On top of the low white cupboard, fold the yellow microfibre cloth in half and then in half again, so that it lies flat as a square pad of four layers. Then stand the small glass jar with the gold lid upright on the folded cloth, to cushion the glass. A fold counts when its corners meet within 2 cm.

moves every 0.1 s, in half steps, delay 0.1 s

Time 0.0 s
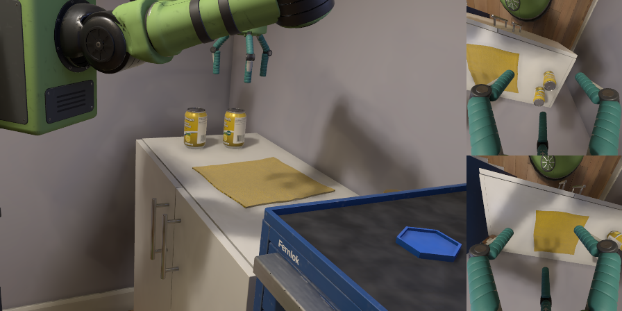C518 R503539496500600500406500535102e519496429 L454533569500600500406500535102e391488542

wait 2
R504502501500504500500
R508506502502512502500
R516512503503522505500e504518491
R522520504505532507500e506530489
R527528506506540509500e507536487
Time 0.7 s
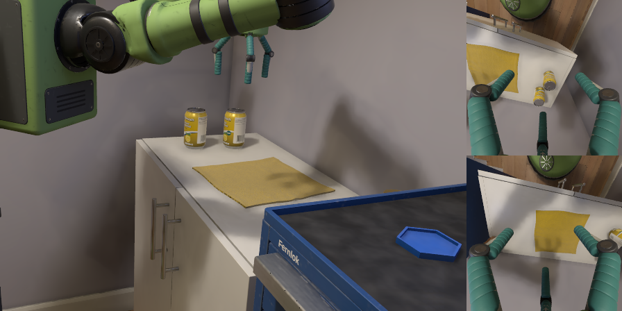C518 R504540496499600501408499540102e519497429 L454533569500600500406500535102e391488542

R531536508506548511500e510548490
R534542513507556516500e511558494
R535552518505562517500e513564497
R532560523502568519500e512566500
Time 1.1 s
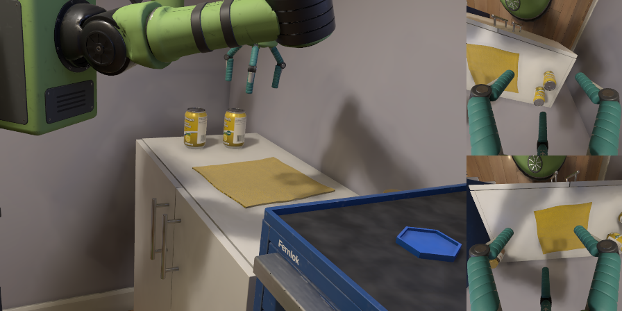C518 R509545497493600505421492561102e521504427 L454533569500600500406500535102e391488542

R528570530500570518500e514570513
R521578537498570520500
R515584544494570519500e512578531 Le498500500
R508588551492568521500e512578541
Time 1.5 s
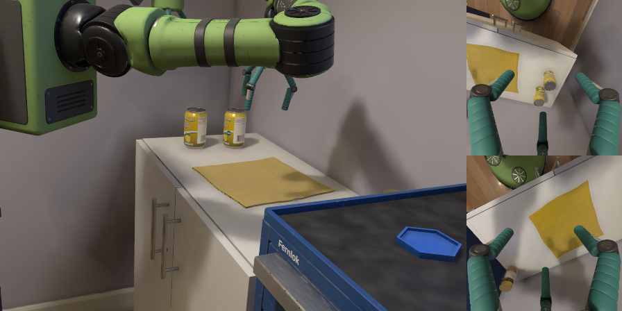C518 R514555502485598510450484585102e523515428 L454533569500600500406500535102e391488542

R498590559488566518500e511576555
R490592569485566515500e509570563
R481588572481560510500e507556575
R476580575483556505500e504546578
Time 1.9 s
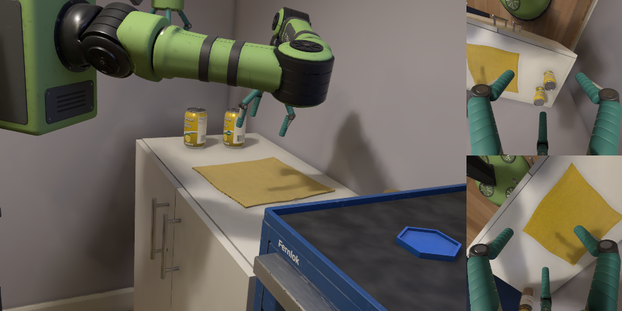C518 R514569510478597511486486598102e524527436 L454533569500600500406500535102e391488542

R472574574482552500500e501536582
R471566572483548494500e499526584
R474558568484544490500e497514583
R476550565484538487500e495504583
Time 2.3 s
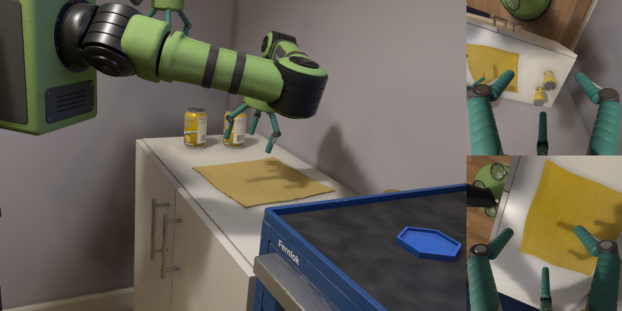C518 R509583524480598506520498598102e525535452 L454533569500600500406500535102e391488542

R481542559487534483500e493502574
R485534552490530481500e492496570
R490526547492528482500e492490560
R494518540495524483500e491490551
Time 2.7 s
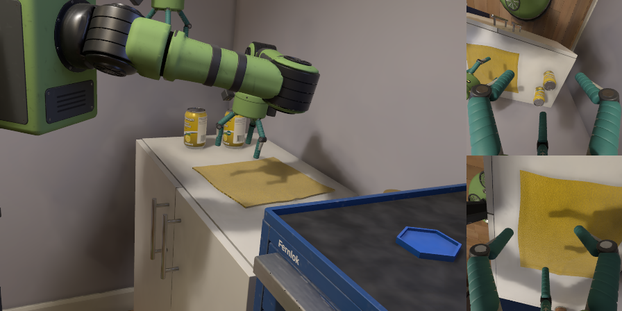C518 R506589533489599502538503593102e523534464 L454533569500600500406500535102e391488542

R497512532497518485500e493486543
R499508524499514485500e493492531
R501506516498510489500e495492523
R502504511e497494514
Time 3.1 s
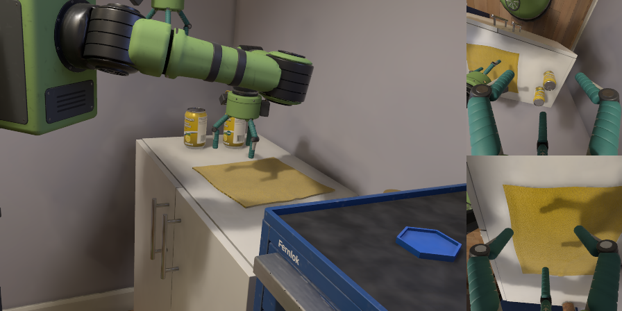C518 R505592538497600500547501588102e522533469 L454533569500600500406500535102e391488542

hold
hold
hold
hold
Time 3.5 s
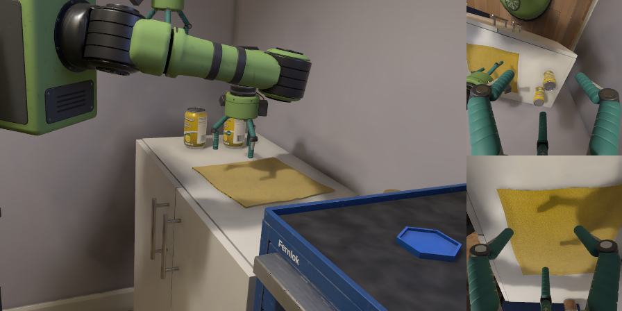C518 R505592539500600500549500587102e522532471 L454533569500600500406500535102e391488542

R500504500500500500460 L474502499
R500510500500500500460 L446504495
R500518500500500500461 L406504493
R498524500 L377506491e360464546
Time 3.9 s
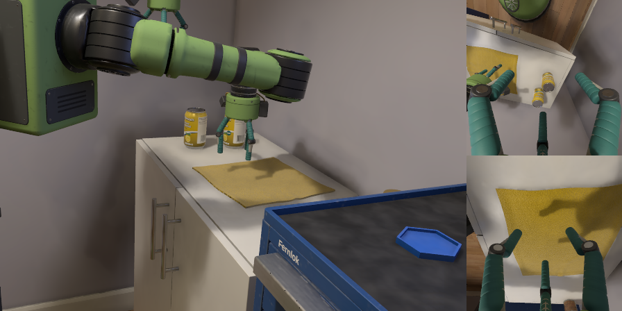C518 R506593539500600500549500587067e522532471 L450533568500600500406500535102e387487544

R498528500 L362506488
R498530500 L358508487
R500530500 L358508485
R500530500 L358508487
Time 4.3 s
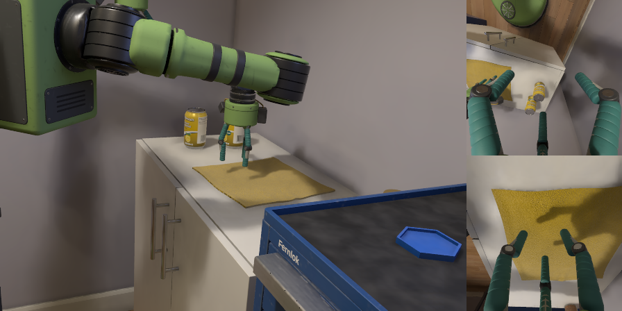C518 R505597539500600500549500587062e521534471 L429534566501600501406500535102e364482551

R500528500 L358508487e359502499
R500528500 L358508487e363506490
R500526500 L368508489e375510484
R500524500 L382508490e390516481
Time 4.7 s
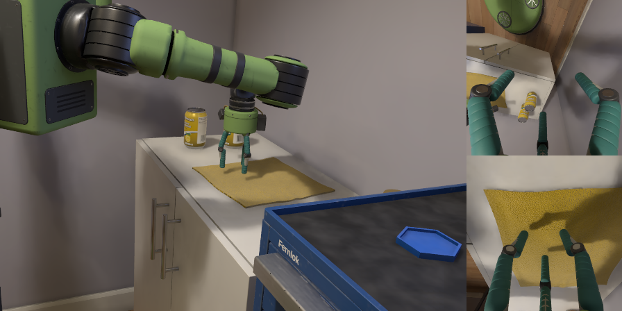C518 R505602539500600500549500587060e521536472 L404536563501600501406501535102e335483550

R500520500 L407506493
R500516500 L431504496
L460502498
L480502498
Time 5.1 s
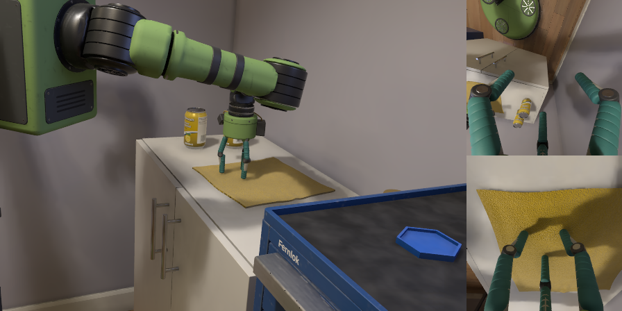C518 R505605539500600500549500587060e521537472 L392537562501600500406501535102e324485548

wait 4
R500502500
hold
hold
hold
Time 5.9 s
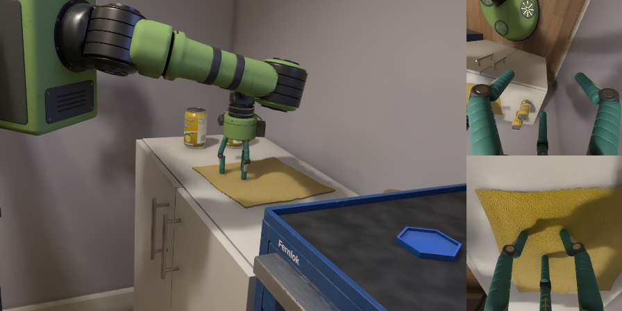C518 R505605539500600500549500587060e521537472 L390537562500600500406500535102e322485547

R500502500
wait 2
R495502503
R486502507500504500500
R472502515500508500500
R459502522500510500500
R452502527500512500500
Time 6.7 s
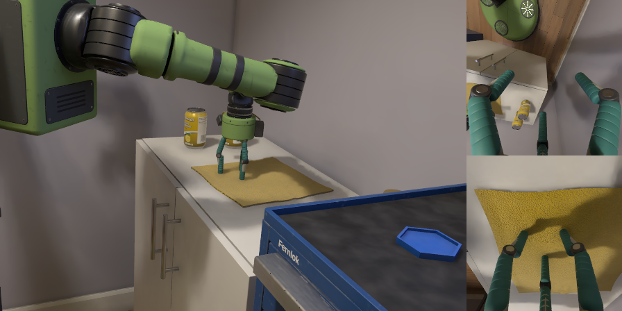C518 R504606540500600500551500586060e520538473 L390537562500600500406500535102e322485548

R452502527500512500500
R458502524502510500500
R468502518502508500500
R477504514
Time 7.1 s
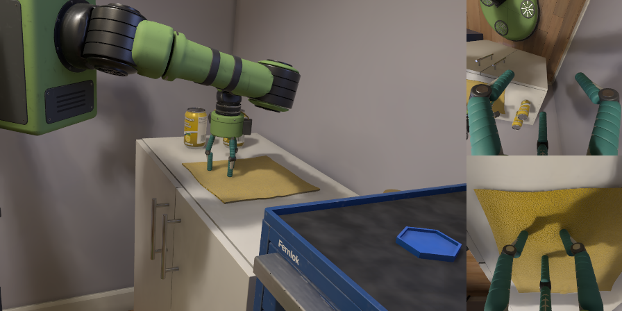C518 R496606544500600500556500583060e518539478 L390537562500600500406500535102e322485547

R486504507500504500500
hold
hold
hold
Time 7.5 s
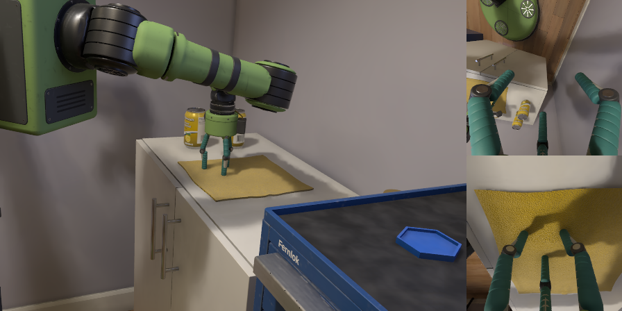C518 R493606545500600501558500582060e517540480 L390537562500600500406500535102e322485547

R500490500500500500490
R500478500500500500490
R500458500500500500490
R498442502500500500490
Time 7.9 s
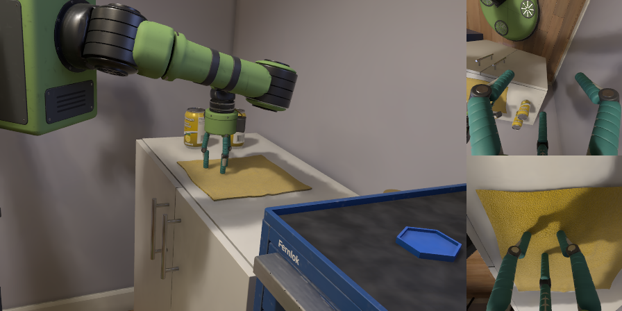C518 R493604545500600500558500581050e517539480 L390537562500600500406500535102e322485548

R484424509498500500484
R468418518496500499500
R439426530492500498500
R418444542491500496500
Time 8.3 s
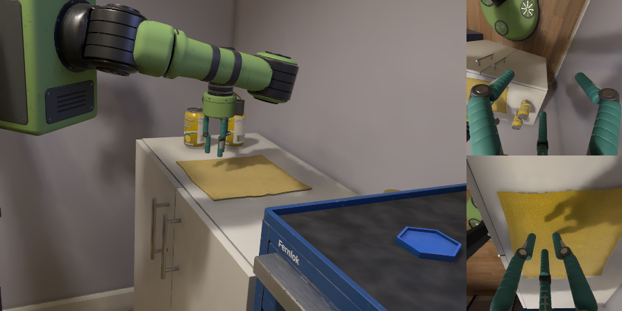C518 R491592547500600500558500581033e517535481 L390537562500600500406500535102e322485548

R407474544489500496500
R411502543
R430522532
R452530525498500500500
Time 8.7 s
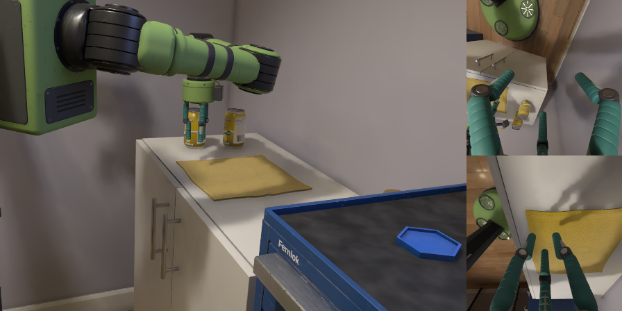C518 R475589554502600494558503581033e508534496 L390537562500600500406500535102e322485548

R475524513
hold
hold
hold
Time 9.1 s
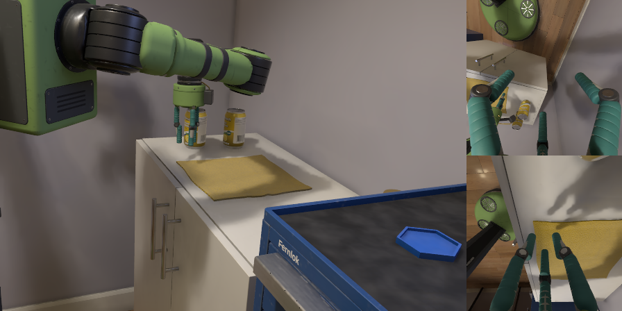C518 R472592556503600494558504581033e506536499 L390537562500600500406500535102e322485547

hold
R493532505500498500500
R488562508500496500500
R486578507
R492570507
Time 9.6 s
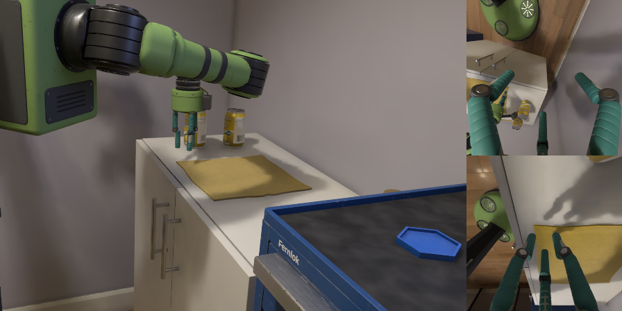C518 R471597556503600493557504582033e505537499 L390537562500600500406500535102e322485548

R497552504
R500536500
R500522500
R500512500
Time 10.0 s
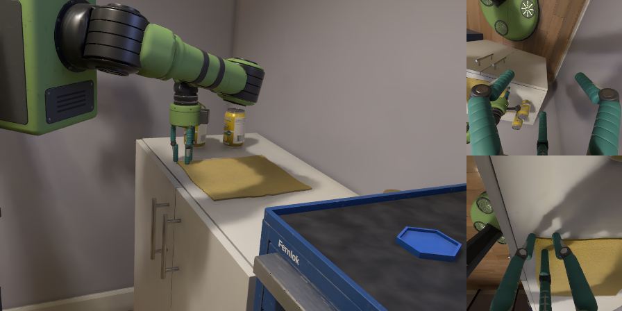C518 R470605557503600493557504582033e503542500 L390537562500600500406500535102e322485548

hold
hold
hold
R502508500500500498490
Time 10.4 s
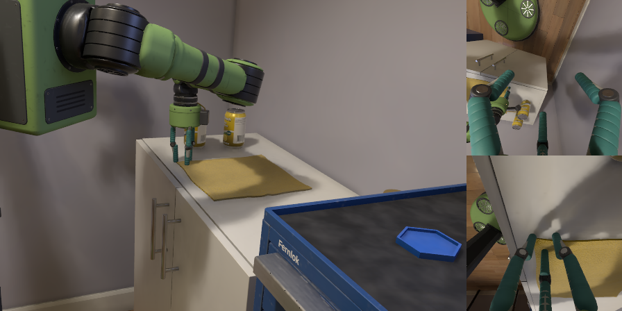C518 R470606557502600494557504582033e502542499 L390537562500600500406500535102e322485548

R502508500500500498490
R502506500500500498490
R502506500500500500490
R502506500500500500490
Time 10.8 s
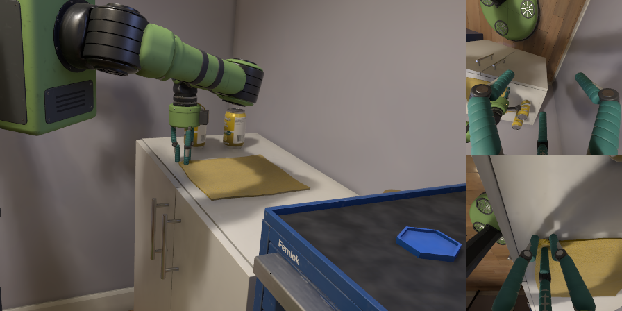C518 R470606557503600494557503582019e502542500 L390537562500600500406500535102e322485548

R502506500500500500494
R502506500500500500494
hold
hold
hold
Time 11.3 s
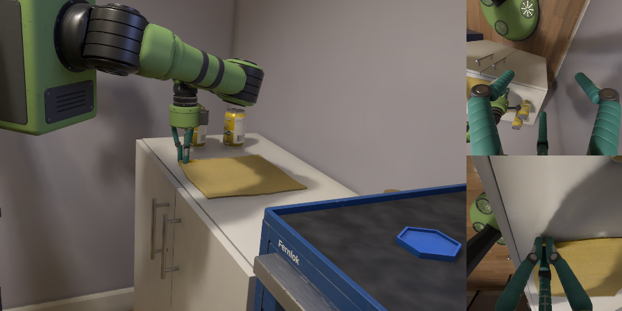C518 R470606557503600494557503582007e502542500 L390537562500600500406500535102e322485548

hold
R500506498
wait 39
R500508500
hold
R500506500
hold
hold
R504486493507500504500
R508468483515502507500
R512448470524502511500
R517434457530502512500
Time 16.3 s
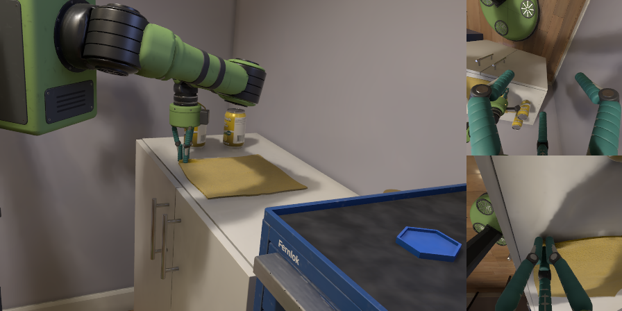C518 R470604556502600497557502582007e504542498 L390537562500600500406500535102e322485547

R520432445534500515500
R523436437537500518500
R527444430539500518500
R530450425539500518500
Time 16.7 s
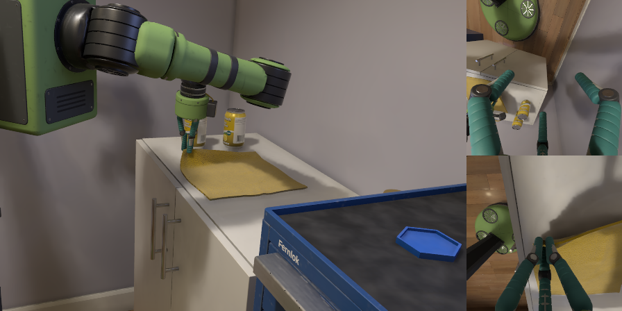C518 R473594549494599515557492581007e516538482 L390537562500600500406500535102e322485548

R531456419539500518500 L500500500
R530466414539500520500
R530480412541498521500
R531492410541498519500
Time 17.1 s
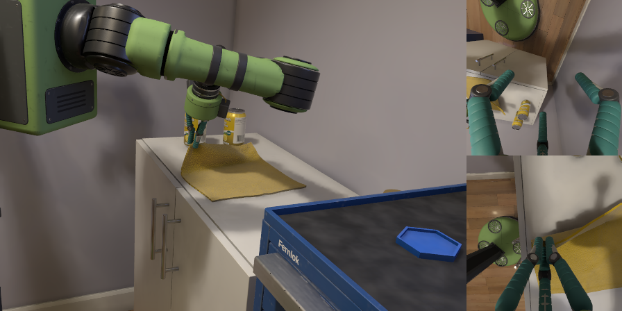C518 R478587536484592536559480578007e524534456 L390537562500600500406500535102e322485548

R532504413541498519500
R532512413539500518500
R529520418535500518500
R528524422532500515500
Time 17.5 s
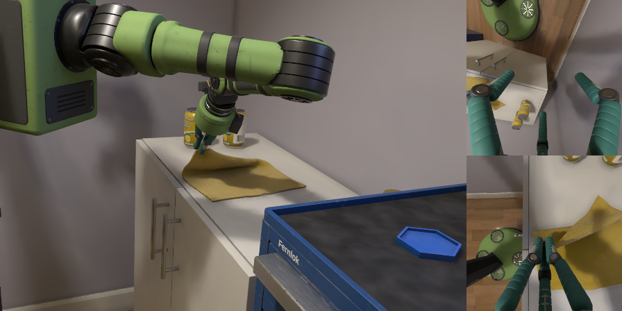C518 R484587521473578557561469572007e521519424 L390537562500600500406500535102e322485548

R526528432526500512500e469452441
R526530442521502508500e474478450
R525532450517502506500
R524534454513500505500
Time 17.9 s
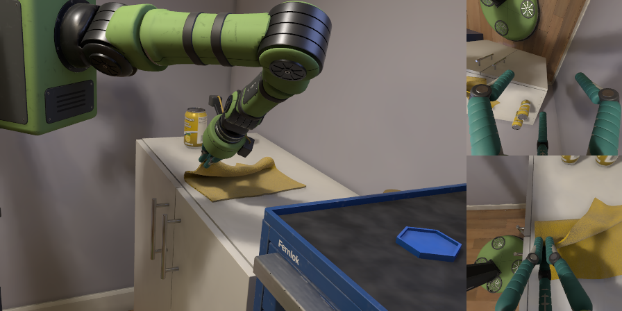C518 R488591510468568566564464568007e518513416 L390537562500600500406500535102e322485548

R520538451513500505500e466546438
R519538449515500507500e464548439
R514536454513500507500e464546448 Le500500500
R509526465511498504500e469538461
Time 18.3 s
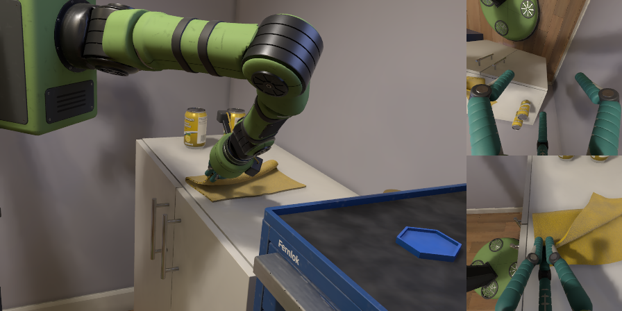C518 R492596503467562571566461565007e513518407 L390537562500600500406500535102e322485548

R504516480e482524478
hold
hold
R500500500500500500500
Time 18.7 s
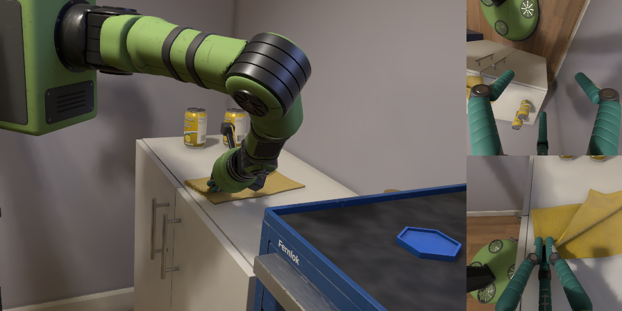C518 R493600498465558574566459563007e509523402 L390537562500600500406500535102e322486547

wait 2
R503500495
R507500487
R510500484
R510500482
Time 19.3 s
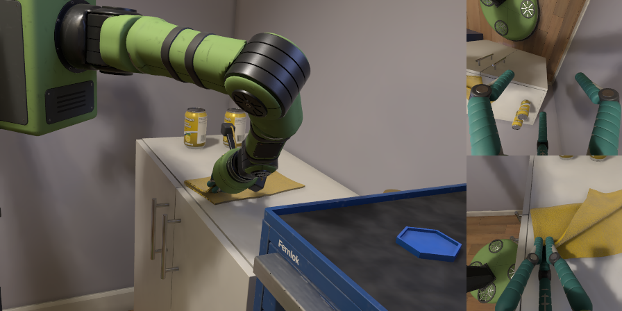C518 R493600498465558574566459563007e508523401 L390537562500600500406500535102e322486547

hold
R506500493
hold
hold
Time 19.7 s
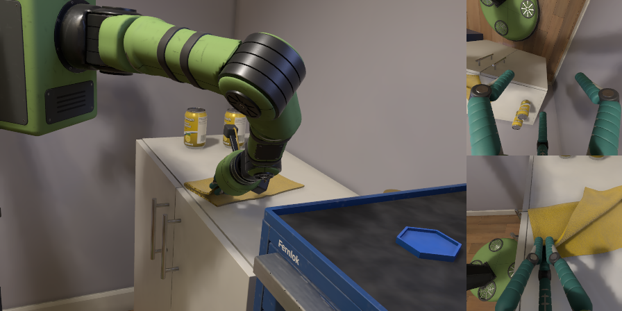C518 R495600495465558574566459563007e507523399 L390537562500600500406500535102e322486547

R500500500
hold
R500500500500500500526
hold
hold
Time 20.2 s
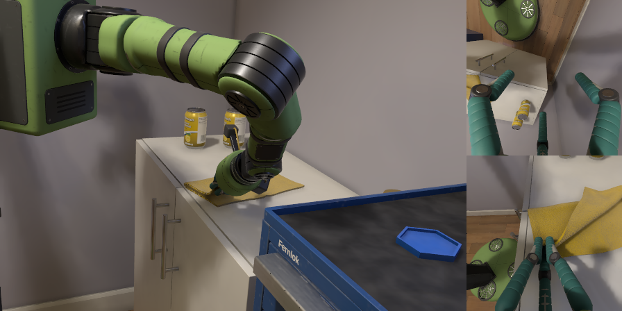C518 R495600495465558574566459563012e507523399 L390537562500600500406500535102e322486547

hold
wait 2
R500498498
R504492493
R507480485
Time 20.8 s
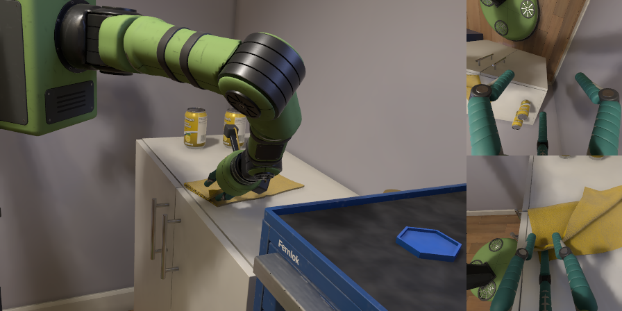C518 R495600495465558574566459563033e507523399 L390537562500600500406500535102e322486547

R509464477
R512452480497498495500
R512450502491490484500
R512454533484480470500
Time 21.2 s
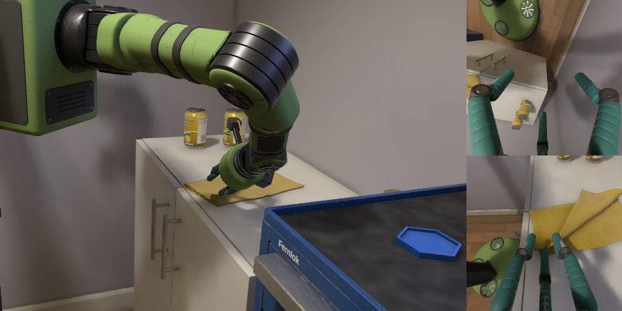C518 R497594492466559573565459563033e504520396 L390537562500600500406500535102e322486547

R510460559478472459500e557432577
R509466573475468452500e562444586
R510470578474464450500e559476588
R511476576472462449500e557514588
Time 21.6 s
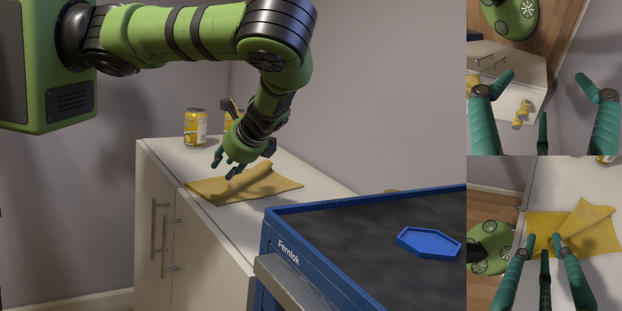C518 R498588502471576558541455579033e513508408 L390537562500600500406500535102e322485548

R515482575467460450500
R519490574467460450500
R523496574465458452500
R521500576465456454500
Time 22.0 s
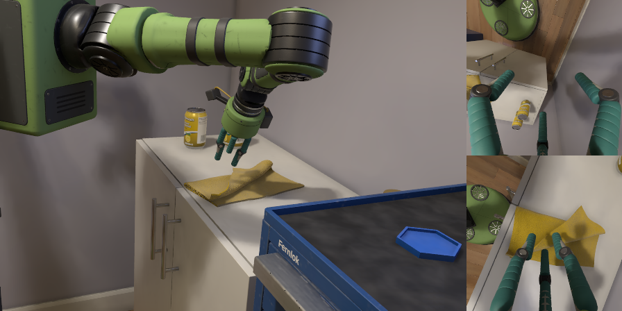C518 R499586512480589541514461591033e520514420 L390537562500600500406500535102e322486547

R520504582462454457500
R518506590461452463500
R517510595458450467500e493576691
R517512595457452471500e478552683
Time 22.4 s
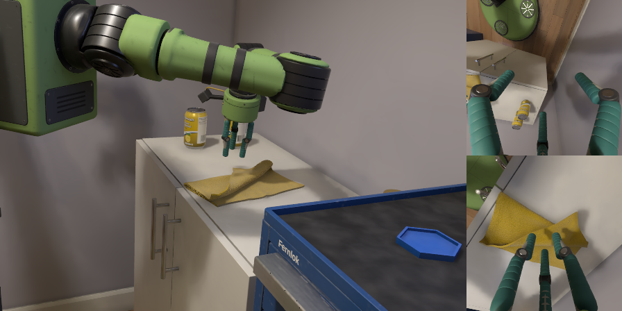C518 R503586525495598519483481597033e525531444 L390537562500600500406500535102e322486547

R513516586464460476500e469532657
R512518578475472483500e468518622
R509520563
R508522549
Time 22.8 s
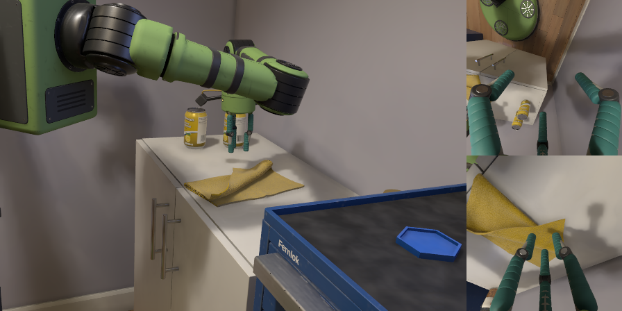C518 R505589541506600499461503592033e520538473 L390537562500600500406500535102e322485548

R504516529
R503510515
hold
hold
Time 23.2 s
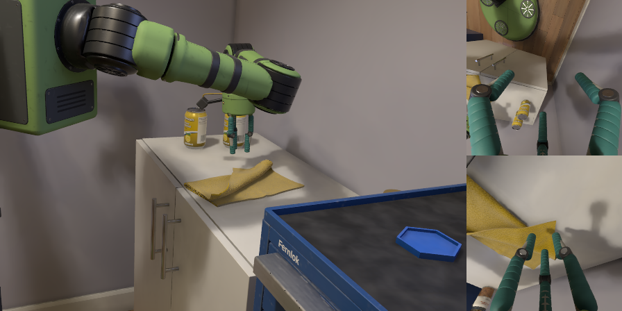C518 R505591545506600499461503592033e518539477 L390537562500600500406500535102e322485548

R500500500
hold
R497518504500498500500
R494548509500494500500
R494572511
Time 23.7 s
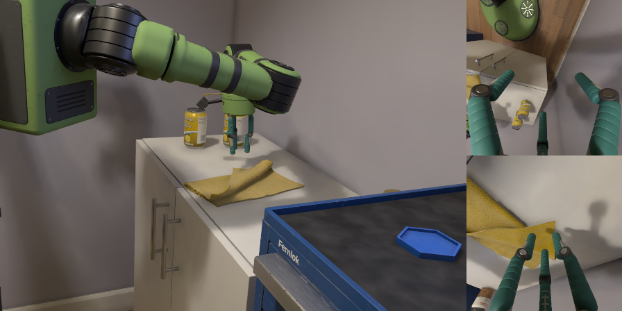C518 R505592545507600499460503592033e518539477 L390537562500600500406500535102e322485548

R496576507
R499562504500498498500
R500544500
R498528500
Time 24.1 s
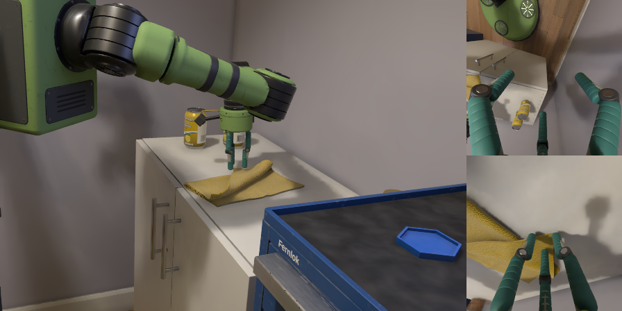C518 R505603546507600499458504591033e516543478 L390537562500600500406500535102e322485548

R500516500
R500510500500500500500
hold
hold
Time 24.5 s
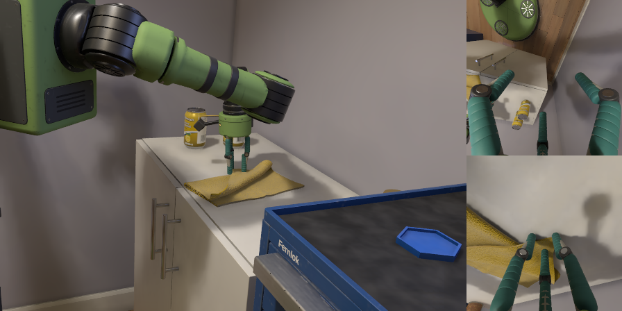C518 R504605546507600500458503591033e516545478 L390537562500600500406500535102e322485548

R500506500498500500490
R500506498498500500490
R500506498498500500490
R500508498500500502490
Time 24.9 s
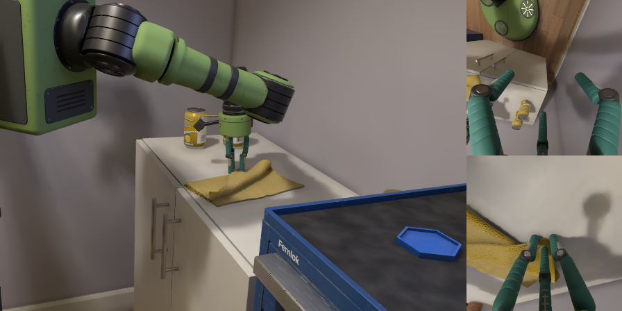C518 R504606546508600500458503591023e516545478 L390537562500600500406500535102e322485548

R500506498500500502490
R500506498498500502494
R500506498498500500494
hold
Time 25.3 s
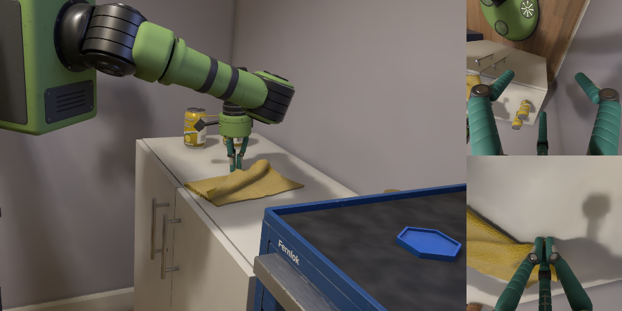C518 R504606546507600500458503590007e516545478 L390537562500600500406500535102e322485548

R500506498
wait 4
R500508498
hold
R500506498
hold
hold
R500508498
hold
R500506498
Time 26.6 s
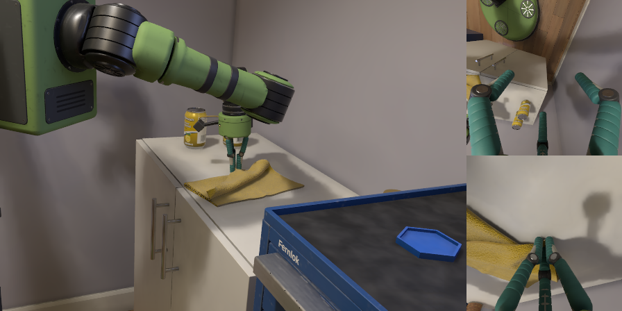C518 R504606546508600500458503590007e516545478 L390537562500600500406500535102e322485548

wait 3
R500508498
hold
R500506498
hold
hold
R500508498
hold
R500506498
hold
hold
R500508498
hold
R500506498
hold
hold
R500508498
hold
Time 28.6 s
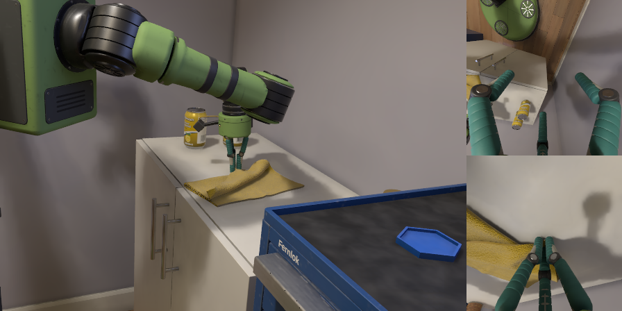C518 R504606546508600500458503590007e516545478 L390537562500600500406500535102e322485548

R500506498
hold
hold
R500508498
hold
R500506498
hold
hold
R500508498
hold
R500506498
hold
hold
R498508498
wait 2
R505486495502504509500
R512472490505510517500
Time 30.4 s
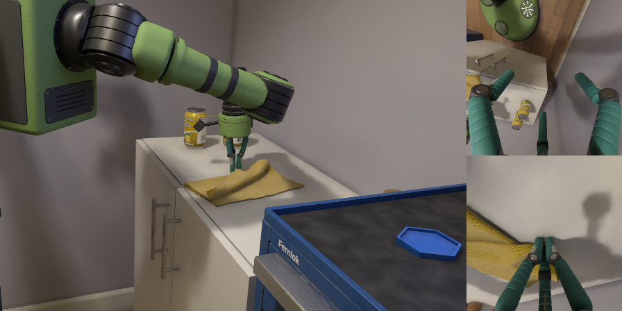C518 R504606546508600500458503591007e516545478 L390537562500600500406500535102e322485548

R524454484508516528500
R531444480512522533500
R533448480518528532500
R532458482523532529500
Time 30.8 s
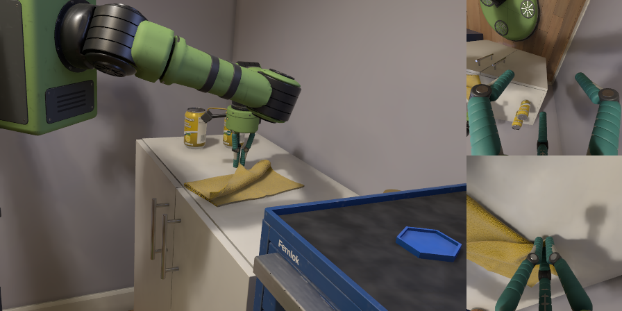C518 R507600544496600503464496593007e519542473 L390537562500600500406500535102e322485548

R532470484525534528500
R534478485525534526500
R536482483525536526500
R539486481525536526500
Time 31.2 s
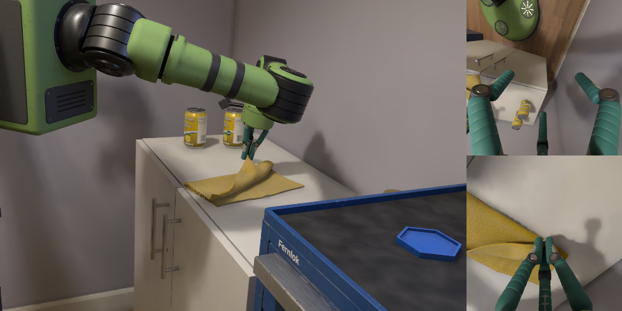C518 R512594542482597517483480596007e522540462 L390537562500600500406500535102e322485548

R541490480525534528500
R541496480522532531500
R543500478522528533500
R543504478521528535500
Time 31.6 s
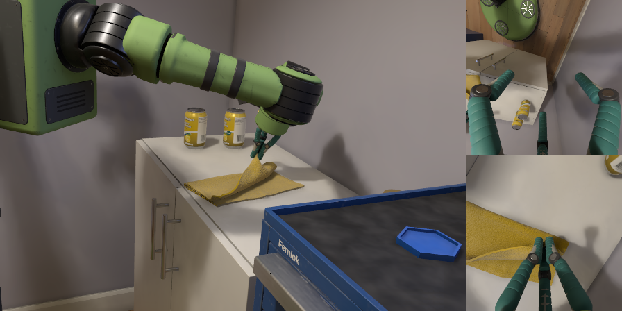C518 R519593539473590534505466594007e524537450 L390537562500600500406500535102e322485548

R546508477521528537500
R548510477521528537500
R552516474519526537500
R559520471519524537500
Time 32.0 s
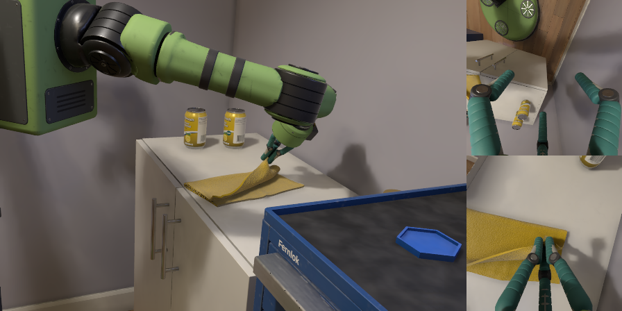C518 R526594535461577550530459586007e524536441 L390537562500600500406500535102e322485548

R562526468517522536500
R562528468517518534500
R553528472513514527500
R541522478510510520500
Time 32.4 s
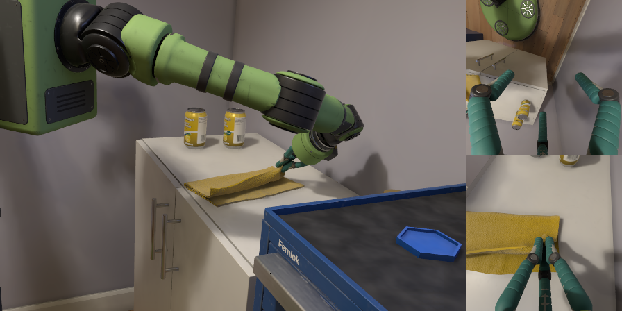C518 R536598530453563562548459578007e523541442 L390537562500600500406500535102e322485548

R523514486506506511500
hold
hold
hold
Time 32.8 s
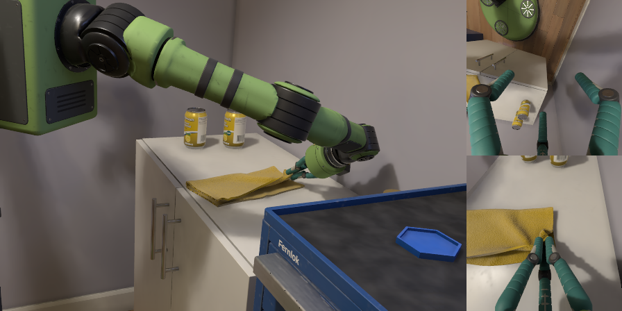C518 R541600528451557566553460575007e522543443 L390537562500600500406500535102e322485548

hold
R500500500500500500526
hold
R500500500
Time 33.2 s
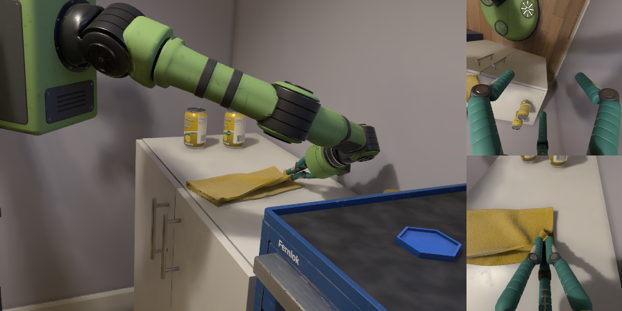C518 R541600528451557566553460574020e522543443 L390537562500600500406500535102e322485548

hold
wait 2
R503496496
R506488491
R512474484
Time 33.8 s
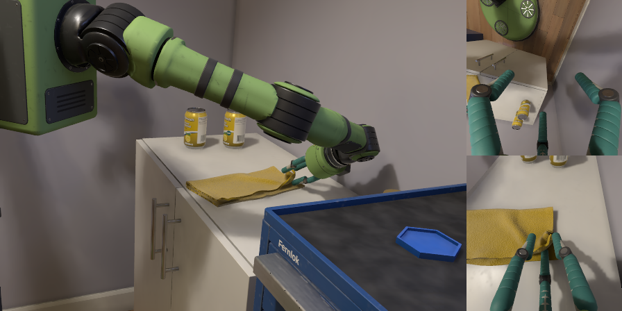C518 R541600528451557566553460574033e522543443 L390537562500600500406500535102e322485548

R515458479
R512448484495496495500
R505446497485490483500
R495450513474482468500
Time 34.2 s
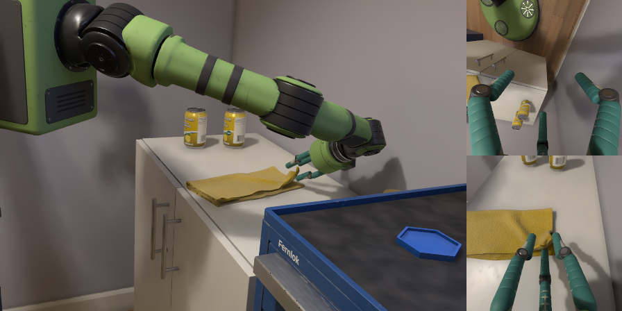C518 R543595525452558566553460575033e523540441 L390537562500600500406500535102e322485548

R491456523466476456500
R490464527461472453500
R492472527459470453500
R493486525456468454500
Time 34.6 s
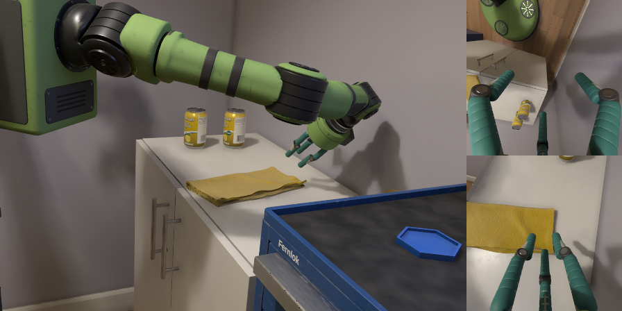C518 R542587527458576550536463586033e524535443 L390537562500600500406500535102e322485548

R495496525456466454500
R492504527456466458500
R492508531453464460500
R489510532454466466500
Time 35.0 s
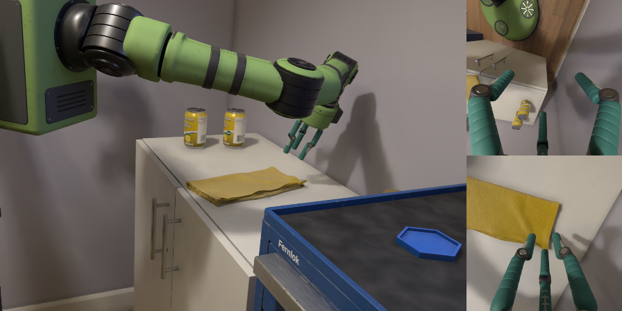C518 R540586531473593524511479597033e524535455 L390537562500600500406500535102e322485548

R489512532457468469500
R492516529468476477500
R490524527
R494524519
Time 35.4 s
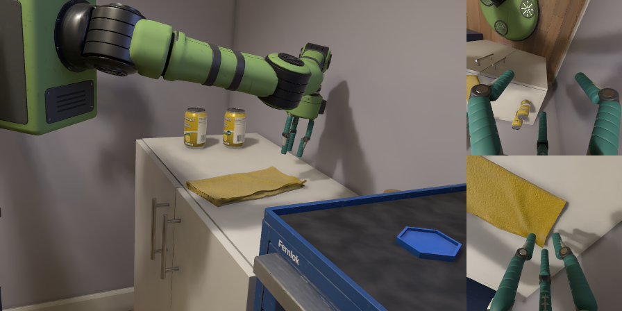C518 R538587537489599497492502600033e521535472 L390537562500600500406500535102e322485548

R496518511
hold
hold
hold
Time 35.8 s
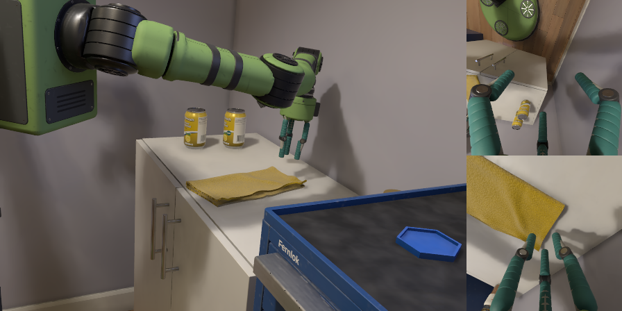C518 R538591539491599494489505599033e519536477 L390537562500600500406500535102e322485548

hold
R500534498500498500513
R501564496500496500500
R501582494
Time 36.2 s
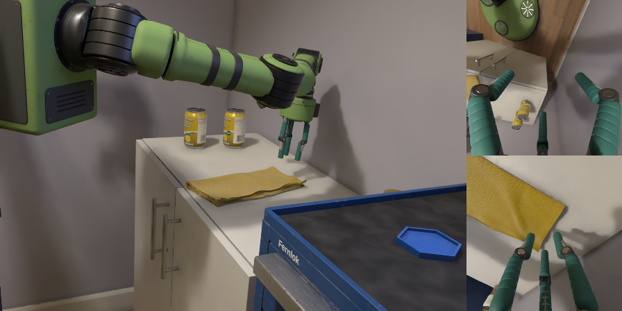C518 R538592539491599494489505599044e519536476 L390537562500600500406500535102e322485548

R503574496
R502554498
R500538500
R500524502
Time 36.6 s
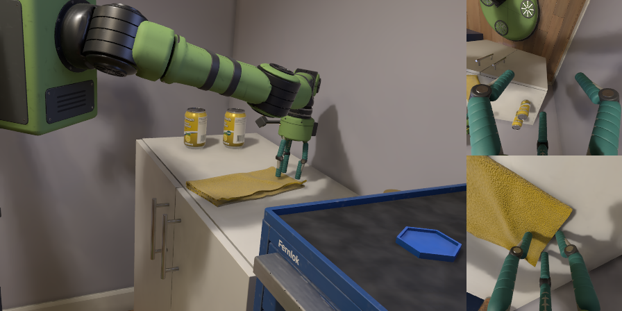C518 R538604538491599493488505599046e518541477 L390537562500600500406500535102e322485548

hold
R500510500
hold
hold
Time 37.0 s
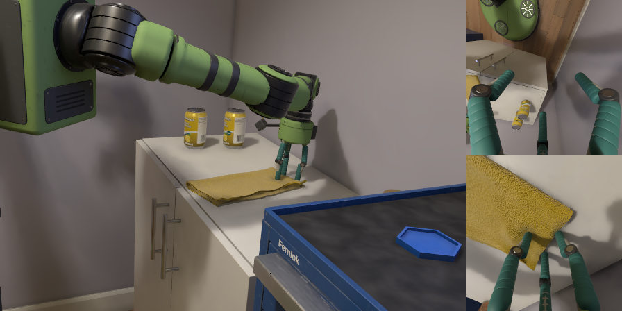C518 R538605539492599494488505599046e517542477 L390537562500600500406500535102e322485548

R500508498498500500490
R500508498498500500490
R500508498498500500490
R500510498498500500490
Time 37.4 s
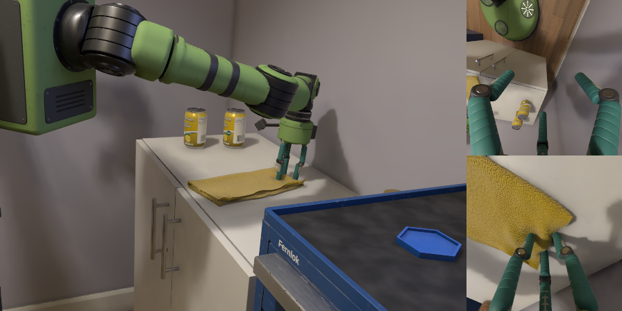C518 R538605539491599494488505599036e517542477 L390537562500600500406500535102e322485548

R500510498498500500490
R502510498498500500490
R502508498498500500490
R502508498500500500491
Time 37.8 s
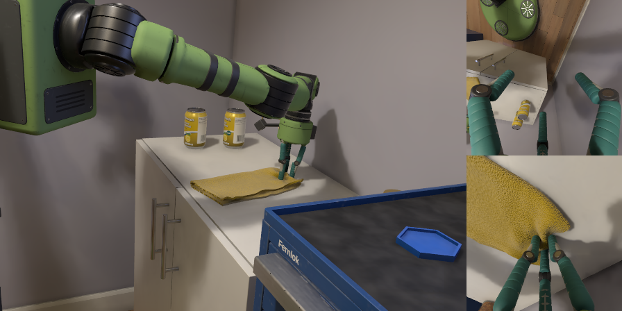C518 R537605538491599494487505599017e517542477 L390537562500600500406500535102e322485548

R502510498500500498491
R502510500500500498494
R502510500500500498494
R502508500500500500495
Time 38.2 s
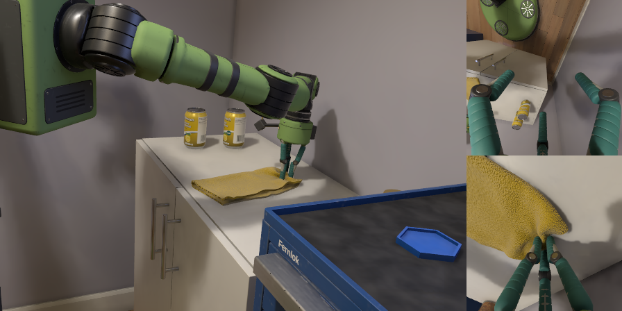C518 R537605538492599494487505599010e517542477 L390537562500600500406500535102e322485548

R502510500500500500495
R502510500500500500495
hold
hold
R500508500
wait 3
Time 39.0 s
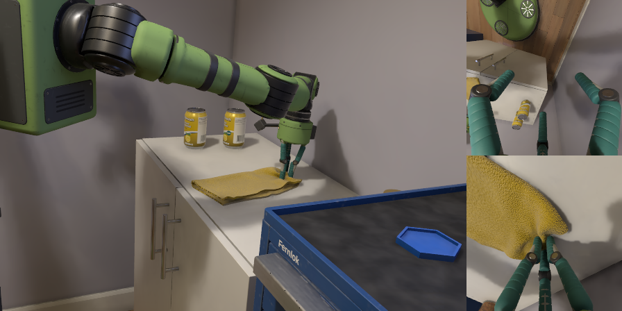C518 R537605538492599494487505599010e517542477 L390537562500600500406500535102e322485548

hold
R498490498504500493500
R493476494509500486500
R482454486515500475500
R470438477519500467500
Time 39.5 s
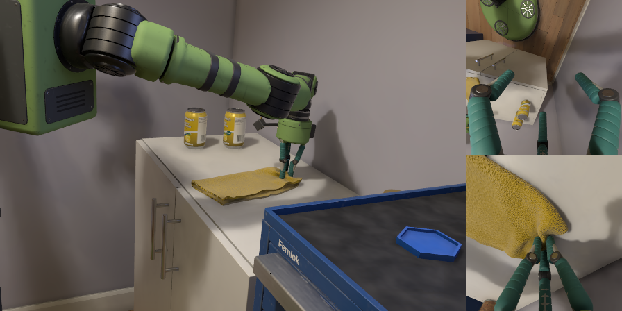C518 R537604538495600495488504599010e518541475 L390537562500600500406500535102e322485548

R463432472518502461500
R457438471517502459500
R451444469513502458500
R446450466511500457500
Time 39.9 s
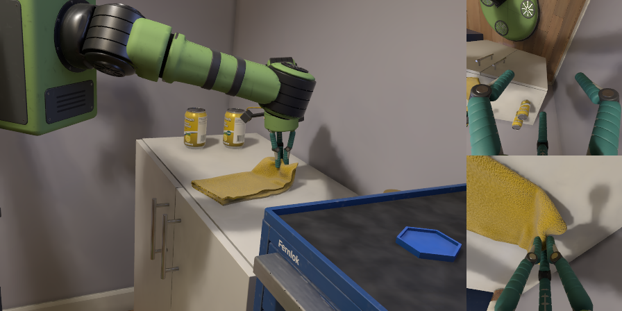C518 R531593534517598507488495599010e524537459 L390537562500600500406500535102e322485548

R443456462511500457500
R439464459511502455500
R437476458511502455500
R435486458511502455500
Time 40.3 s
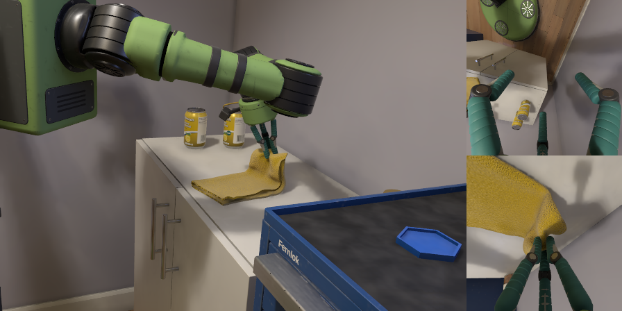C518 R524587528537592512487492599009e524535455 L390537562500600500406500535102e322485548

R435498458511500455500
R437506458513500458500
R448512465512500464500
R459512473510500473500e488526528
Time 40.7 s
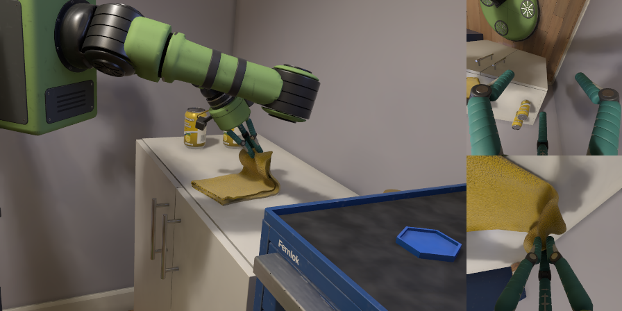C518 R512586521561577518485488598009e523540457 L390537562500600500406500535102e322485548

R467514481506502479500e495508534
R468514485505500485500e498480547
R468516485505500485500e500452567
R465520481503500484500e498434587
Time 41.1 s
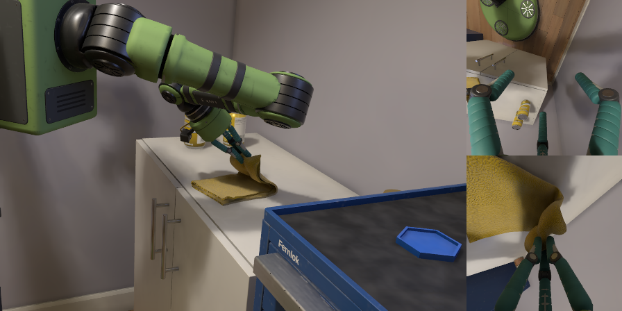C518 R507588517569570521484486598009e522541461 L390537562500600500406500535102e322485548

R465526474503500484500e481428610
R463532470503502484500e468430626
R462536468504502482500e446442642
R460540467504502482500e419460653
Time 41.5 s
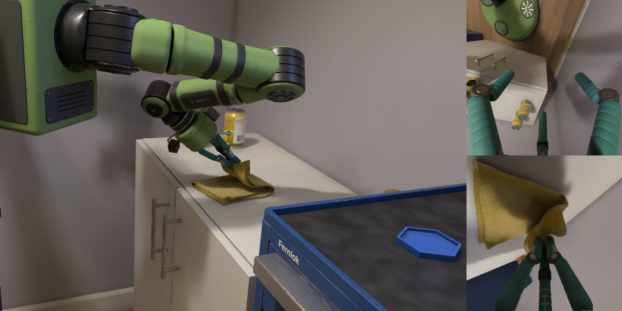C518 R501592514574563524482484597009e520531477 L390537562500600500406500535102e322485548

R461538469504502482500e409482640
R466534475503502484500e412496617
R477522481e435502574
hold
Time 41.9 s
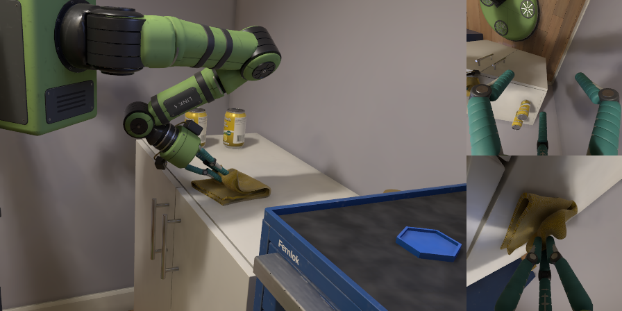C518 R495598509580555525481484597009e507526499 L390537562500600500406500535102e322485548

R497506495500500498500
hold
R500502500
hold
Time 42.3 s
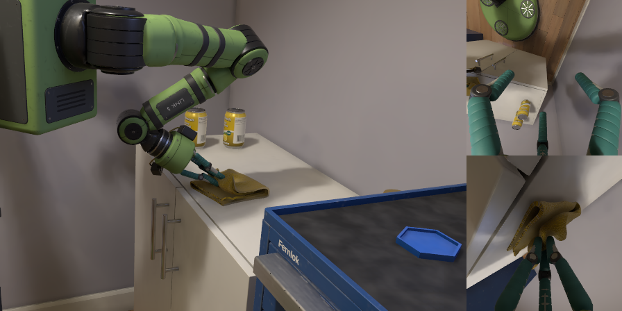C518 R494599508581553525481484597009e502527504 L390537562500600500406500535102e322485548

R498500500500500500521
hold
hold
hold
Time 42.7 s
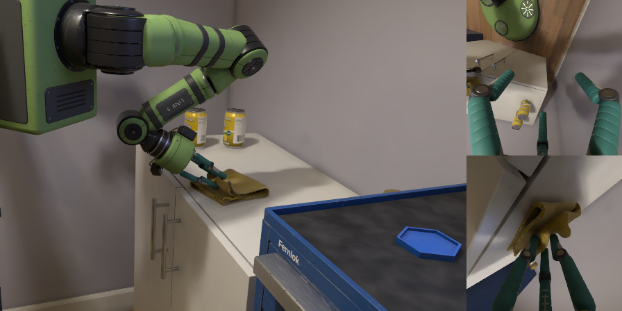C518 R493599508581553525481484597031e502527504 L390537562500600500406500535102e322485548

R498498500
R492492498e489490512
R485482495e479484520
R477464493e467468530
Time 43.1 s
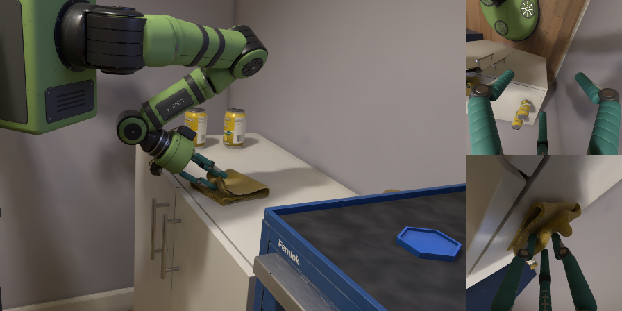C518 R493599508581553525481484597030e501526505 L390537562500600500406500535102e322485548

R472452496500500502500e472452529
R476446516498500512500e492426507
R483452533493502525500
R495458546488502536500
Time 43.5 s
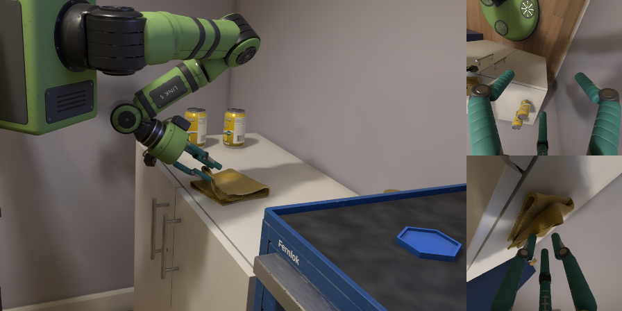C518 R489593507580555525481483597030e498520508 L390537562500600500406500535102e322485548

R501464545487500542500
R504472538488500547500
R507480526488498549500e573456383
R508486518488500549500e575486375
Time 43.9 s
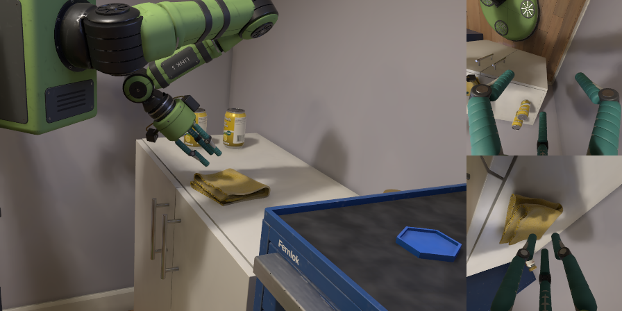C518 R489586515565574519486487598030e510503493 L390537562500600500406500535102e322485548

R509490514488500549500e572512372
R512492511488500549500e558528379
R512492511488498547500e548536389
R514490509489498543500e536536403
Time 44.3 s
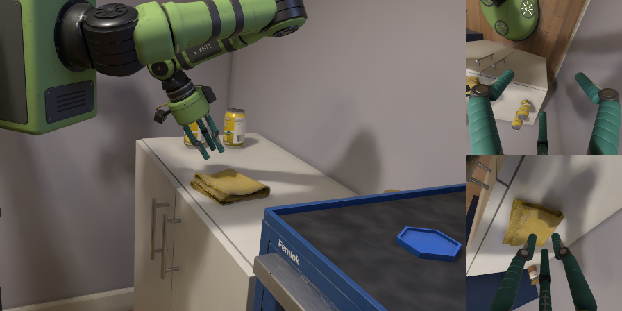C518 R490585517546588514489491599030e518504478 L390537562500600500406500535102e322485548

R513492507490498539500
R511494504492500531500
R507496504493500523500
hold
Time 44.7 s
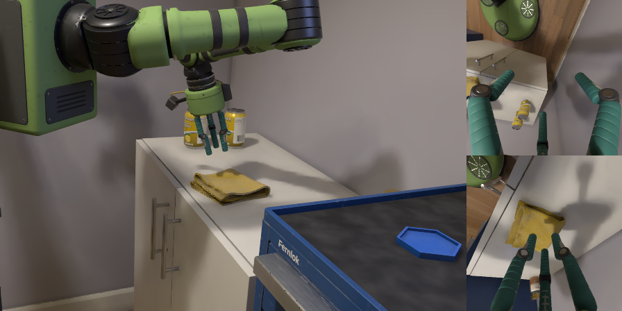C518 R492583518523597508490495599030e524509463 L390537562500600500406500535102e322485547

R502498500
hold
hold
hold
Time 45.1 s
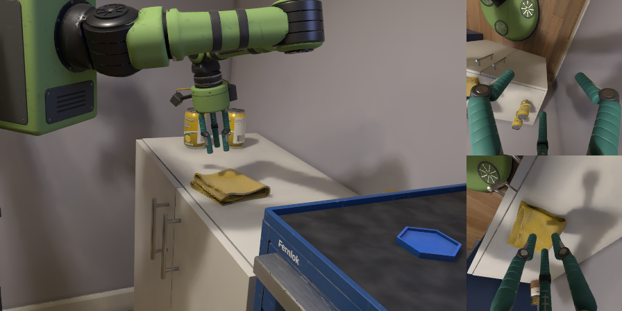C518 R492583518519598506490496599030e524509462 L390537562500600500406500535102e322485548

hold
R521494486500500502540
R545488472499500504540
R573480454499500506540
R592476440498500508540
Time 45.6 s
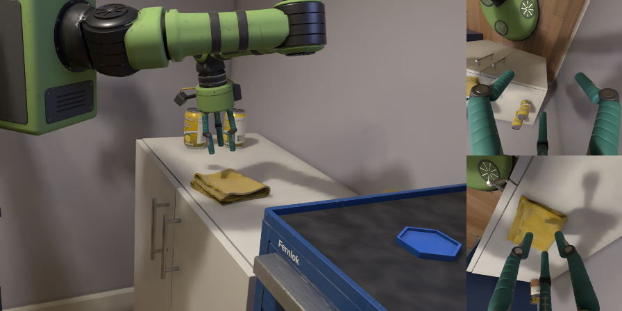C518 R496582516518598506490496599054e525510458 L390537562500600500406500535102e322485548

R604474432496500507524
R611476429496500507500
R611482429496500509500
R613488429496500509500
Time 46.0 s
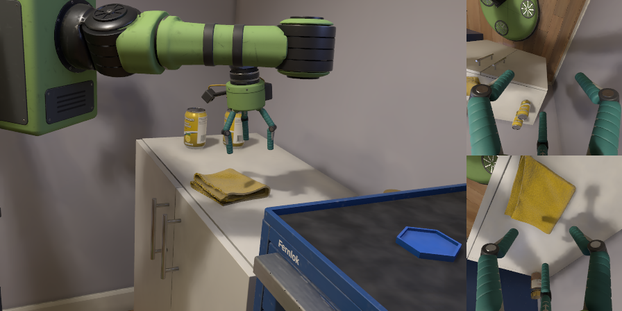C518 R513578506514599505490497599090e525516439 L390537562500600500406500535102e322486548

R613494428496500509500
R613498428496500507500
R614500426496500507500
R613502428496500507500e481528461
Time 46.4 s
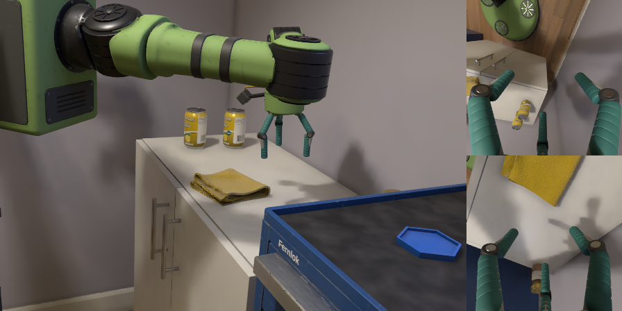C518 R531577495508600503490498599090e522523424 L390537562500600500406500535102e322486548

R613500428496500507500
R613500429497500505500
R613500428497500505500
R613500428497500505500
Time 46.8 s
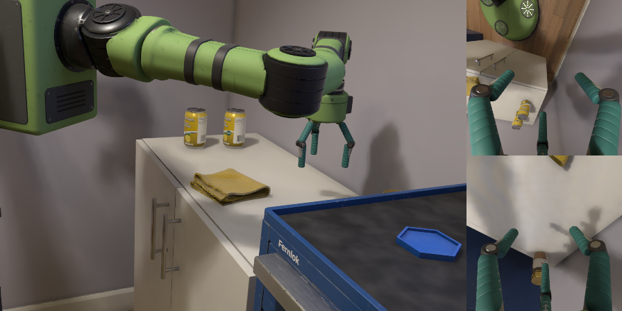C518 R549577483504600502490499600090e519527419 L390537562500600500406500535102e322485548

R613500428497500505500
R613500429497500505500
R605500436
R593500444
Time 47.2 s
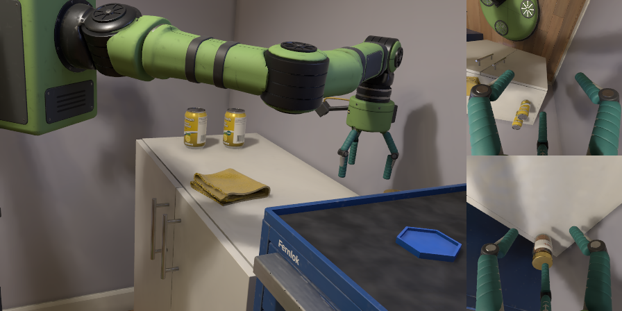C518 R569577471499600500491500600090e520524421 L390537562500600500406500535102e322485548

R574498456
R558498469
R537498481
hold
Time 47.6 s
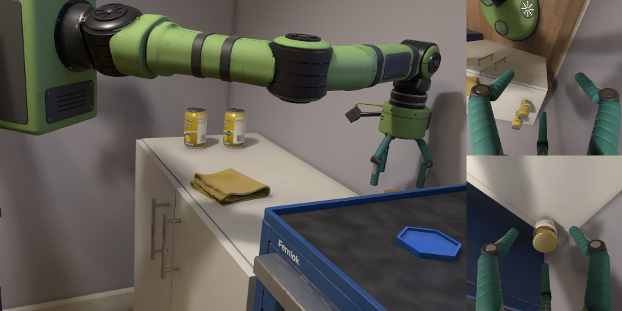C518 R579577465499600500490500600090e522522424 L390537562500600500406500535102e322485548

hold
hold
hold
R504512501
R507528497500500498500
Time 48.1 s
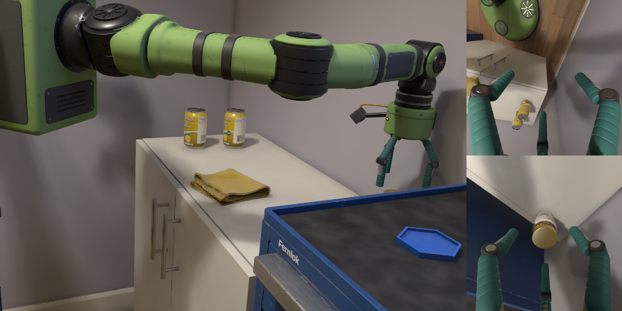C518 R581577464500600500490500600090e522522426 L390537562500600500406500535102e322485548

R509548496
R509560496
R507568497
R504570499
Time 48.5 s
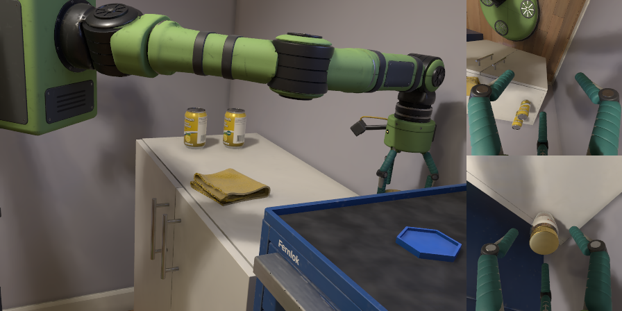C518 R582585464500600500490500600090e523522427 L390537562500600500406500535102e322485548

R502566500
R500558500
R500546500
R500534500
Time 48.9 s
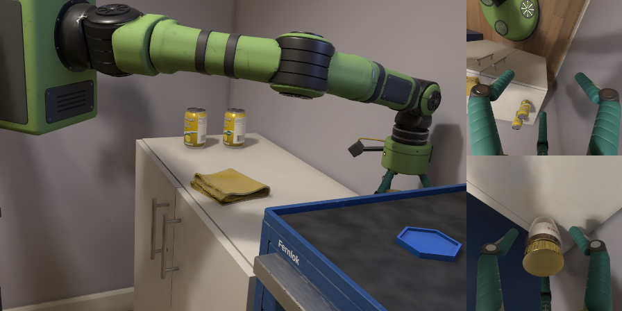C518 R582594464500600500490500600090e523522429 L390537562500600500406500535102e322485548

R500520500
R500510500
hold
hold
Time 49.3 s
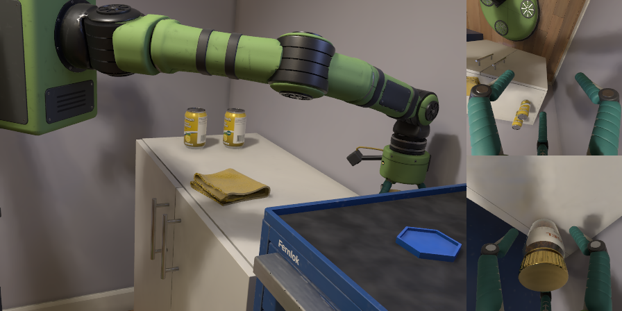C518 R582598464500600500490500600090e523522430 L390537562500600500406500535102e322485548

hold
R500500500500500500460
R500500500500500500460
R500500500500500500460
R500500500500500500474
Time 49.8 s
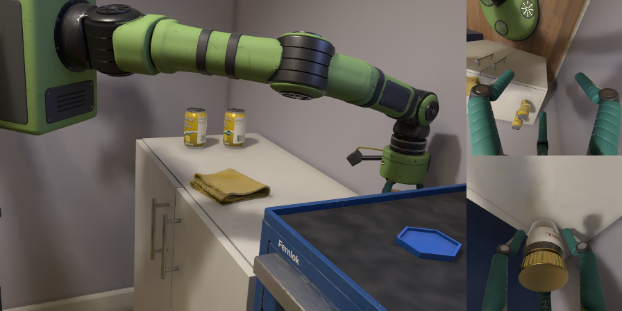C518 R582598464500600500490500600057e523522430 L390537562500600500406500535102e322485548

hold
hold
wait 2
R495480503
R491458506
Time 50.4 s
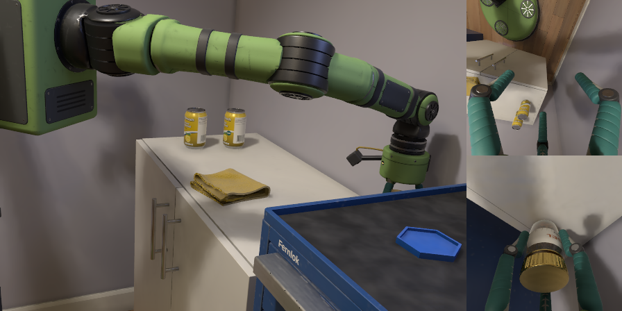C518 R582598464501600500490500600057e523522430 L390537562500600500406500535102e322485548

R476432516
R458418524
R438426534
R421444545
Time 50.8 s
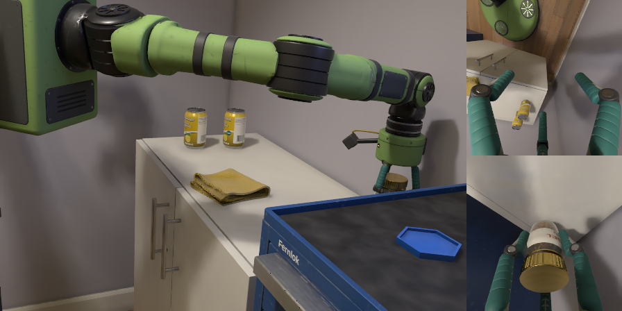C518 R578588466501600500490500600057e522523426 L390537562500600500406500535102e322485548

R410468551
R405484556
R400494557
R398498556e494510491
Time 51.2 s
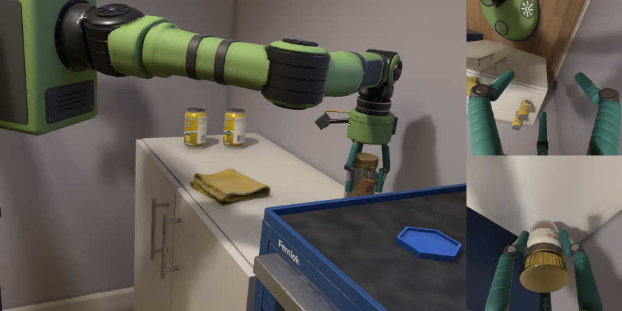C518 R564583474501600500490500600057e520524420 L390537562500600500406500535102e322485548

R398498558
R400498559
R400498559
R400500559
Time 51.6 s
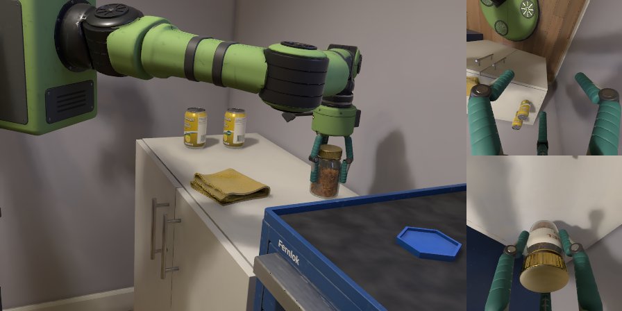C518 R546583484501600500490500600057e519525419 L390537562500600500406500535102e322485548

R398498558
R400498557
R400498557
R400498557
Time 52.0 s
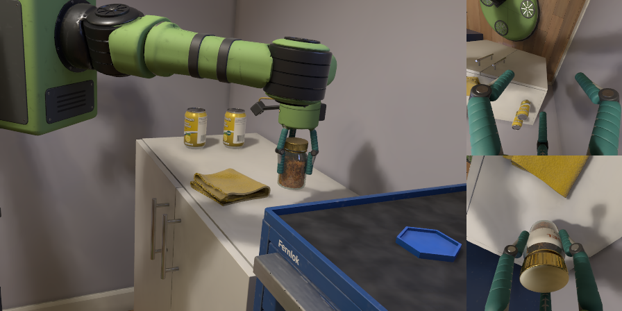C518 R532583492501600500490500600057e521523422 L390537562500600500406500535102e322485548

R400498557
R400498557
R402504557
R405512556
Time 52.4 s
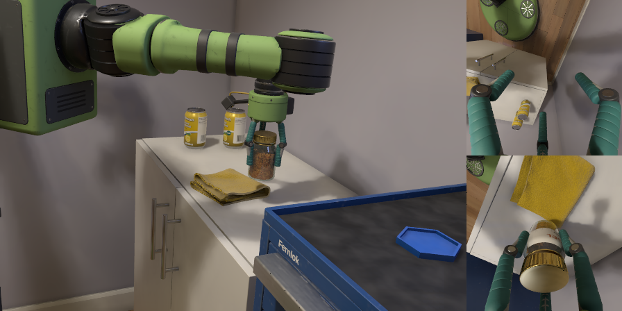C518 R514583502501600500490500600057e524520433 L390537562500600500406500535102e322485548

R416526548e513480574 Le502500500
R431538539
R454542527
R472540517
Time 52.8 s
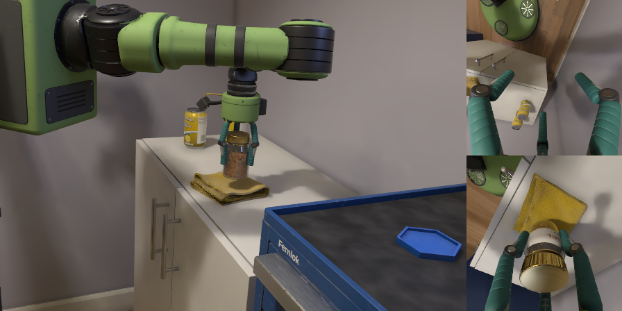C518 R503587508501600500490500600057e526518442 L390537562500600500406500535102e322485548

R486528507
hold
hold
hold
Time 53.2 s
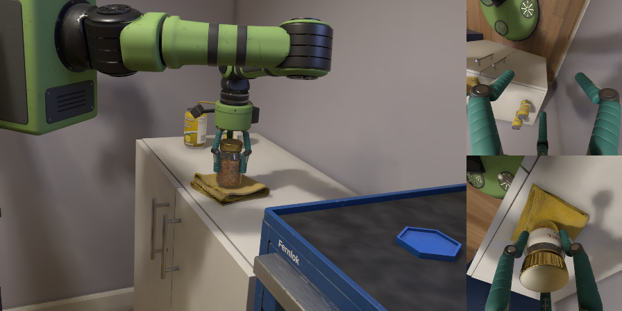C518 R500592510500600500490500600057e526518447 L390537562500600500406500535102e322485548

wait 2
R500502498
R500508498
R500512498
R500512500
R500512500
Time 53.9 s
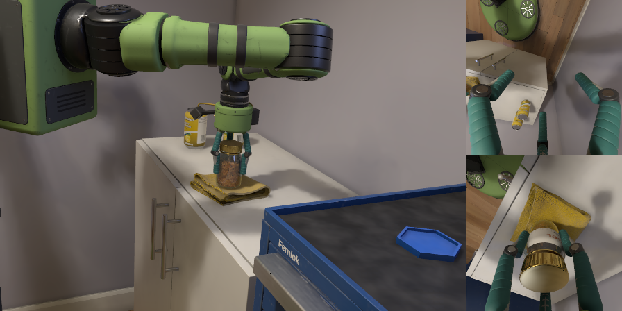C518 R500593509500600500490500600057e526518447 L390537562500600500406500535102e322485548

R500512500
R500512500
R500510500
hold
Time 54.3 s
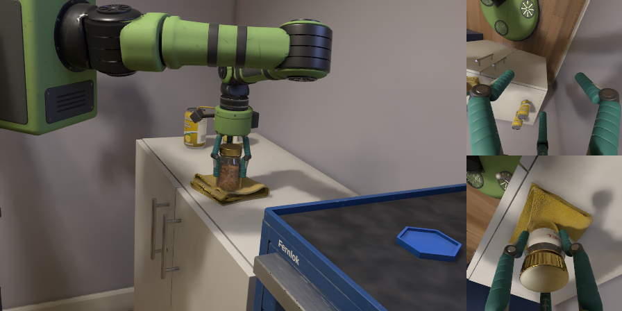C518 R500594510500600500490500600057e526518447 L390537562500600500406500535102e322485548

R500498500
hold
hold
hold
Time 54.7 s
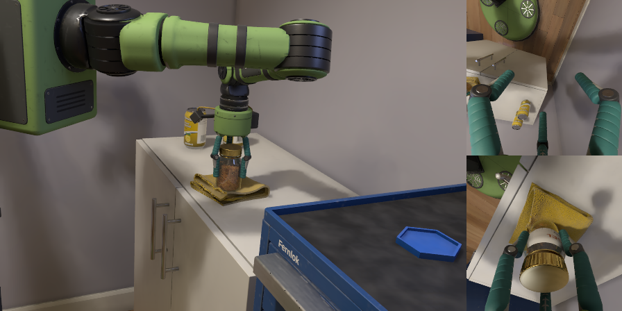C518 R500594510500600500490500600057e526518447 L390537562500600500406500535102e322485548

hold
hold
R500502500500500500529
hold
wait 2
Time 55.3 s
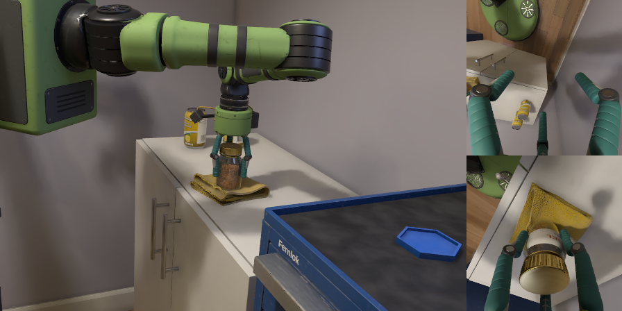C518 R500594510500600500490500600067e526519447 L390537562500600500406500535102e322485548

hold
hold
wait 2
R500496500
R500484500
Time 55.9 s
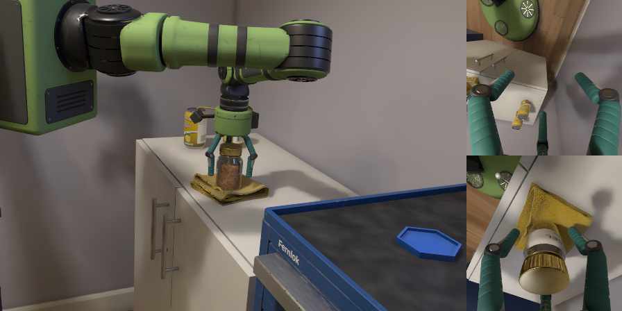C518 R500595510500600500490500600086e526519447 L390537562500600500406500535102e322485548

R500464500
R500434500
R500410500
R500396500
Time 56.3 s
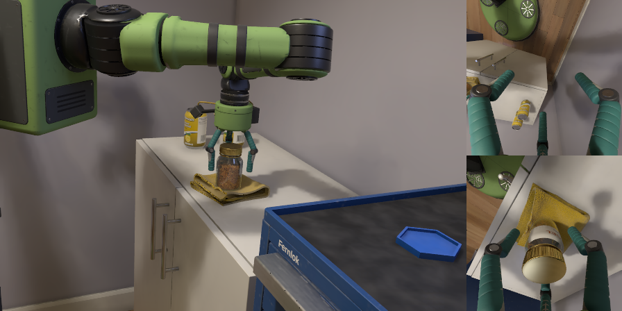C518 R500588510500600500490500600086e526517445 L390537562500600500406500535102e322485548

R500392498
R505392495
R517396489
R535408477
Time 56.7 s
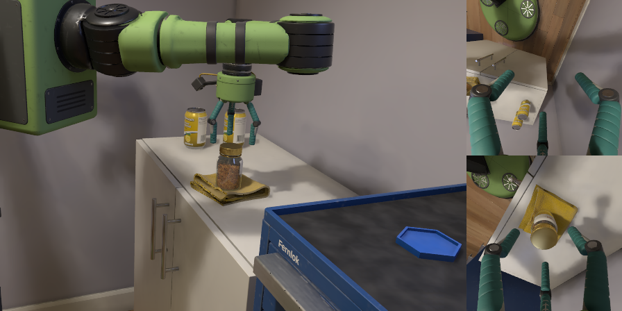C518 R501573509500600501490500600086e526515444 L390537562500600500406500535102e322485548

R555426462500500502500
R572450448
R584468440
R589480437
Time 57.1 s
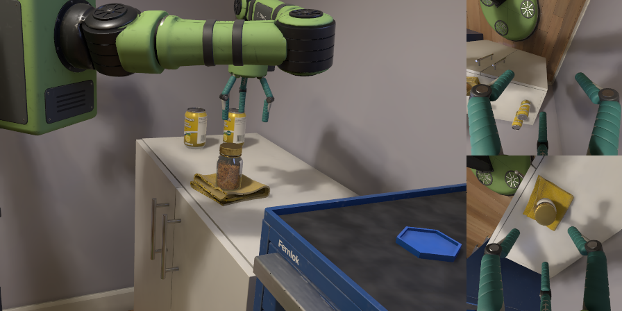C518 R509559504500600501490499600086e524516434 L390537562500600500406500535102e322485548

R588482439
R584484442
R577486446
R562488456
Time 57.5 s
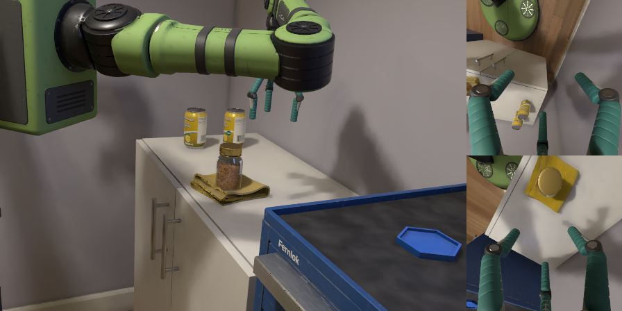C518 R522557495499600501490499600086e523519427 L390537562500600500406500535102e322485548

R546492467
R526496481
hold
hold
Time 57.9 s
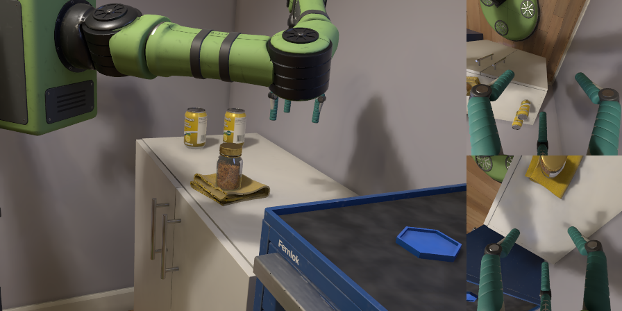C518 R531555489499600500490499600086e521521423 L390537562500600500406500535102e322485548

hold
hold
hold
hold
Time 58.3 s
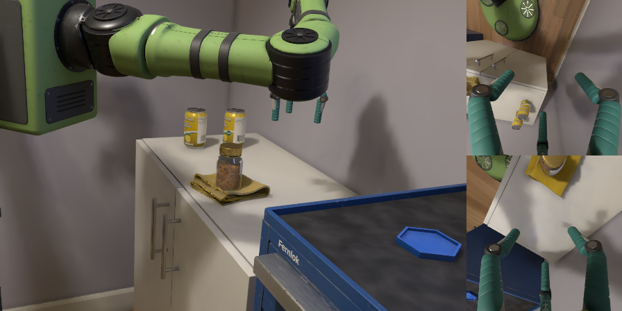C518 R531555489500600500490500600086e521521423 L390537562500600500406500535102e322485548

hold
hold
hold
hold
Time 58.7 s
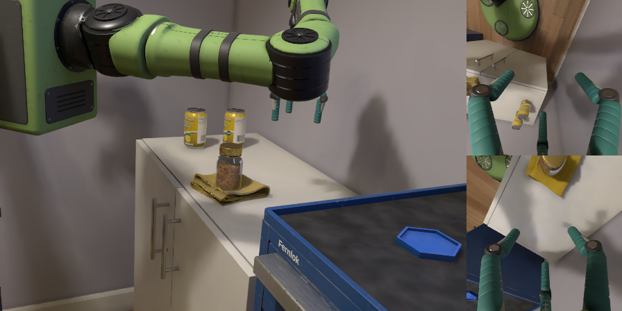C518 R531555489500600500490500600086e521521423 L390537562500600500406500535102e322485548

done
